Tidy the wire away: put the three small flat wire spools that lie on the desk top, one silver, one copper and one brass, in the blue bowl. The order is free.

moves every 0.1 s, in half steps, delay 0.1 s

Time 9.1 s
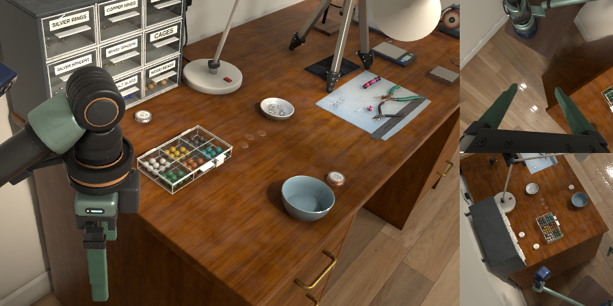C539 R477628345500600500493500600080

hold
R509504515502510497500
R522508540506526489500
R535514568512542484500
R543520592520556480500
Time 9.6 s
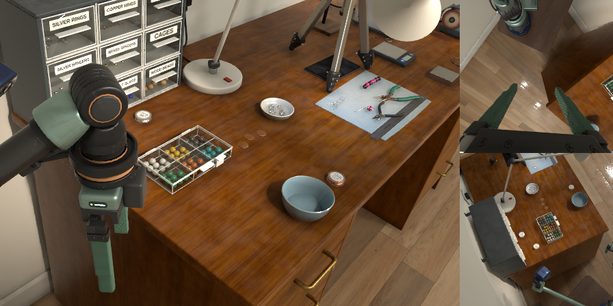C539 R481629351505600503506497600080

R540522608528562481500
R534520616532562485500
R526520619536560490500
R516518622541556494500
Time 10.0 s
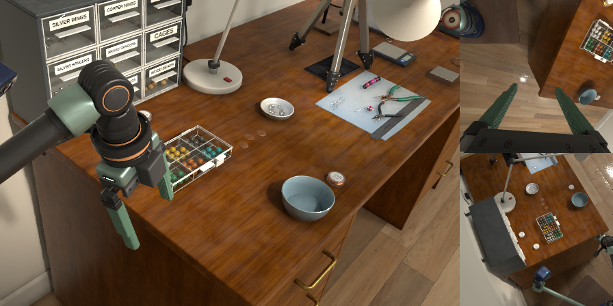C539 R489634373522596517547475585080

R507518625542554498500
R498516626546552503500
R491516625546548506500
R485516623547546511500
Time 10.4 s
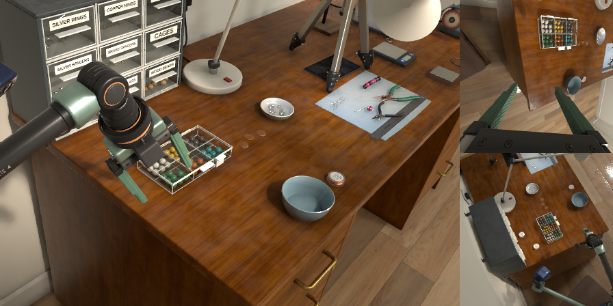C539 R491638399532588535574454548080

R479516624548542517500
R475518623548538517500
R472522620546532519500
R472526617545528520500
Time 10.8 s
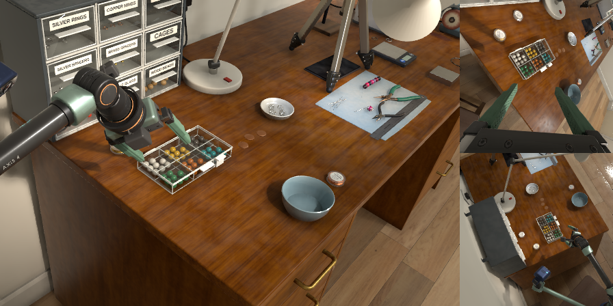C539 R487642425536577553589454507080

R472530613542522520500
R476532608539518518500
R480536606537512514500
R484542604534508512500
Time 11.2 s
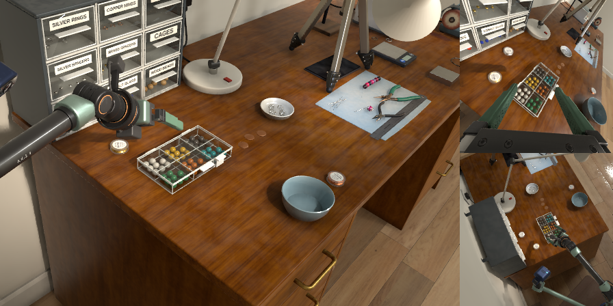C539 R483649449536564568593469481080

R487546601533506510500
R489548598531504509500
R490540584527502508500
R492530565521502506500
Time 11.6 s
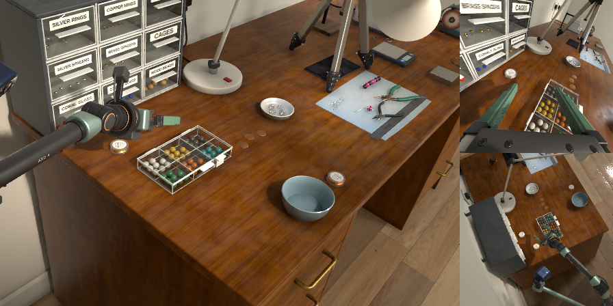C539 R481659470535550580594482471080

R494518541513500503500
R496508518
R498504506
hold
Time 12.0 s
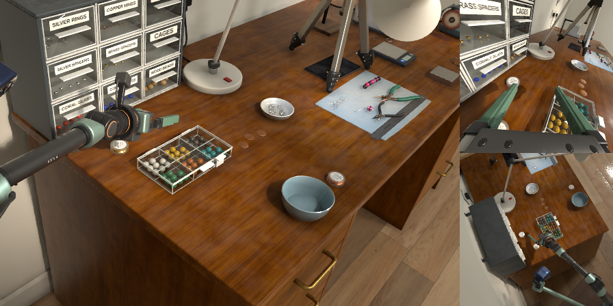C539 R480662477534544583594486469080

hold
R502500504
R510510520
R515522540503500500500
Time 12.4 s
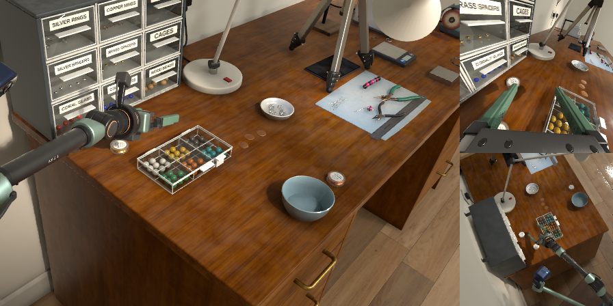C539 R480662478534544583594486469080

R519526550
R519526550
R514522534501500498500
R508518519
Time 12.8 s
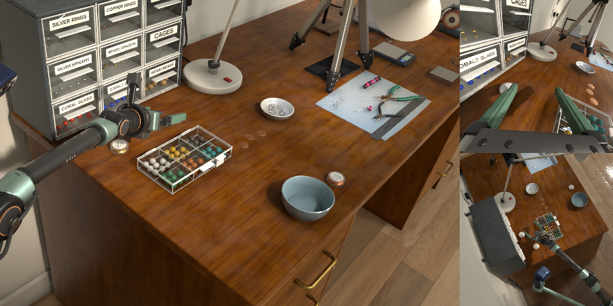C539 R484668488534543584594486469080

R504514508
R502514504
R502510501
R502506501
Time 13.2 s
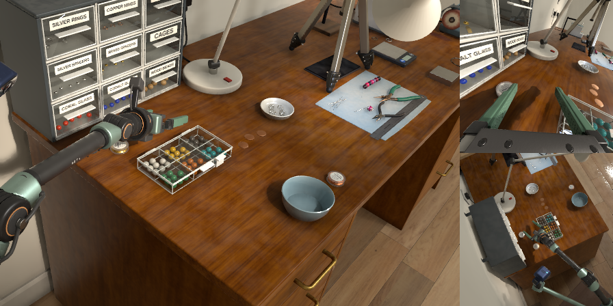C539 R485671490534543584594486469080

R500502500
hold
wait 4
R502502501
R503502505
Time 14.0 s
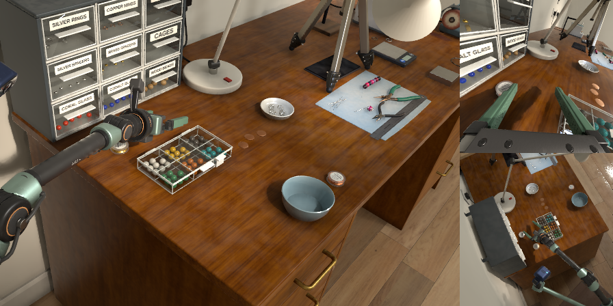C539 R485672490534542584594486469080

R505500509
R509498515
R510500516
R509500515503500500500
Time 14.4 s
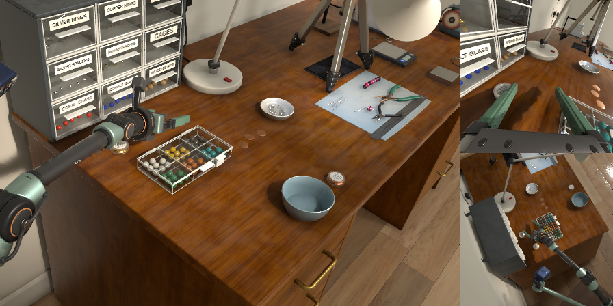C539 R486672492534542584594486469080

R507500511
hold
R502500501500500500500
hold
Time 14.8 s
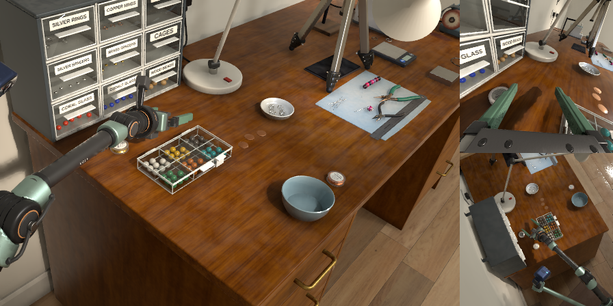C539 R487672494535541584594486468080

hold
R493496492
R487496485
R488498483
R493502487497500500500
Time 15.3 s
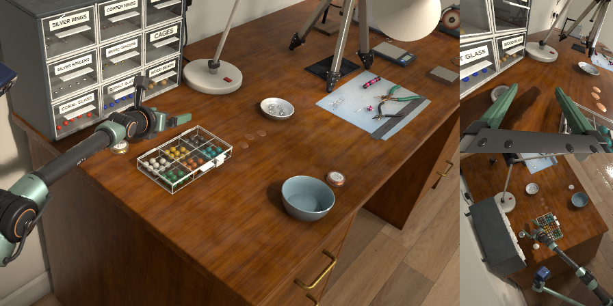C539 R486671493535541584594486468080

R496504492
R498506496500500500500
R498506499
hold
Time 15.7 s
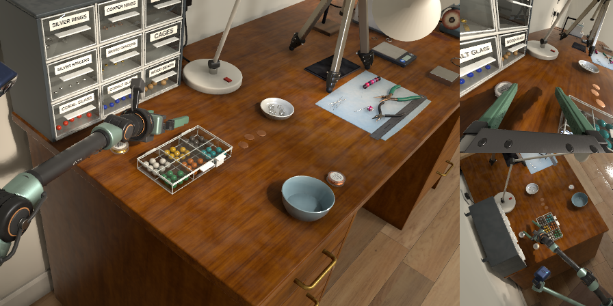C539 R485672491534542584594486469080

R503500505
R506500512
R510500516
R511500519
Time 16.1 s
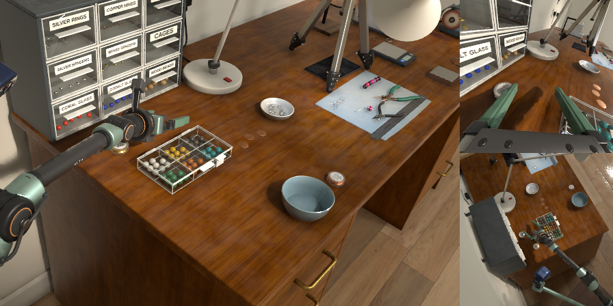C539 R486672492534542584594486469080

R510500516
R507500511
hold
R502500501
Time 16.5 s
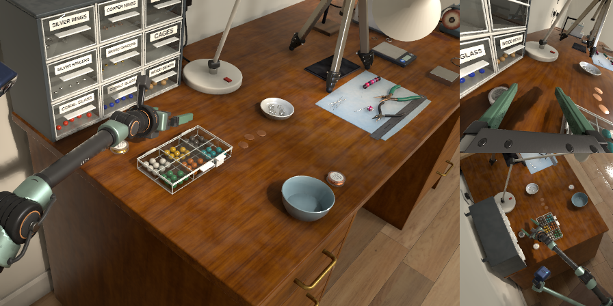C539 R488672495535542584594486468080

hold
hold
R493494492
R486490482
R488494480
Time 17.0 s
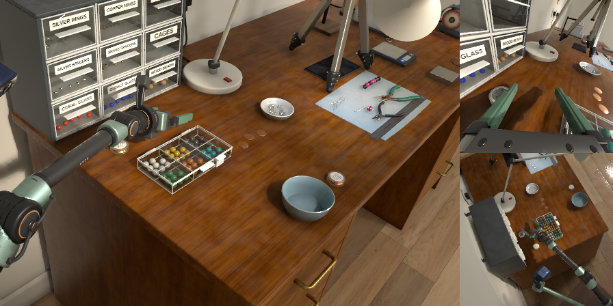C539 R487672494535542584594486469080

R492502484
R495506491
R498508496
hold
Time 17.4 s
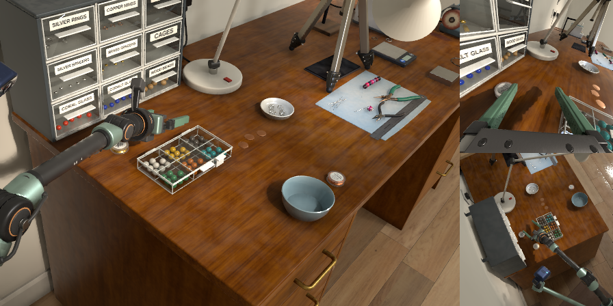C539 R485672491534542584594486469080

R500504500
hold
R500502500
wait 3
R502502504
R505502509
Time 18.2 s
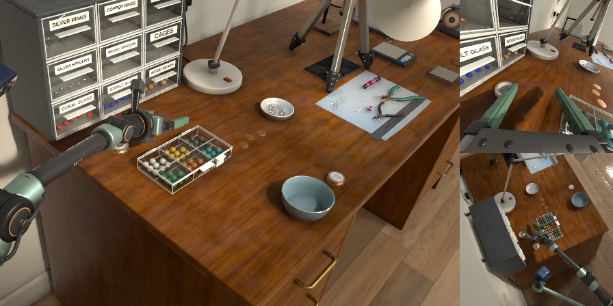C539 R485672491534542584594486469080

R509502515
R514502518
R515502520501500498500
R514502521
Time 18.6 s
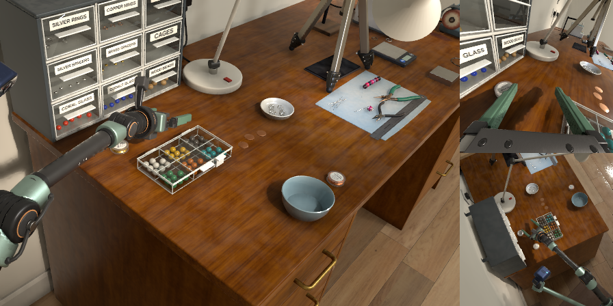C539 R487672495534542584594486468080

R514502521
R514502518501500498500
R513502513
R509502507
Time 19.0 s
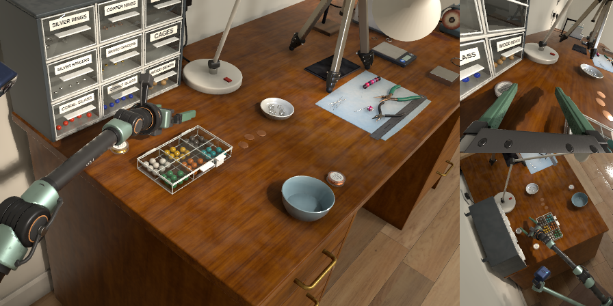C539 R489672499535541584594486468080

R506502505
R504502501500500500500
hold
hold
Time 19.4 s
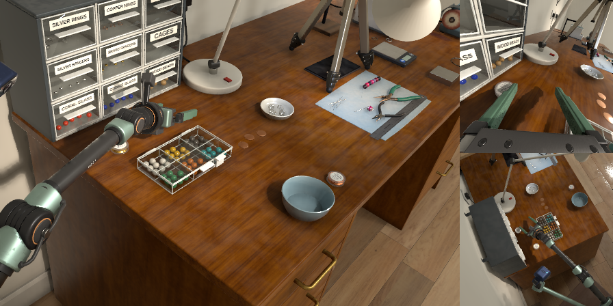C539 R490672500535541584594486468080

R503494502
R501490506
R498490509
R497498510503498500500
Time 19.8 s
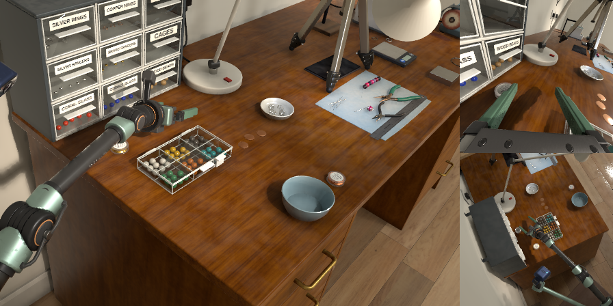C539 R490671500535541584594486468080

R498506509
R499508504
hold
R501502498500500500500
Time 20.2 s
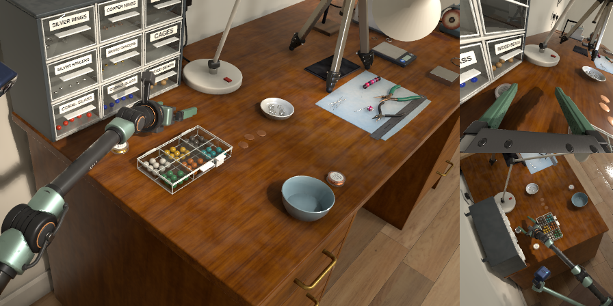C539 R490673502535540585594486468080

R502502494
R503502487
R502502481497502500500
R503502477
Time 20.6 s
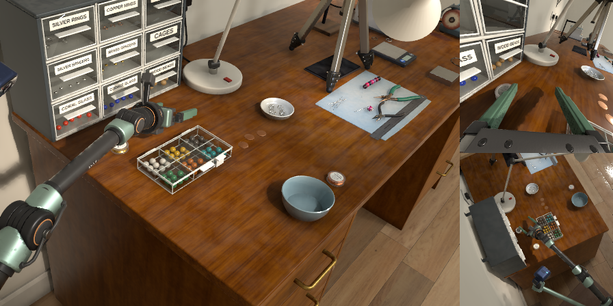C539 R490672500535540585594486468080

R503502480
R504502485497500500500
R502502491497500500500
hold
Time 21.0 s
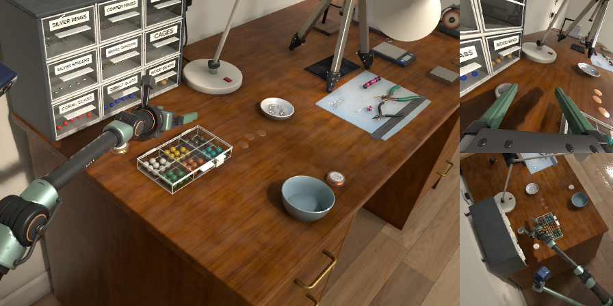C539 R490672497536541584593486467080

R501502498
hold
R500500500
R498492503495496496500
R493482505489494491500
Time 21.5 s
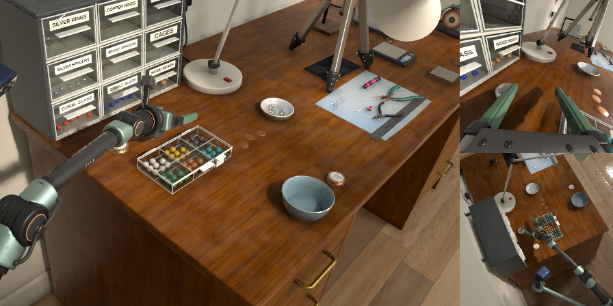C539 R490672496536542584593486467080

R492482507487490487500
R489490507487490487500
R493504505492494491500
R498512503
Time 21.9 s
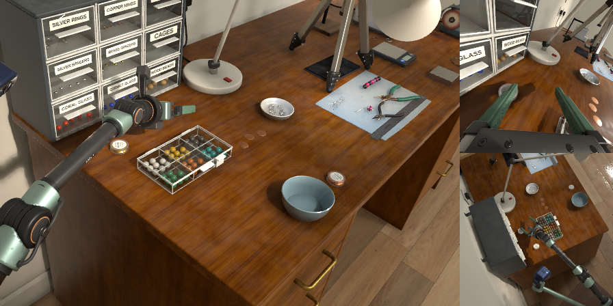C539 R488670498534546582594475476080

hold
R501504498
R508504496
R517504491497502500500
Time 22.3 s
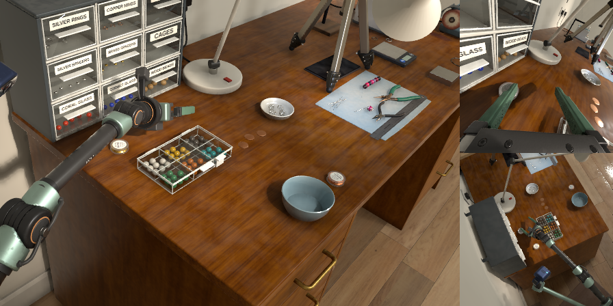C539 R488671498534546582594475476080

R528504484497504500500
R536504480497506500500
R537504478497506500500
R534504479497506500500
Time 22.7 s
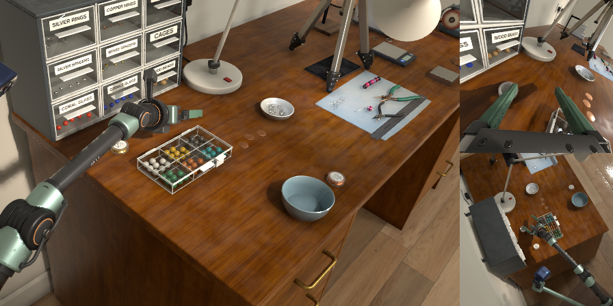C539 R494671495536547580593475473080

R530504481
R523502487498504499500
R512488491500502500500
R500474490500500500500
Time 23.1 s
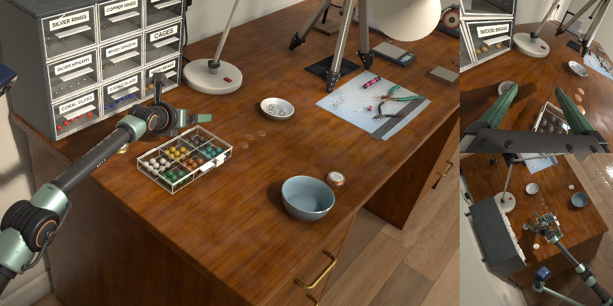C539 R499671491538549579592475471080

R478460476498498499500
R458464460494494498500
R446470442492492497500
R440478430491492498500
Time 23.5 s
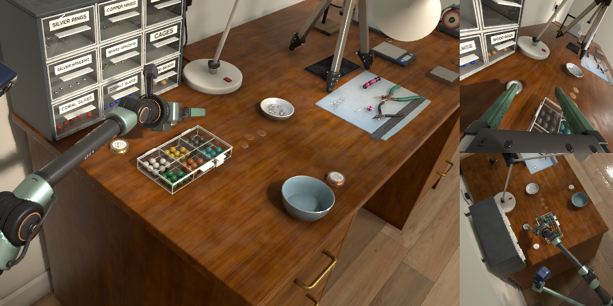C539 R493664485537550578593473474080

R438486421491494498500
R440496415491494498500
R441502413491494498500
R446502417491494498500
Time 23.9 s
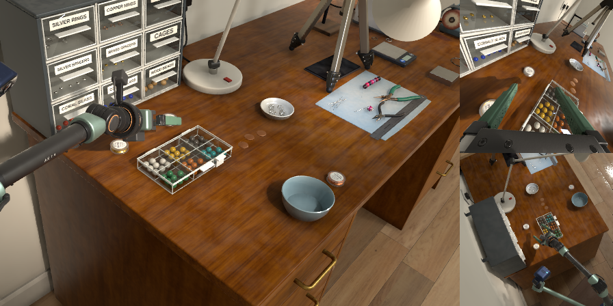C539 R480661467534554577593470480080

R456500433491494498500
R469502453493496499500
R483502474
R493500489
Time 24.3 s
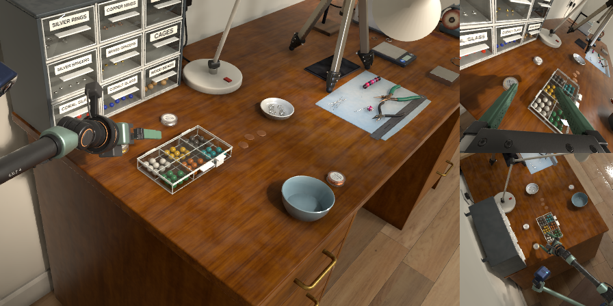C539 R472661454532557576593468485080

R497500498
hold
hold
hold
R505510517
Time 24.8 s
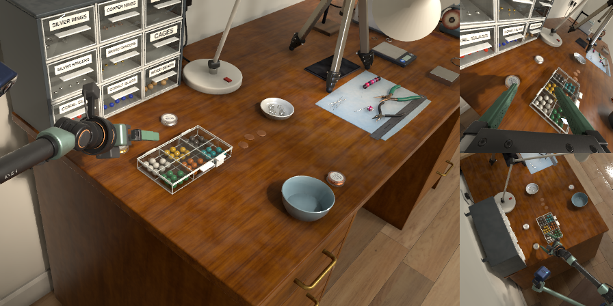C539 R471661453532557576594468485080

R510522536
R512528543500498500500
R510526539
R508522529
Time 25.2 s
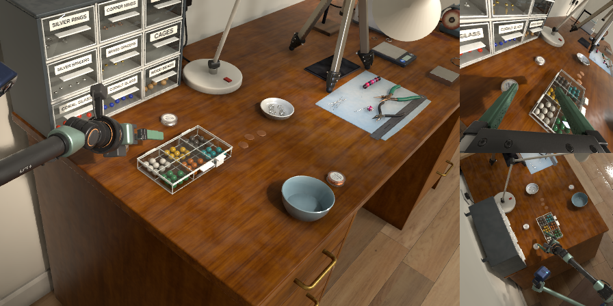C539 R473666460531557576594468486080

R505518517
R502518507500500500500
R502516504
hold
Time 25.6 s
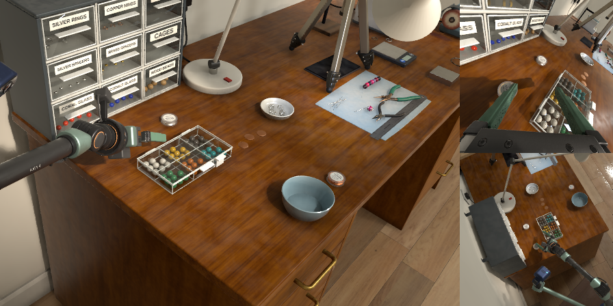C539 R474670464531557576594468486080

R501506498
R500506490
R502506478
R501508463497502500500
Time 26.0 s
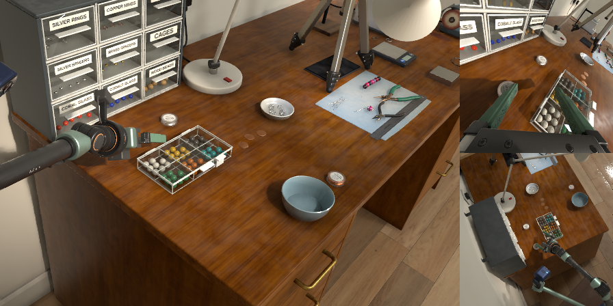C539 R474670463531557576594468485080

R503508451497504500500
R505508445
R507508442497504500500
R510508442497506500500
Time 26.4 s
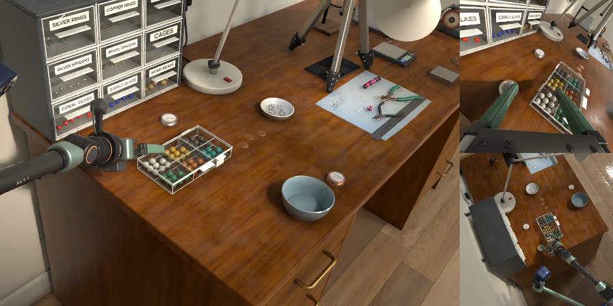C539 R474670453533557575593468483080

R514508443497506500500
R516508447498506499500
R515508451498506499500
R516508460
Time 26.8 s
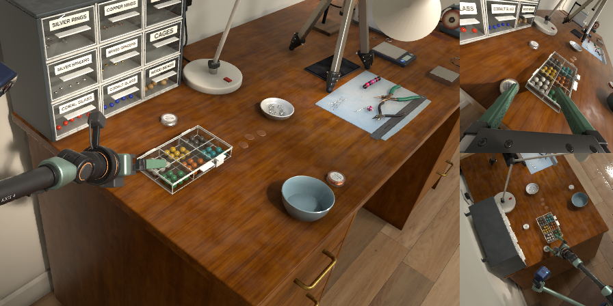C539 R476670442537556574592469478080

R512508471496504499500
R508508483
hold
hold
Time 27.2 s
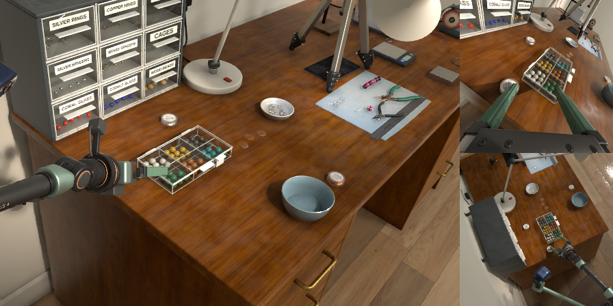C539 R478670438538556573592468476080

hold
R505486494497502500500
R508466493499504502460
R528450497502510504460
R552452498504516508460
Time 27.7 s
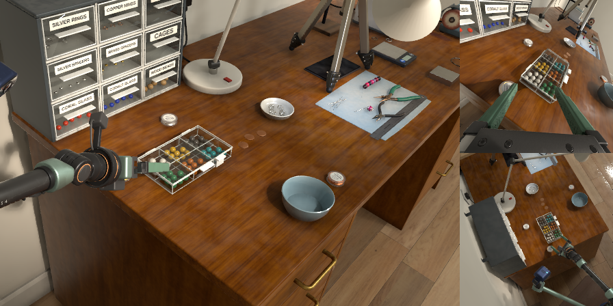C539 R479665437539557572592470475066

R577458499505522509466
R594464500507524511500
R604474500507526511500
R608484498505524507500
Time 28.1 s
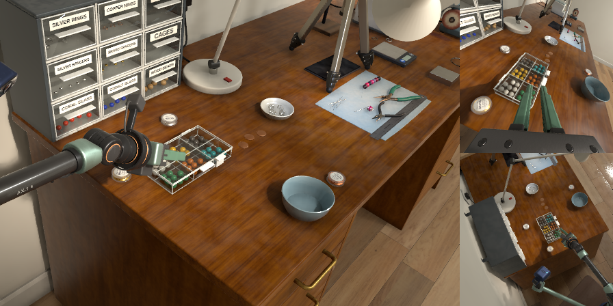C539 R496657437546558568588478459016

R609496497505520504500
R608504495503520502500
R609508491503518502500
R608510488504518501500
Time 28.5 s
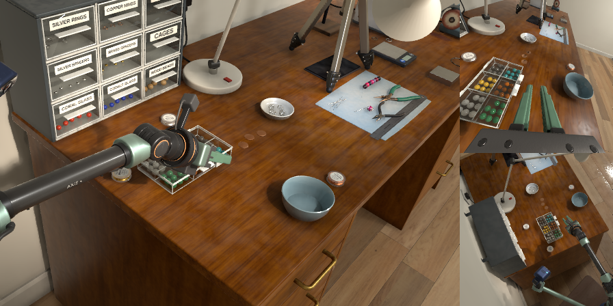C539 R519656437553558561582483445016

R608510485504518501500
R608510483504518501500
R606508479503516500500
R601508475502516501500
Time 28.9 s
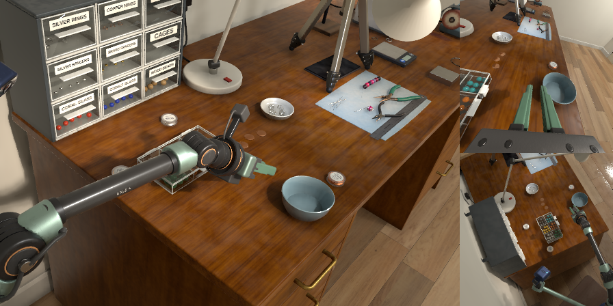C539 R542659434560558555574486434016

R581506477502514501500
R556504483503510500500
R531502489
R515502494
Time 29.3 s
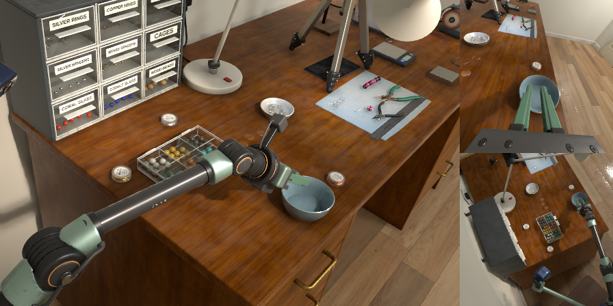C539 R557660430564558551568488428016

hold
hold
hold
R510518503
R519538508
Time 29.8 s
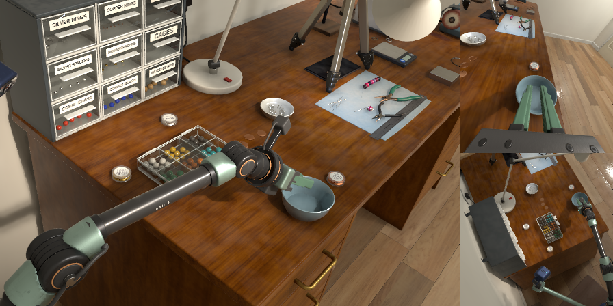C539 R558660429564557551568487428016

R525550510500502500500
R527548511
R521542509
R513530505
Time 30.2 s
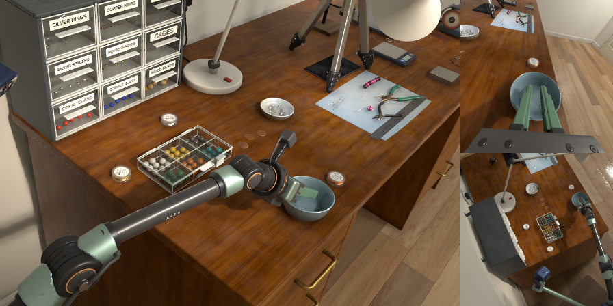C539 R563670431565558550568487427016

R509522505
R505520504
R492512494499500502500
R478506483498500503500
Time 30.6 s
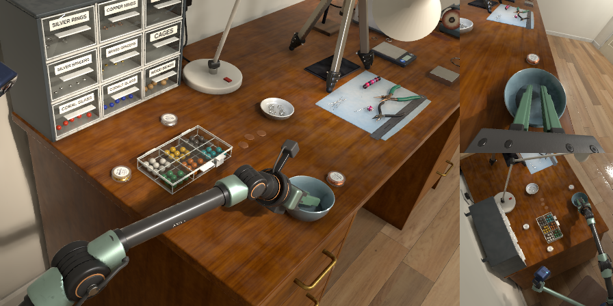C539 R565675432565557550567487427016

R461502469496500505500
R450502461496500505500
R443502456495500506500
R442502454495500506500
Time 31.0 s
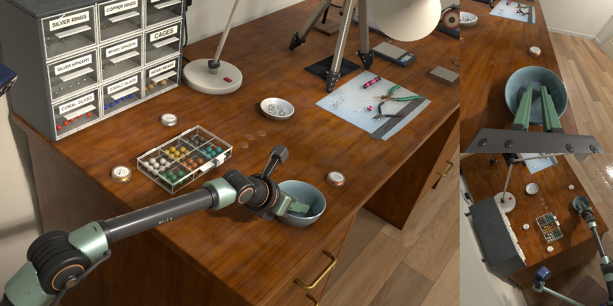C539 R558676426563560549568487427016

R442502454494500508500
R442504454494500508500
R442504454494500508500
R442504454494500508500
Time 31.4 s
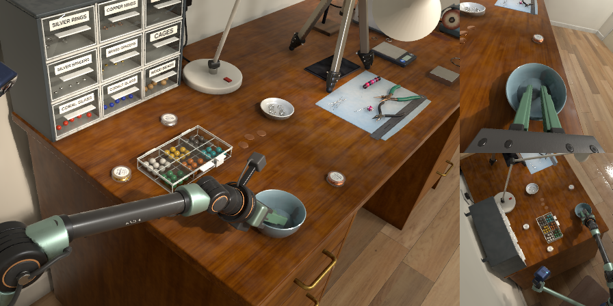C539 R543676415560565546568488428016

R442504454494500508500
R442504454494500508500
R442504454494500508500
R442504454494500508500
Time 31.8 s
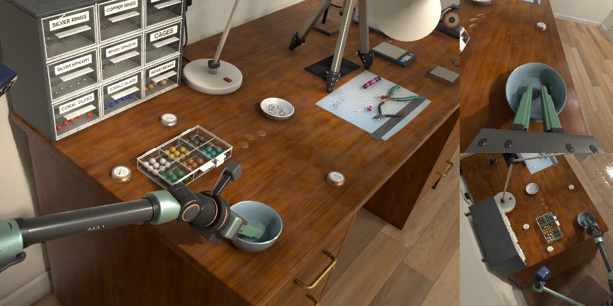C539 R532676407558569544569489428016

R443504456494500508500
R448504459495500506500
R459504468495500506500
R472500478
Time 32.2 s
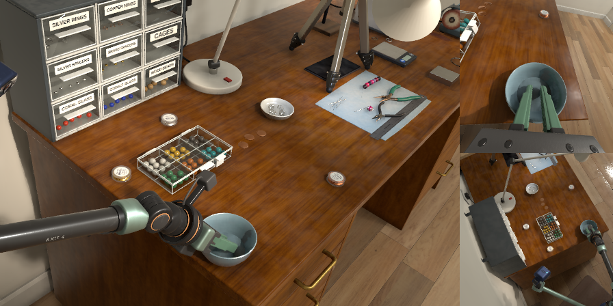C539 R520676397555572542569489428016

R483482486
R487460490
R485438486
R479430481
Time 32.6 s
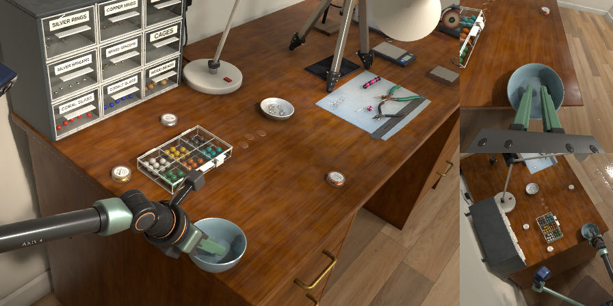C539 R515672394553574541569490429016

R478438483
R483454486
R491474493
R497488498
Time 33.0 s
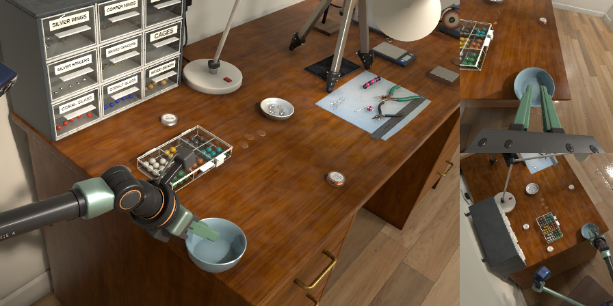C539 R511659390553574541569490429016

hold
hold
hold
R510522510
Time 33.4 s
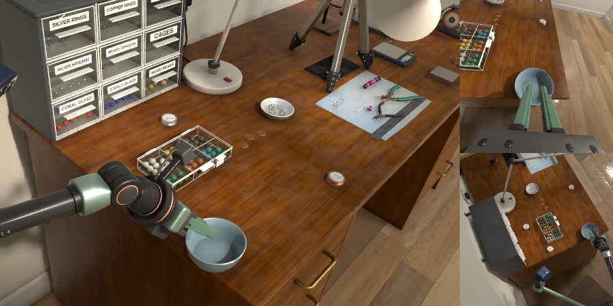C539 R510657390553574541569490429016

R521546519
R529560525
R530562526500498500500
R523550523
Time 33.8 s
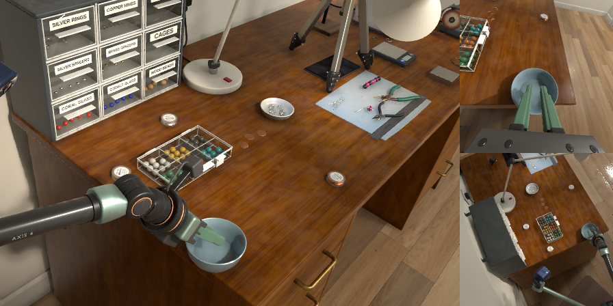C539 R515667394553574541569490429016

R515534514
R509526507
R506524505500500500500
R503514502
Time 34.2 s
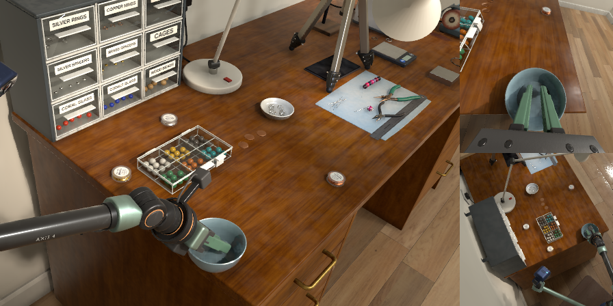C539 R518675397553574541570490429016

R500504500
R492504494
R484504488
R480504484
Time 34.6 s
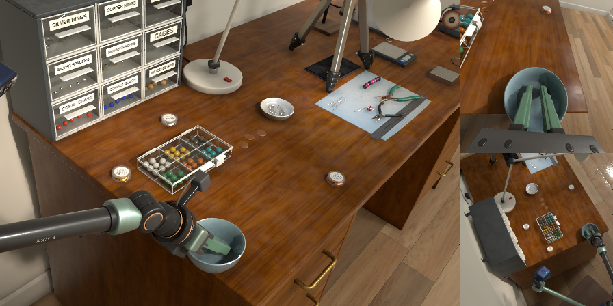C539 R517676396553574541570490429016

R482502484
R485486486
R489466489
R484442488
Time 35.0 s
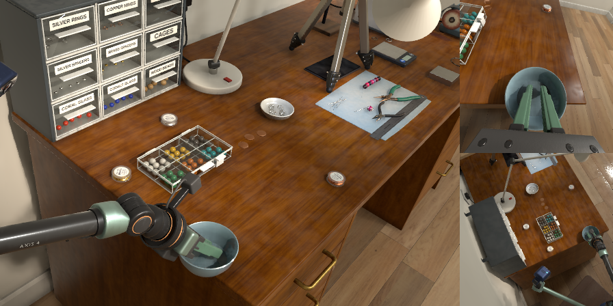C539 R514674393553574541570490429016

R478430483
R476436482
R480450484
R489470491
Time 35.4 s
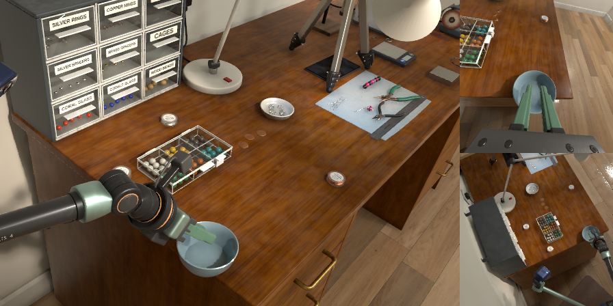C539 R510660390553574541570490429016

R497488498
hold
hold
R495496496493488489540
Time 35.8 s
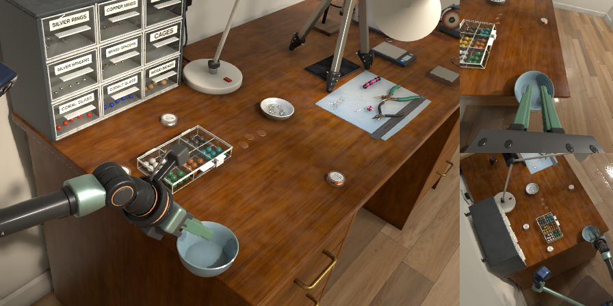C539 R509658389553575541570490429016

R491494493487474477540
R487494490482466468540
R486492489477462464540
R487490487475460460528
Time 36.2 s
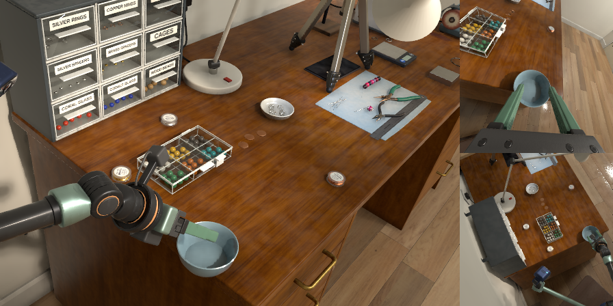C539 R507656388557569544579469446061

R487490487474460459500
R484492488474462459500
R486494489472464458500
R486496489470464457500
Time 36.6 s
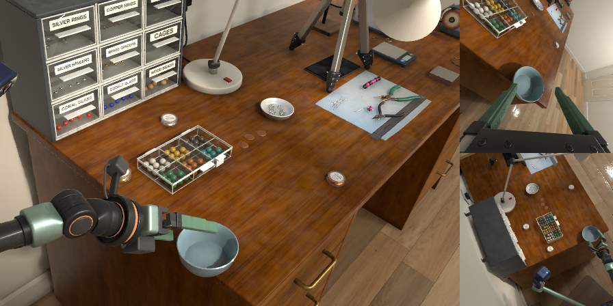C539 R503654385564559549575437479080

R487500490470468457500
R489508491474472459500
R492516494478476463500
R497532498483482466500
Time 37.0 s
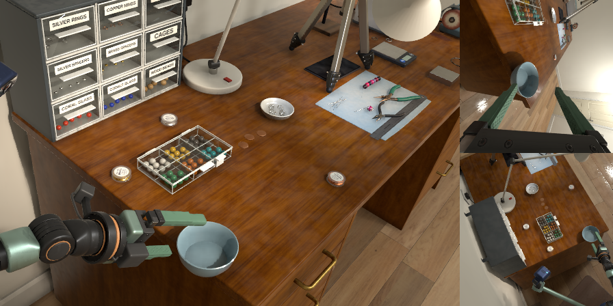C539 R501655383569549553553416509080

R502548501488486470500
R506558505493490477500
R509560507496494482500
R516544512502496481500
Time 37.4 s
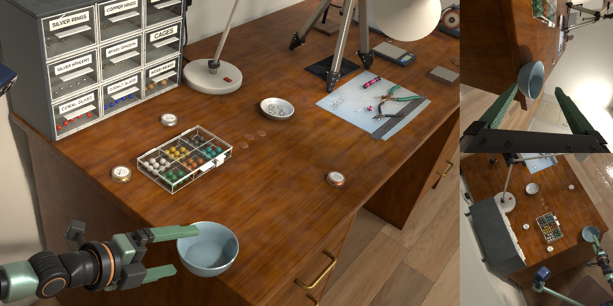C539 R501665383573538556533408520080

R520524516506498482500
R522508517511500483500
R522500517512500484484
R514496511507500491500
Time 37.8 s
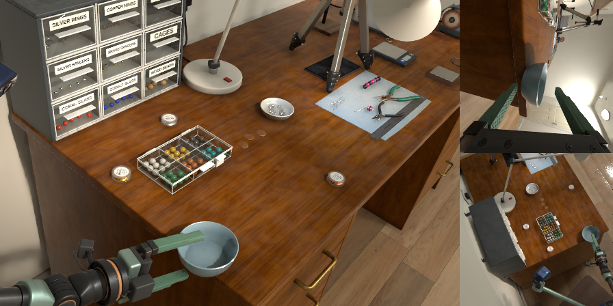C539 R506670386577525559520403516080

R505494504502500497473
hold
R498498499500500500495
R498498499
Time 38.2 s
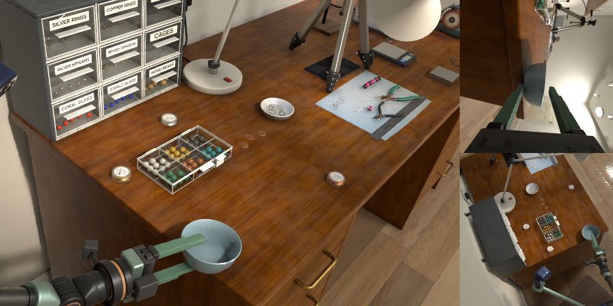C539 R507669387577522560517402513048

R498498499500500500487
hold
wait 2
R500498500500500500494
hold
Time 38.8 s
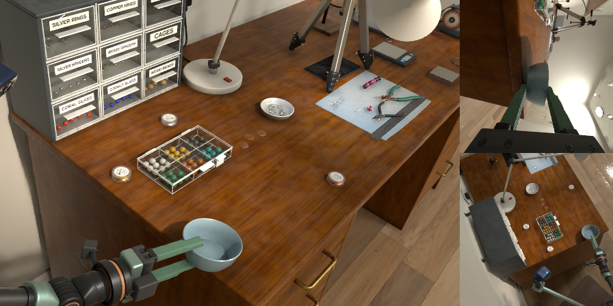C539 R507669387577522560517402514040

hold
hold
R506478505501500498500
R513454510502500494500
R524444518494498485500
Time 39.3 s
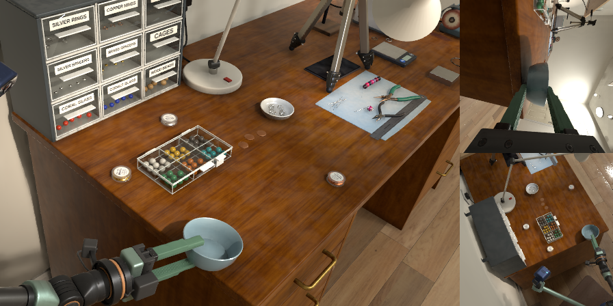C539 R507667388577522560517402513040

R533446529481494475500
R546452541461490462500
R557462550444486448500
R556472549434486441500
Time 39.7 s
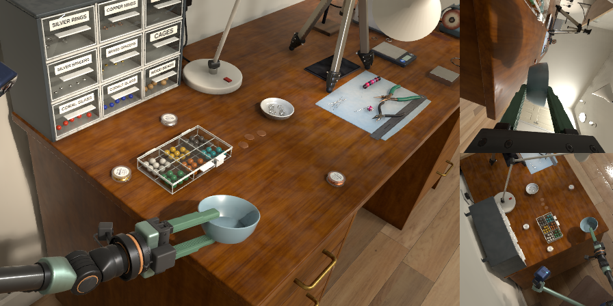C539 R515656394578517560499404529040

R550482544432486441500
R543488539432486441500
R540492536432486441500
R537496534430486443500
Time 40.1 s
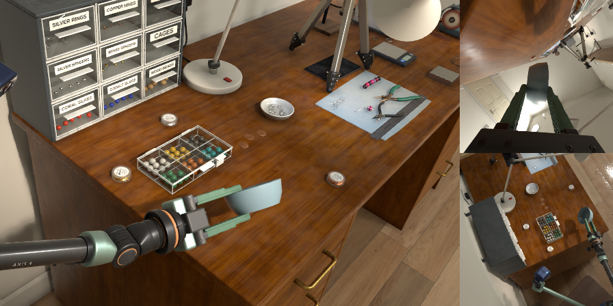C539 R526652403578515561458439568040

R535498533430486443500
R535498530430486443500
R533498529430486443500
R533500529430486443500
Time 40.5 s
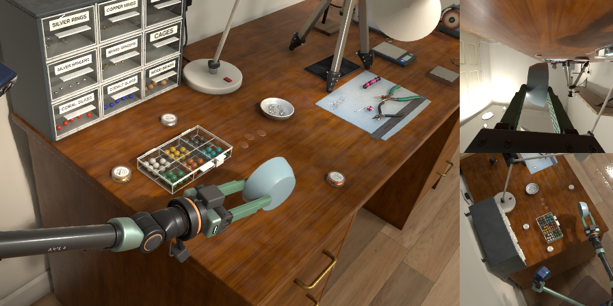C539 R534651411578514562438502578040

R532500530430486443500
R534500531430486443500
R537500531430486443500
R538502535430486443500
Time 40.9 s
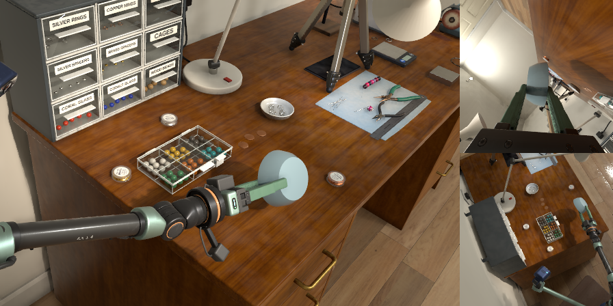C539 R541651418577515562445564554040

R543508539432486447500
R551516545437488454500
R557524550446488462500
R552526543463492479500
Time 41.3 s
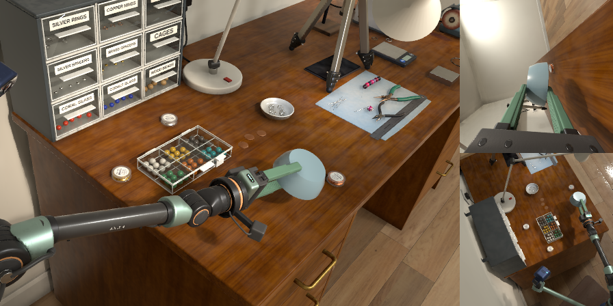C539 R551654426577517562473596507040

R540522534480496490500
R524514518491498495500
R509506507
hold
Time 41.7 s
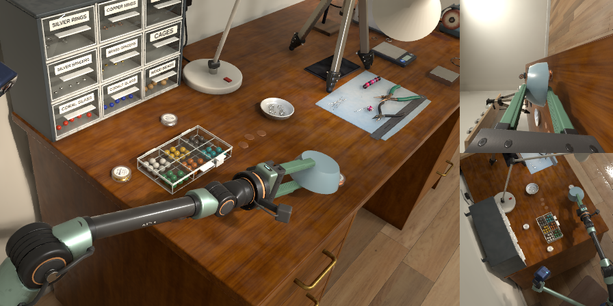C539 R560658434576521562484598487040

hold
R516502515
R532504530
R542508538
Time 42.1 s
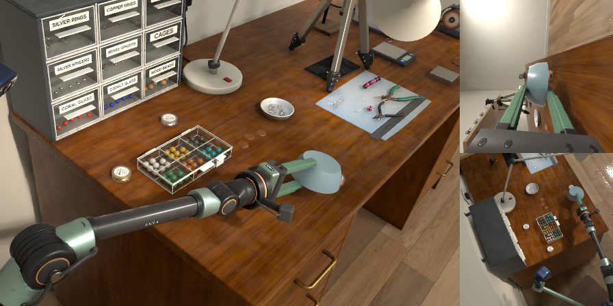C539 R562659435576521562484598487040

R543508539
R540510536
R532512530
R524516521
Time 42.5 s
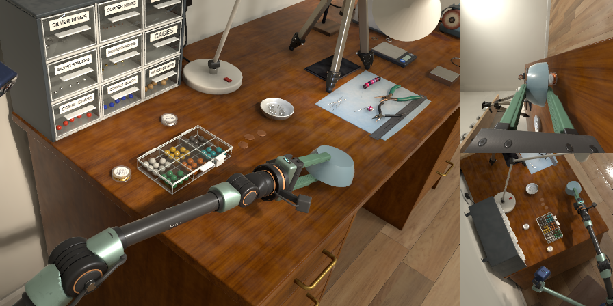C539 R571661443576521562483598487040

R513522513
R506524505
R503524502
R500522500500500500500
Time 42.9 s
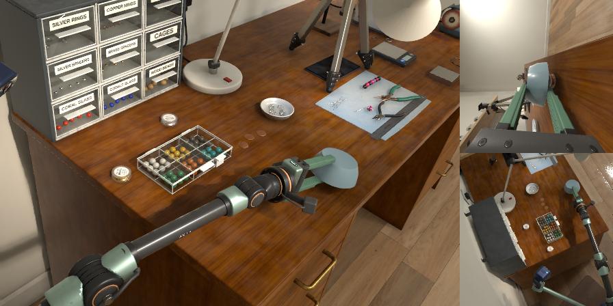C539 R574665446576521562484598487040

R491512493
R477502487
R462498490500498500500
R450500499500496500500
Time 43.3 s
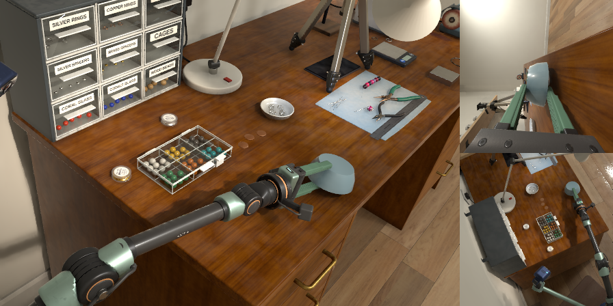C539 R572668445576521562484598487040

R439500503500494500500
R431500504500492500500
R429500503499492502500
R429500503499492502500
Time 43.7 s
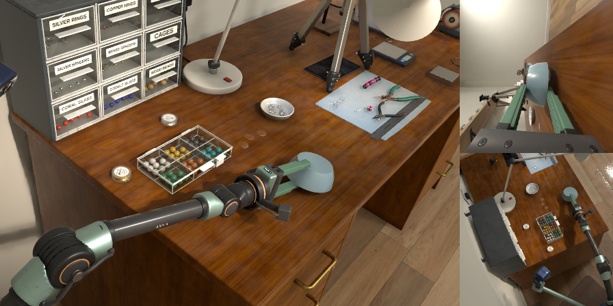C539 R559668445573520565485598487040

R430500499500492500500
R429500493500494500500
R432500483500494500500
R436500475500496500500
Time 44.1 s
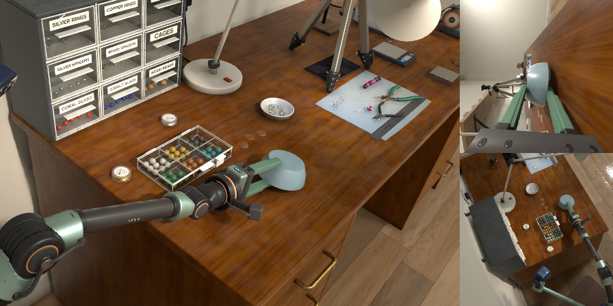C539 R544668444570521569485598486040

R439500470500496500500
R446500468
R455502473500498500500
R469496481
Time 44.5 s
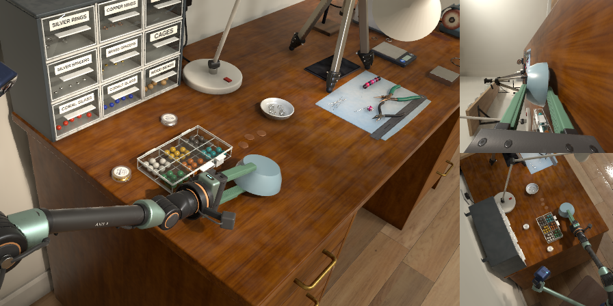C539 R530668437568521571486598485040

R486478492
R494462498
R485454486
R472458471501500498500
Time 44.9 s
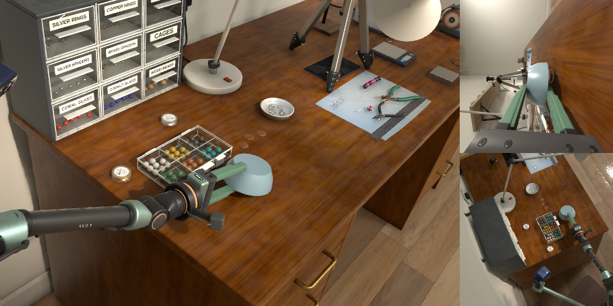C539 R526664435567521571485598485040

R460464456
R456468453501500498500
R461474459501500498500
R472482471
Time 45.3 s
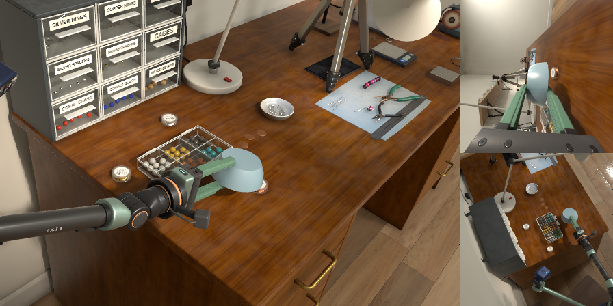C539 R518656426567520571486598486040

R485492483
R495496493
hold
hold
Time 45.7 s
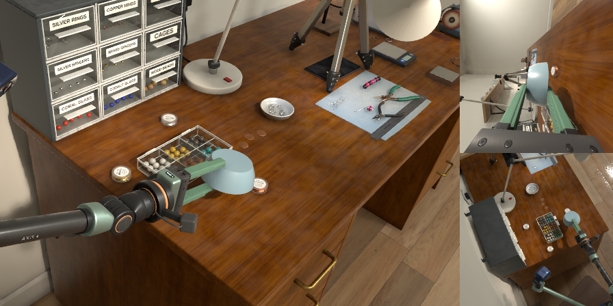C539 R514653422567520571486598486040

R501498498504502501500
R504496488517506514500
R507492478532512527500
R512486469546518541500
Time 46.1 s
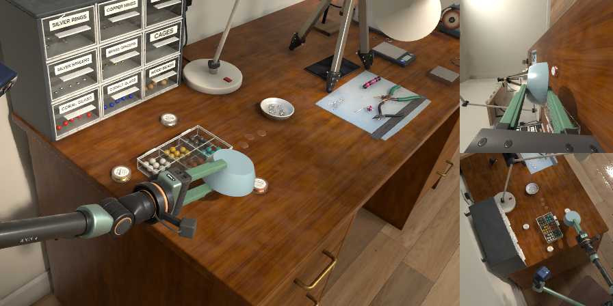C539 R515653420568518571479598495040

R515486461556520552500
R512490461561520555500
R510494465564520555500
R505498468564518555500
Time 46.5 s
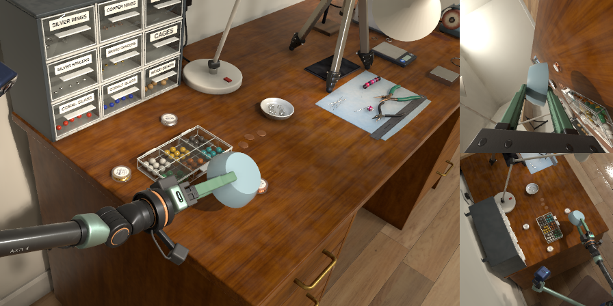C539 R517650413572515568448576538040

R501502470562518556500
R499504472562516556500
R498504473564516555500
R497504475565516556500
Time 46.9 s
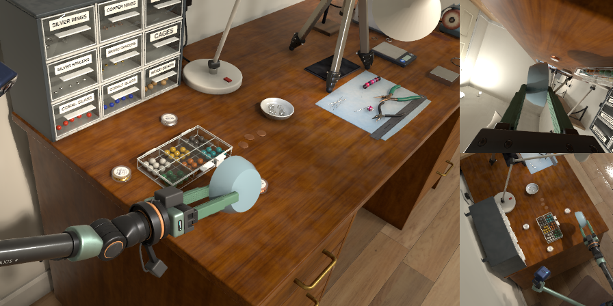C539 R517651406574514565433524571040

R497508475565516556500
R496508476565516553500
R493508477565514553500
R493508477565514556500
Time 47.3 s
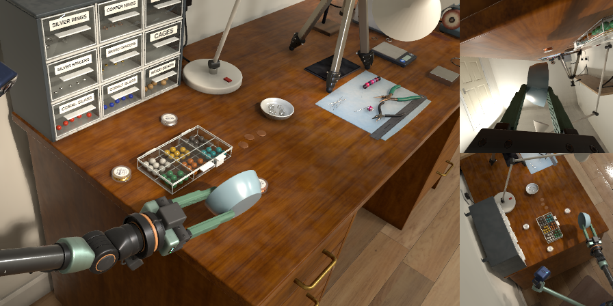C539 R516652401576513563445461574040

R493508477565514556500
R491512475565514553500
R491514475562514551500
R490516477554512545500
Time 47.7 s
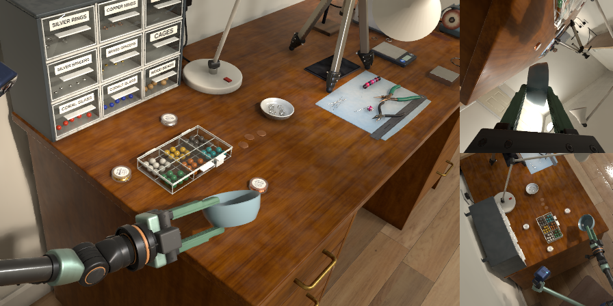C539 R514655396577514562478414547040

R489518479543510539500
R482528478534510534500
R477536477526508528500
R476540479517506521500
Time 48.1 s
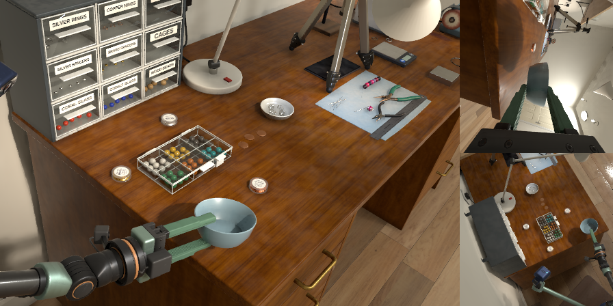C539 R511660391578517560507402519040

R480540484506504515500
R487536490
R494528495500500503510
R498514499502500501508
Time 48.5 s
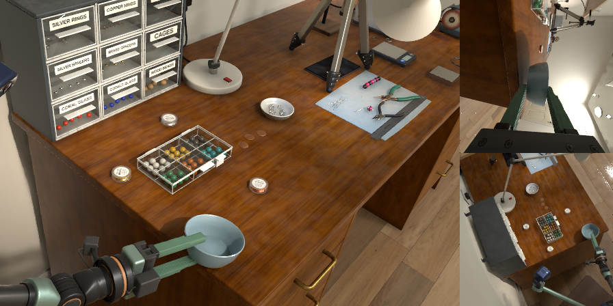C539 R507668388577521560517402514040

R500504500
hold
hold
hold
hold
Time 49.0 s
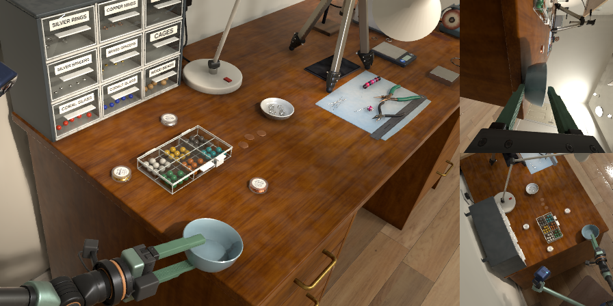C539 R507669387577521560517402513048

hold
R500500500500500500505
R498502499500500500516
hold
R500502500500500500516
R502502501
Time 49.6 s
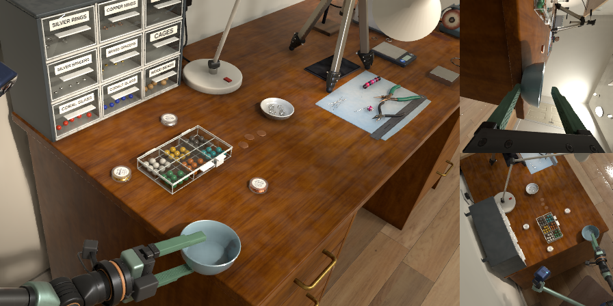C539 R507669387577521560517402513064

R500502500499500502500
R487504490493500509500
R475502480488500516500
R472490478487500520500
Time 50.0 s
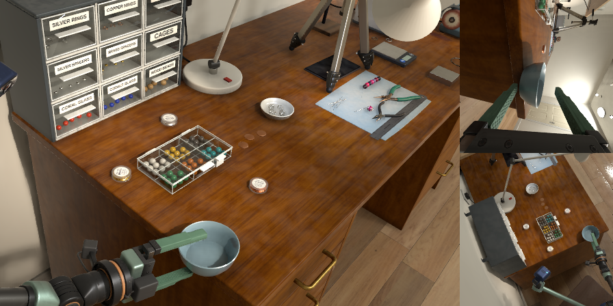C539 R506670387577525559520403515080

R476474482491502521500
R484452488497504520500
R491436493503508522460
R497440498511514531460
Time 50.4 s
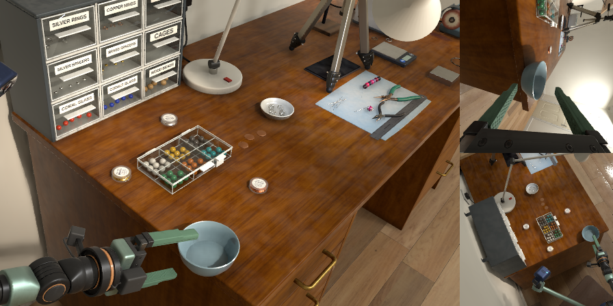C539 R501664383573540556534408521080

R503456502519522540460
R509478507524528547474
R514494511529534548500
R517504514530538549500
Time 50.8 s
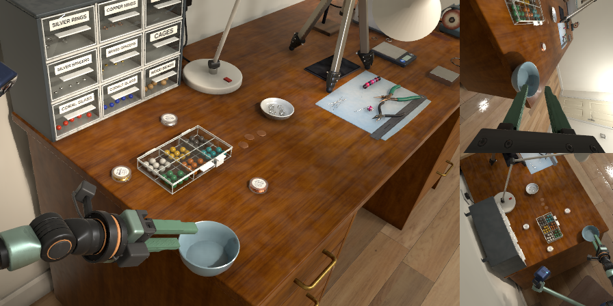C539 R501654383567553552561421502019

R519508515530540549500
R518512516530542546500
R518514516528544545500
R517514514525546545500
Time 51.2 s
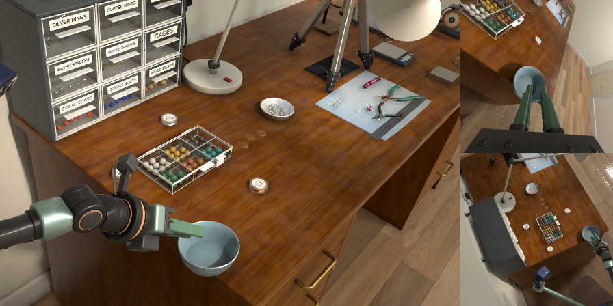C539 R505656386560565546580451466016

R517512514524546541500
R514510511518538532500
R509508507513526523500
R505504504507514511500
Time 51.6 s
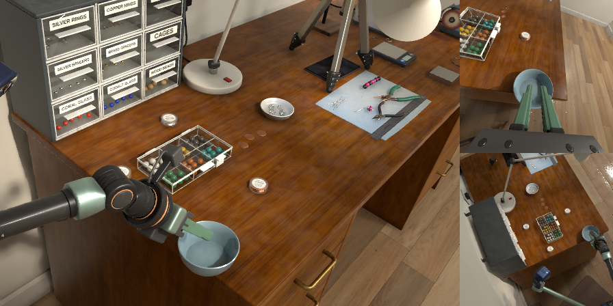C539 R509659389552575540574484435016

R502500501505506504500
R500500500502502501500
hold
hold
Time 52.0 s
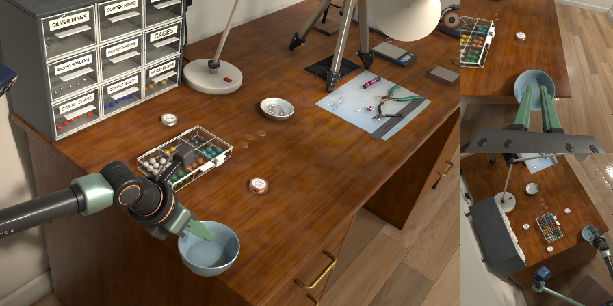C539 R510659390551577539570490429016

hold
R508520506
R516542515
R521554519
R522552517
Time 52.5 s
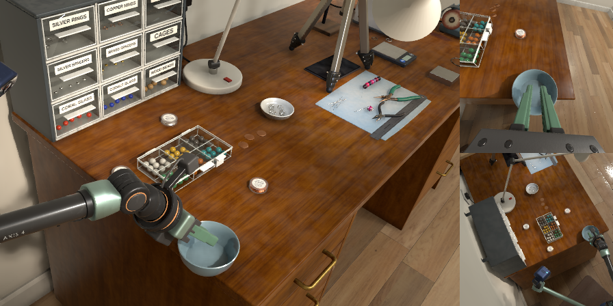C539 R512665392551577539570490429016

R517544514
R511532509
R508524506
R508520506
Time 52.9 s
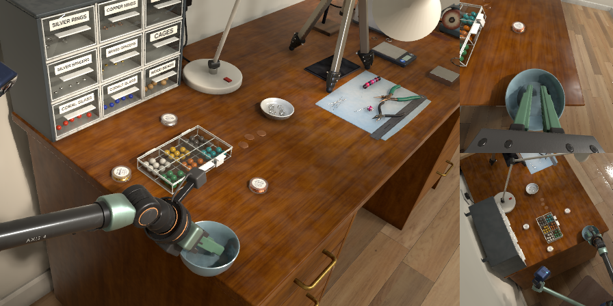C539 R515674394551577540570490429016

R516512512501500498500
R525504520502500497500
R538504530504500495500
R550504537505500494500
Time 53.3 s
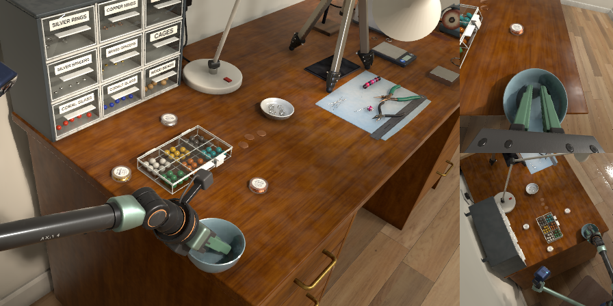C539 R519676398552575541570490429015

R558504543505500494500
R563504546505500494500
R564504545506500492500
R565504546506500492500
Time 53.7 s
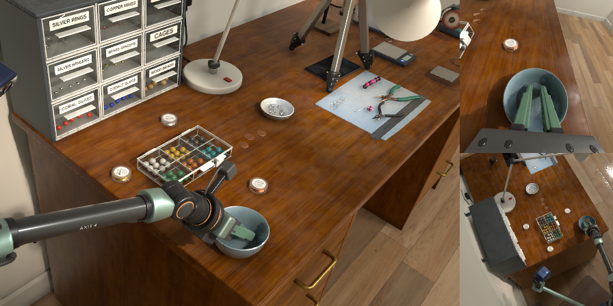C539 R532676407556571543569489429015

R565504546506500492500
R564504545506500492500
R564504545506500492500
R564504545506500492500
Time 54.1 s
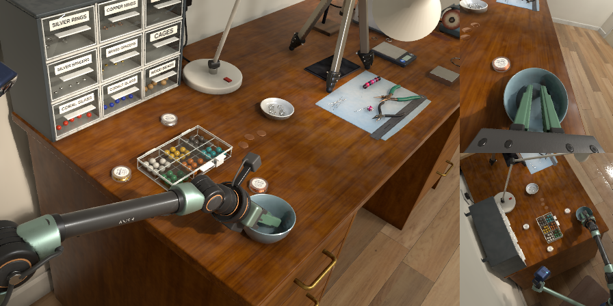C539 R545676417560565546568488428015

R564504545506500492500
R565504543506500492500
R562504541506500492500
R556504539505500494500
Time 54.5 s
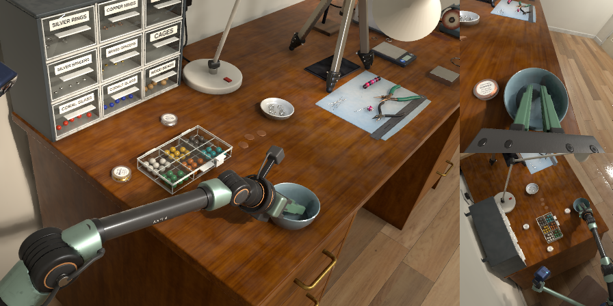C539 R559676427564560549568488427015

R543504529504500495500
R531506519502500497500
R515506510
R506506502
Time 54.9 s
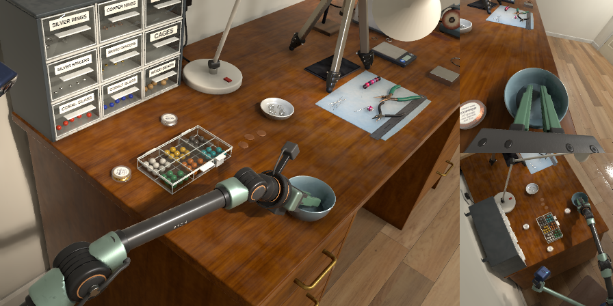C539 R566676433566556551567487427015

hold
hold
R498484496
R492462494
R479438488497498500500
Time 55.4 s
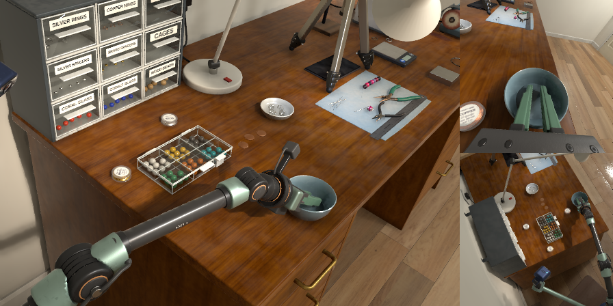C539 R566675433565556550567487427016

R460430486496498502540
R435438495493494509540
R417456509489492514534
R404482519484488518500
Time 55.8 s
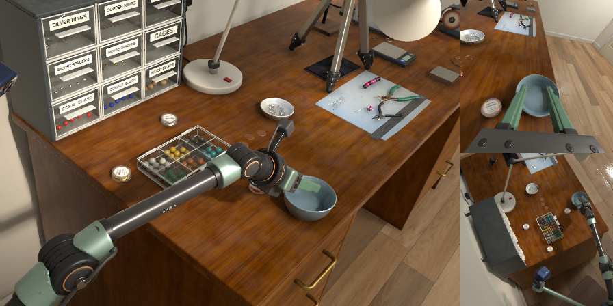C539 R558661431563560550569487429054

R399506528482486519500
R422522528486488515500
R450530525493492509500
R475524516496496505500
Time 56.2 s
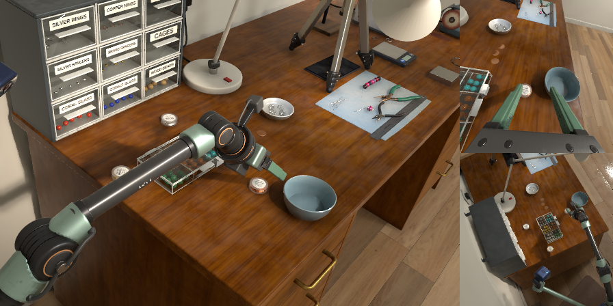C539 R539661436550572548577489437058

R491510508
R496504505
hold
hold
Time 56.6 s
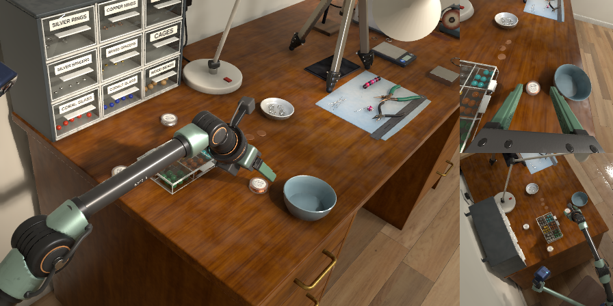C539 R536664438548574548578489438058

hold
R507518511
R514538521499498502500
R517544524
R515540520
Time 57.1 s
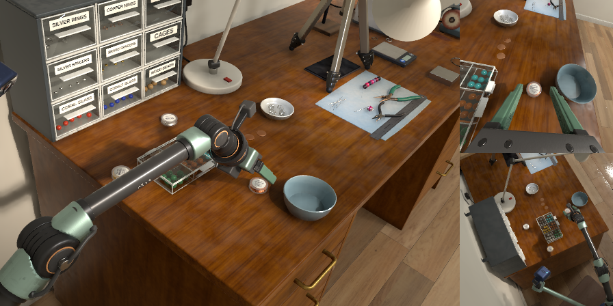C539 R537668441547574548578490439058

R510534513500500500500
R505526509
R502516504
hold
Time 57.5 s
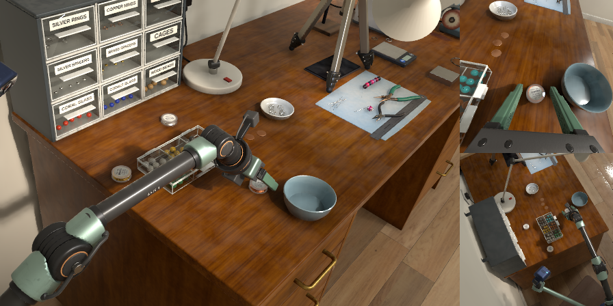C539 R539676444547574548579490439058

hold
R502498501500500500477
hold
hold
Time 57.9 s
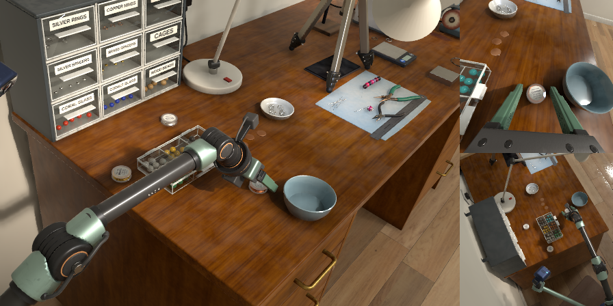C539 R539676444547574548579490439058

hold
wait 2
R501500498500500500493
R501500498500500500504
hold
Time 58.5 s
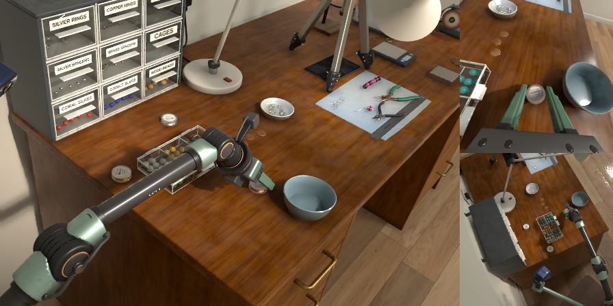C539 R540676444547574548579490439040

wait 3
R491478493499500502500
R484454485498500503500
R484436478
R497432472500502500500
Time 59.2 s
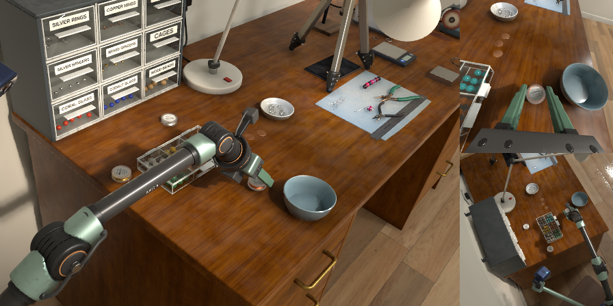C539 R538672442546575547579490439040

R533444470505506494500
R571464471514512485500
R592482470519514479500
R597490470520514478500
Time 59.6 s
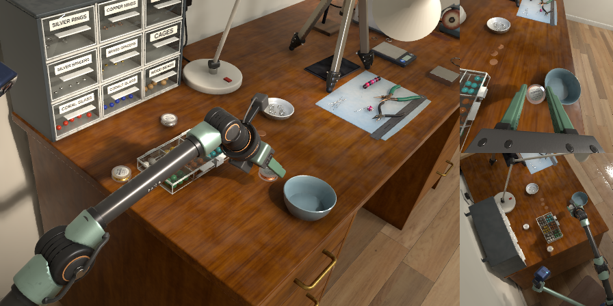C539 R544660436552571548575489435040

R581494474515512481500
R559496480510508487500
R533496487506504492500
R515500494
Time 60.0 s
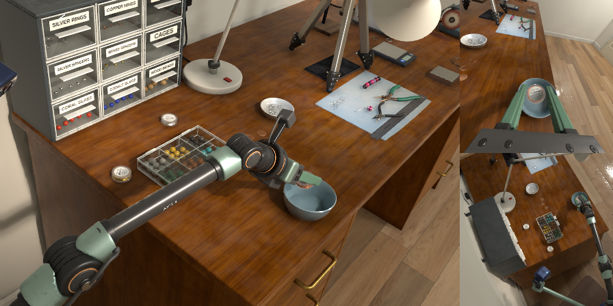C539 R561658431564558550568487428040

hold
R500502500500500500500
hold
hold
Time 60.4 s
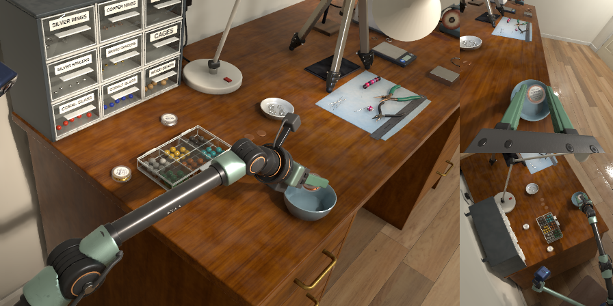C539 R563658430566556550567487427040

R505518504499500502500
R512538507498500503500
R514550508498500503500
R514548508498500503500
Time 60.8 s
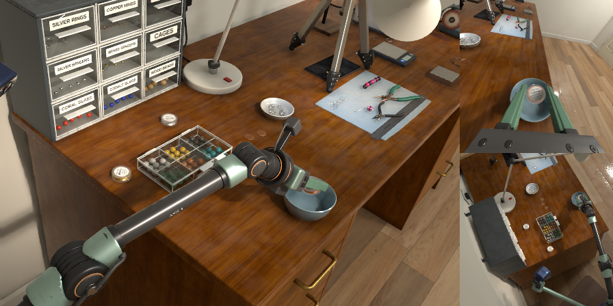C539 R564662431565557550567487427040

R511540506
R506528505
R505522504
R503522502499500502510
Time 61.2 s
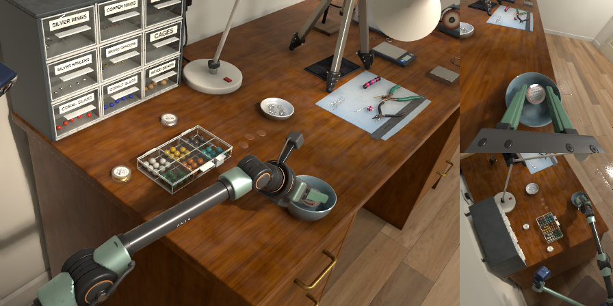C539 R566671432564559549567487427040

R502514501499500502506
R500504500500500500500
R500500500
hold
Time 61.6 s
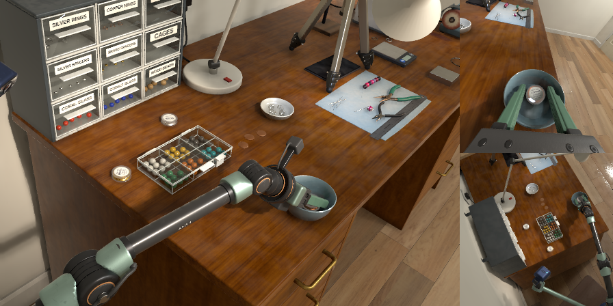C539 R567674432564559549567487427046

hold
R494476495
R486450492
R476432492
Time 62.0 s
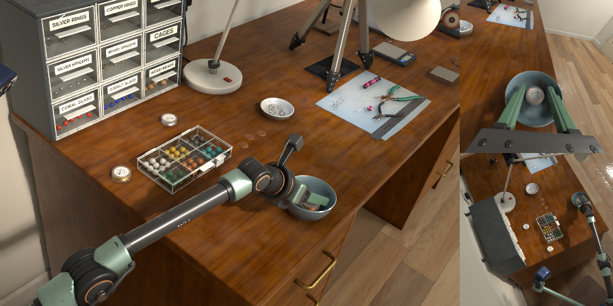C539 R566670432564559549567487427046

R467430500500498500512
R449446526500492500500
R432468551500488500500
R424486565500484500500
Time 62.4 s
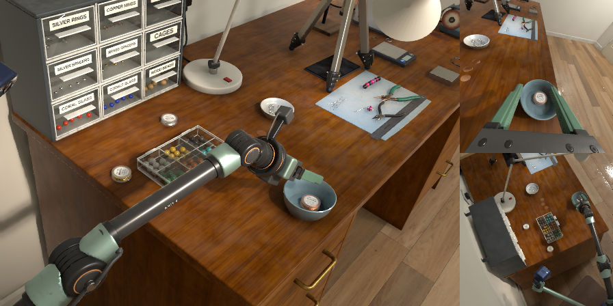C539 R557658435562559552570487430058

R419494571500484500500
R415498573500482500500
R413498569500482500500
R410498567501482498500
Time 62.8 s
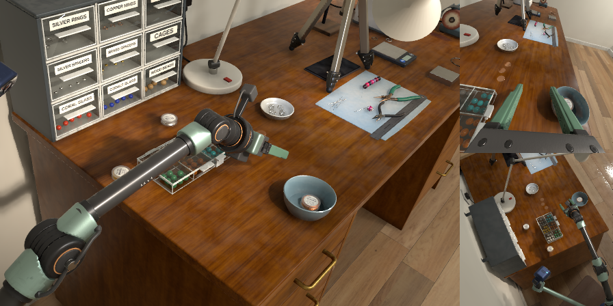C539 R540656450555559559578487439058

R408500565500484500500
R406498561502484501500
R404498557500482500500
R401498555500482500500
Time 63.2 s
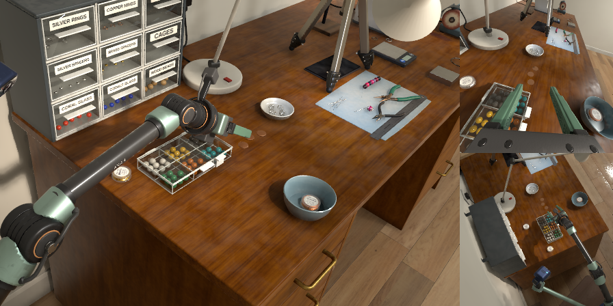C539 R520656463548558566585487450058

R400500554500482500500
R404504554503482500500
R406510558504484498500
R418524566506484499500
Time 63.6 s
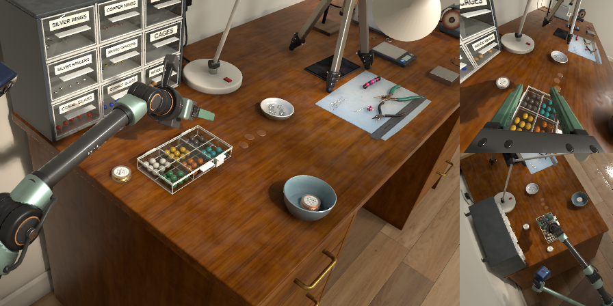C539 R500656475539557572591487461058

R430534570507486498500
R448530561508488496500
R464524543507492498500
R480514525
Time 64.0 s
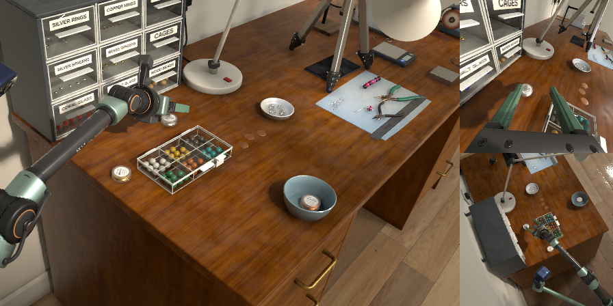C539 R487663488533553578594487469058

R491504511
R498500503
hold
hold
hold
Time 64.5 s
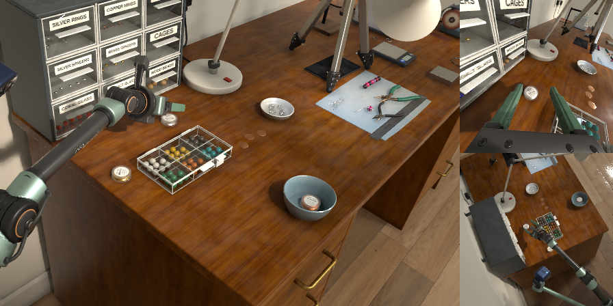C539 R485664490532552579594487470058

R506518512500500500508
R510538523498500499500
R510544526
R508538522
R506534515500500500500
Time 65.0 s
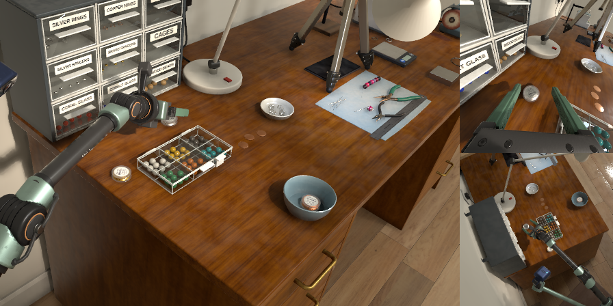C539 R487670494532553579595487470066

R503528510
R502514504
R502504501
hold
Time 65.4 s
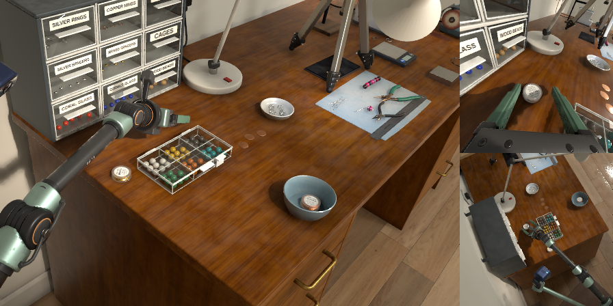C539 R487676496532553579595487470066

R500500500500500500469
hold
hold
hold
hold
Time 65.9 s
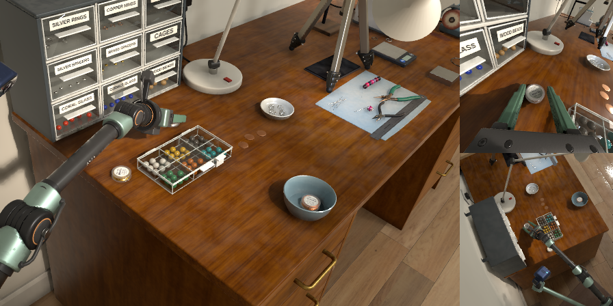C539 R487676496532553579595487470040

hold
R500500500500500500493
hold
R500500500500500500504
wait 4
R496476492497500500500
R494452482
R495434473496500502500
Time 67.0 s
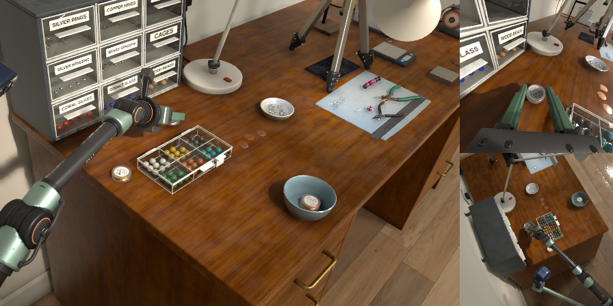C539 R487672495532554578595487471040

R506430467493502502500
R535442462496508502500
R565464457499512502500
R584480454500514500500
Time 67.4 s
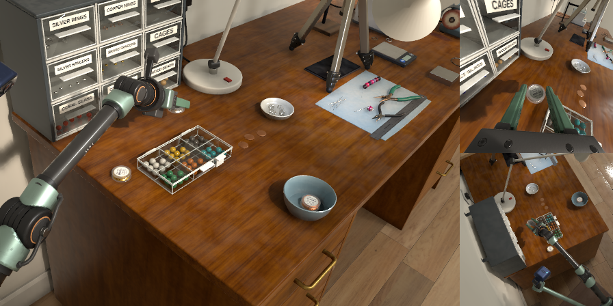C539 R492660488534556575594487467040

R596492448500516500500
R598502447501516498500
R597502444501518498500
R595500440501518498500
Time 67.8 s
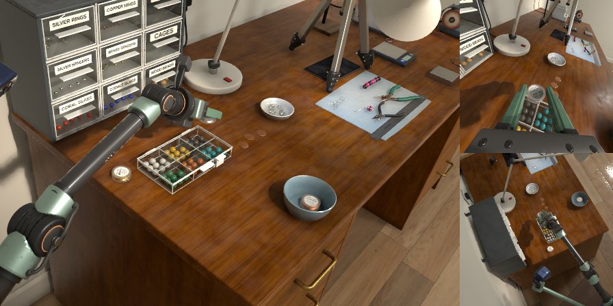C539 R511658477543556571589487457040

R595500437501518498500
R592498435501516498500
R589498432501518498500
R587500428501518498500
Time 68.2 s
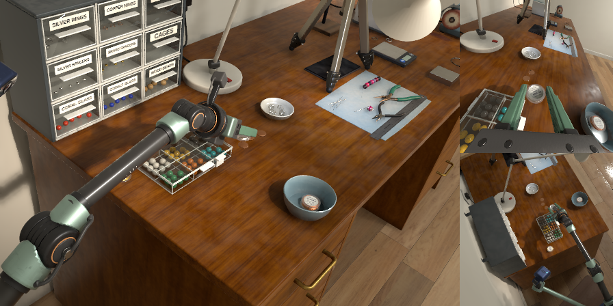C539 R531658463552555565583487446040

R585500427501516498500
R582500424501516498500
R579500422501518498500
R576500420501516498500
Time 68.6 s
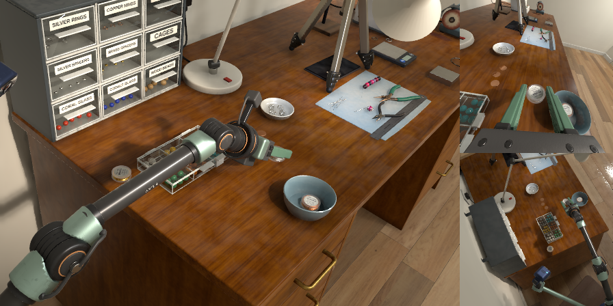C539 R548658448560554559575487435040

R572500421501516498500
R556500435500514500500
R540500452500510500500
R524500473
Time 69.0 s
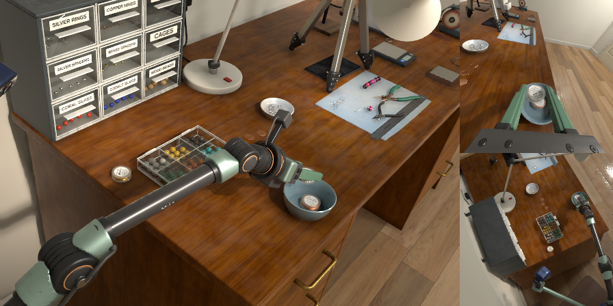C539 R561658433566553553568487428040

R510500487
R504500495
R501500498500500500500
hold
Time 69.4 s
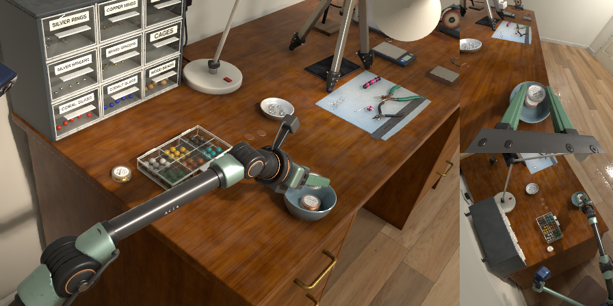C539 R564658430567553552567486427040

hold
R505518504
R509536507
R511544509
R511540506
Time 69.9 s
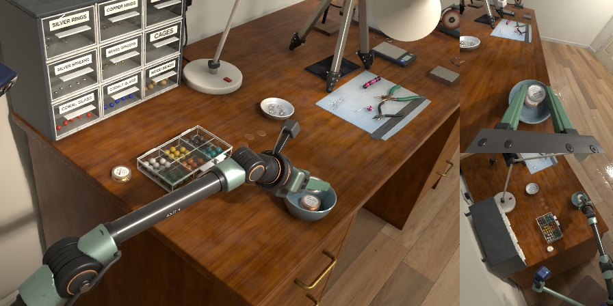C539 R565662431567553552567486427040

R509532505
R505524504
R503520502
R502520501500500500510
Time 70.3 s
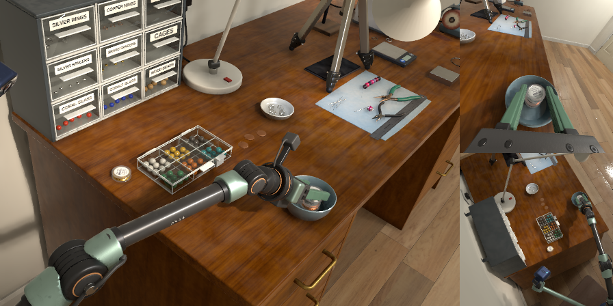C539 R566669432568553551567486427040

R500512500500500500505
R500504500
hold
hold
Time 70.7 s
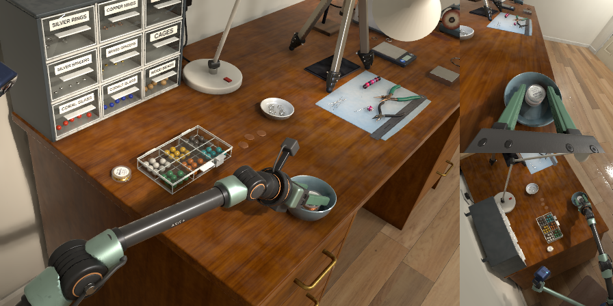C539 R567672432568553552567486427045

hold
R497474498
R489448494500500500512
R475434496500498500500
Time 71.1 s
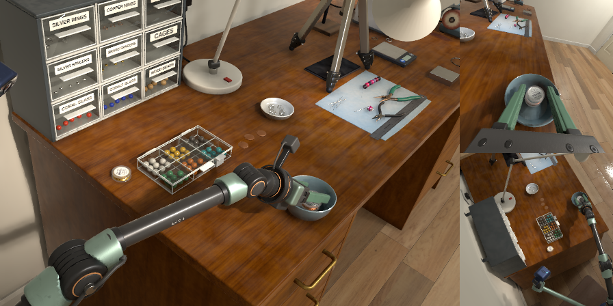C539 R566668432568553552567486427045

R459436501499496502500
R432454513499492502500
R409476523498488503500
R396492523498486503500
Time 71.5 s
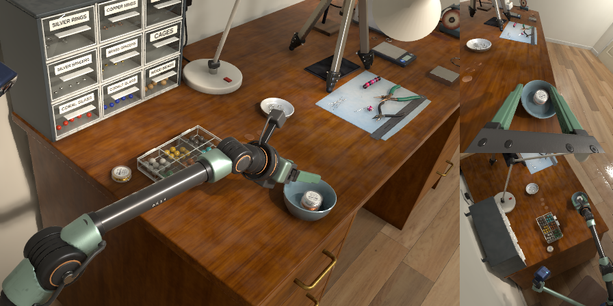C539 R555657433565553554570486430057

R394498521498486503500
R391500519498486503500
R391502516498486503500
R392500512496486505500
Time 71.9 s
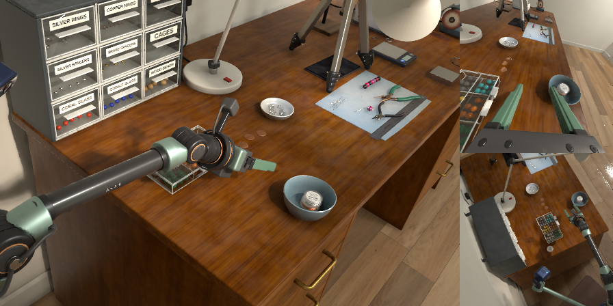C539 R532656437558555560577487438057

R390500508496484505500
R388500504496484502500
R389500499496484502500
R390500495496484505500
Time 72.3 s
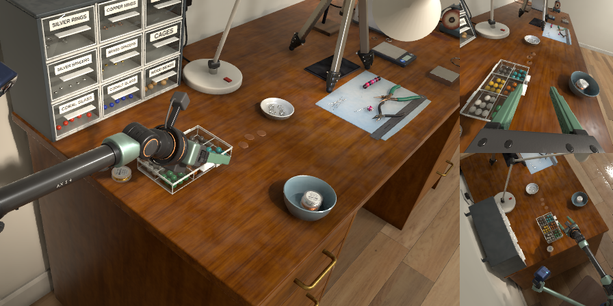C539 R508656438550558565584487447057

R389500492496484505500
R389504492495482503500
R389510492496482502500
R392522499496482502500
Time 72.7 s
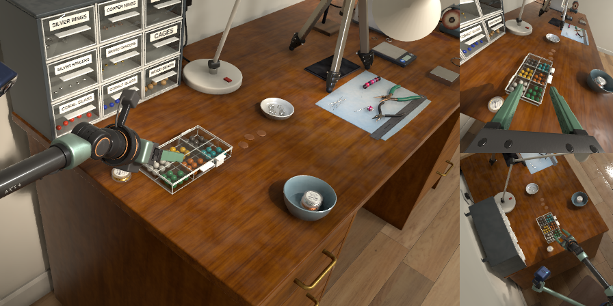C539 R485656436541560569590487458057

R400532508498482503500
R422532512499484502500
R445528512499488502500
R467516510
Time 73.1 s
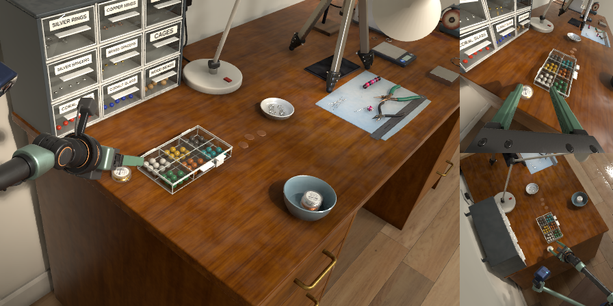C539 R467662437532561573594487469057

R485506506500496500500
hold
R497500500
hold
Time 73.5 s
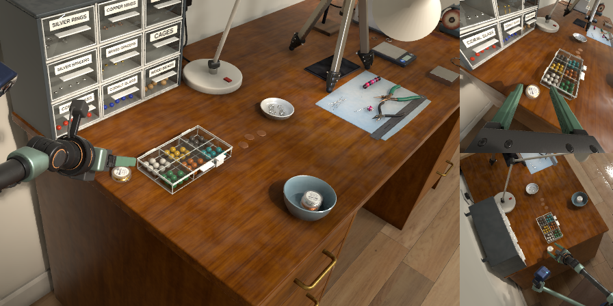C539 R464663438530561573595487472057

hold
R506520512
R510540523
R509544525499500502500
R508538519
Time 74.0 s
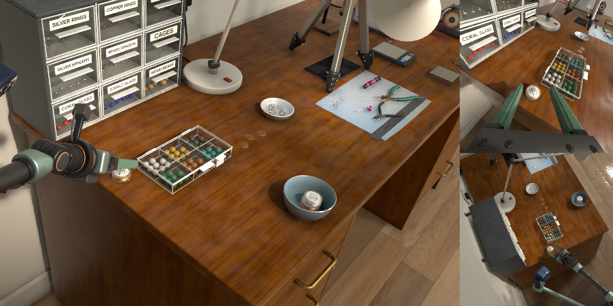C539 R465668440530561573595487472057

R506532515
R504528508
R502516504
hold
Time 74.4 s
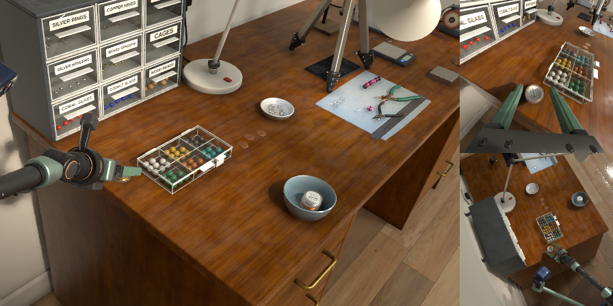C539 R466675444530562573595488471057

R500500500
R500500500500500500477
R500500500
hold
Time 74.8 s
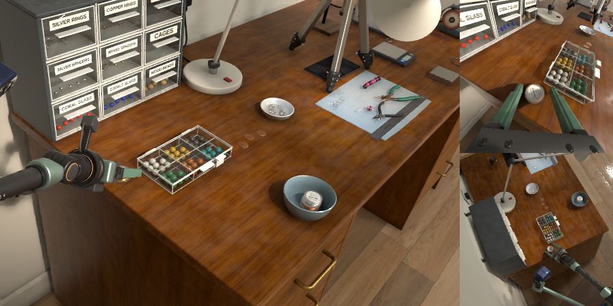C539 R466676444530562573595488471046

hold
hold
R500500500500500500493
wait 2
R497476490499500502500
R494452482496500502500
R499432479496502502500
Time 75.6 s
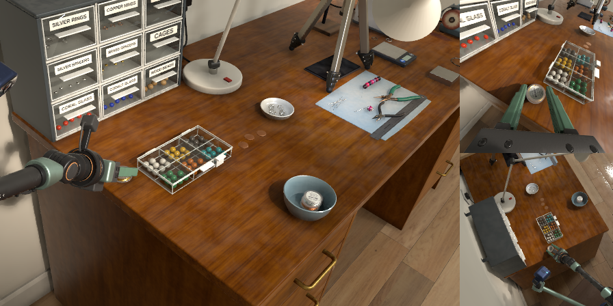C539 R466674443530562572595488471040

R512428481496504502500
R546446493497510500500
R582468508501514498500
R602486516505516497500
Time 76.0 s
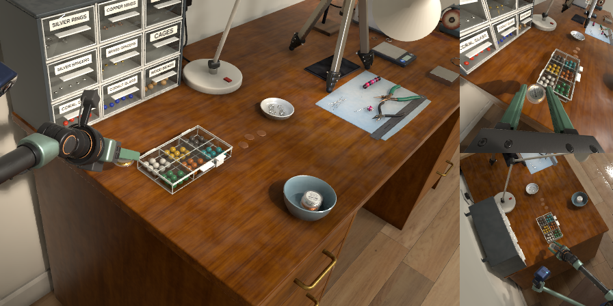C539 R470660440531565570594488468040

R610494515508518496500
R614498510508518496500
R615500506505518497500
R614500500505518497500
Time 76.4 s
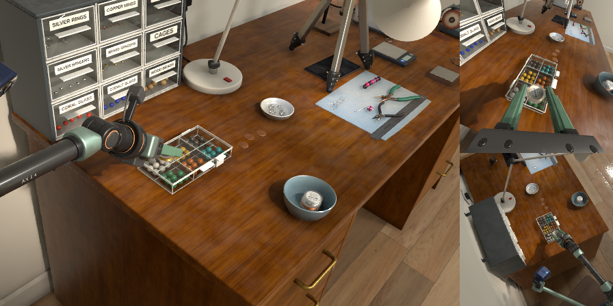C539 R492658443541561567589488456040

R615498496507516495500
R614498490507516495500
R612498486507516495500
R612498483507516495500
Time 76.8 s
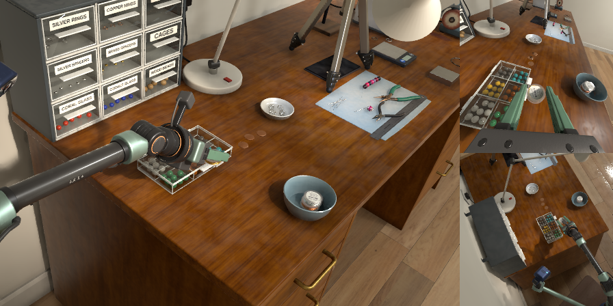C539 R516658443551558563583487445040

R612500481505516494500
R611500475504516495500
R609498471504516495500
R606498466505516494500
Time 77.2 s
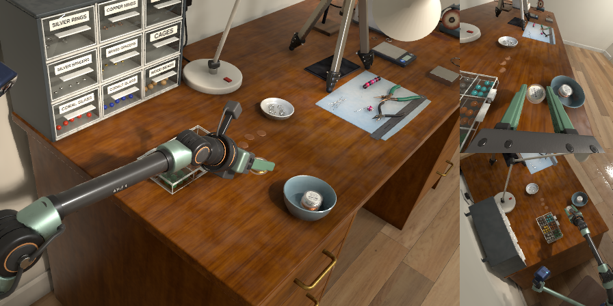C539 R539658439560555559575487435040

R601498465505514494500
R582500470504512495500
R560500476502508497500
R535498484
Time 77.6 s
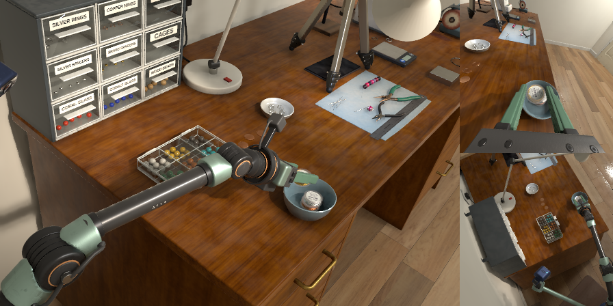C539 R560658432567551554568487428040

R513500493500502500500
hold
R500500500
hold
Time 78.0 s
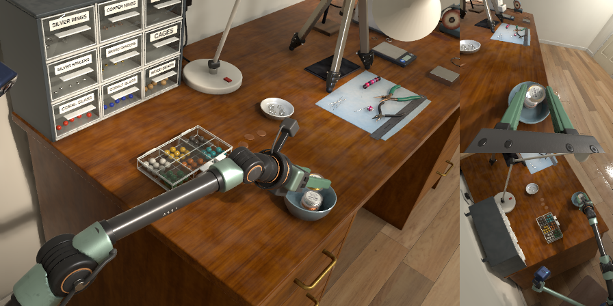C539 R564658430569551552566487426040

hold
R508520509498500503500
R515538514494500508500
R513538510495500506500
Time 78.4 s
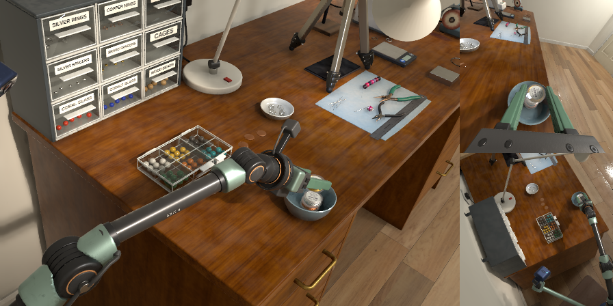C539 R565661431568553551566487426040

R508530506498500503500
R505526504
R503524502500500500510
R502512501500500500508
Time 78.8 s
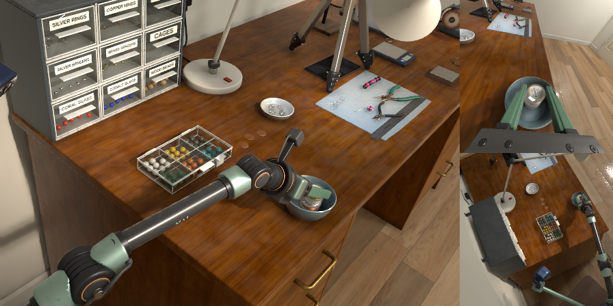C539 R567668432566555550567487427040

hold
hold
hold
hold
R494476495
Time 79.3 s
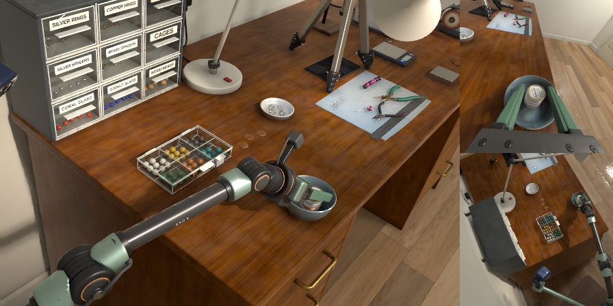C539 R567669432566555550567487427048

R486452489500500500532
R476438482499500502500
R465436473498500503500
R450438461496500505500
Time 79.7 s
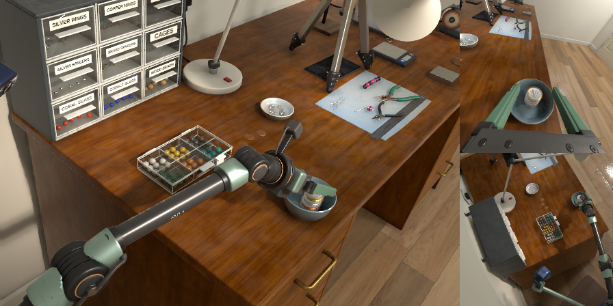C539 R564660430566556550567487427080

R437444451495500506500
R431450449494500508500
R433454450493500509500
R445462457494500508500
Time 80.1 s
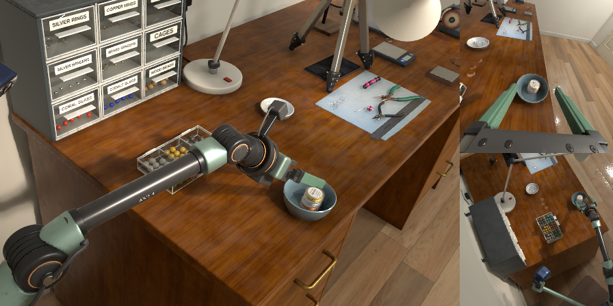C539 R552648420564560549567488427080

R461474469496500505500
R480488484498500503500
R494496495
hold
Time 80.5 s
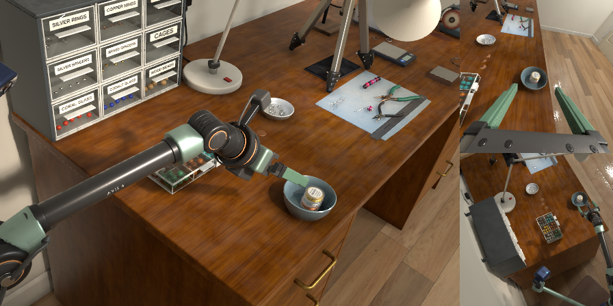C539 R543641414562563547568488427080

hold
hold
hold
hold
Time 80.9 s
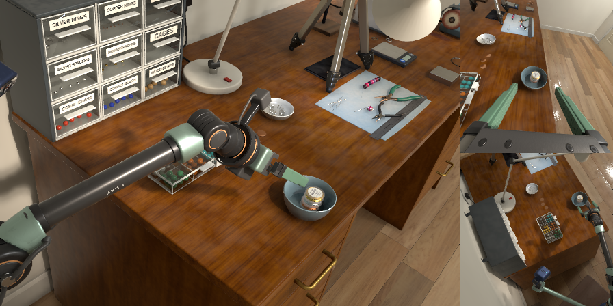C539 R543641414561564547568488427080

hold
hold
hold
hold
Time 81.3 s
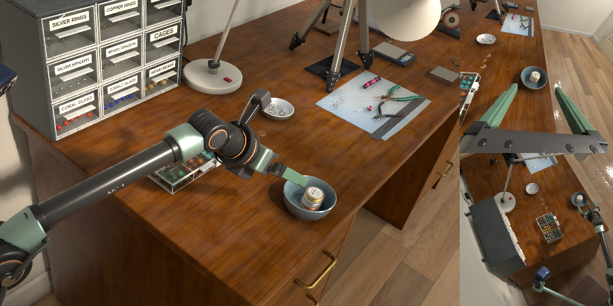C539 R543641414561564547568488427080

done
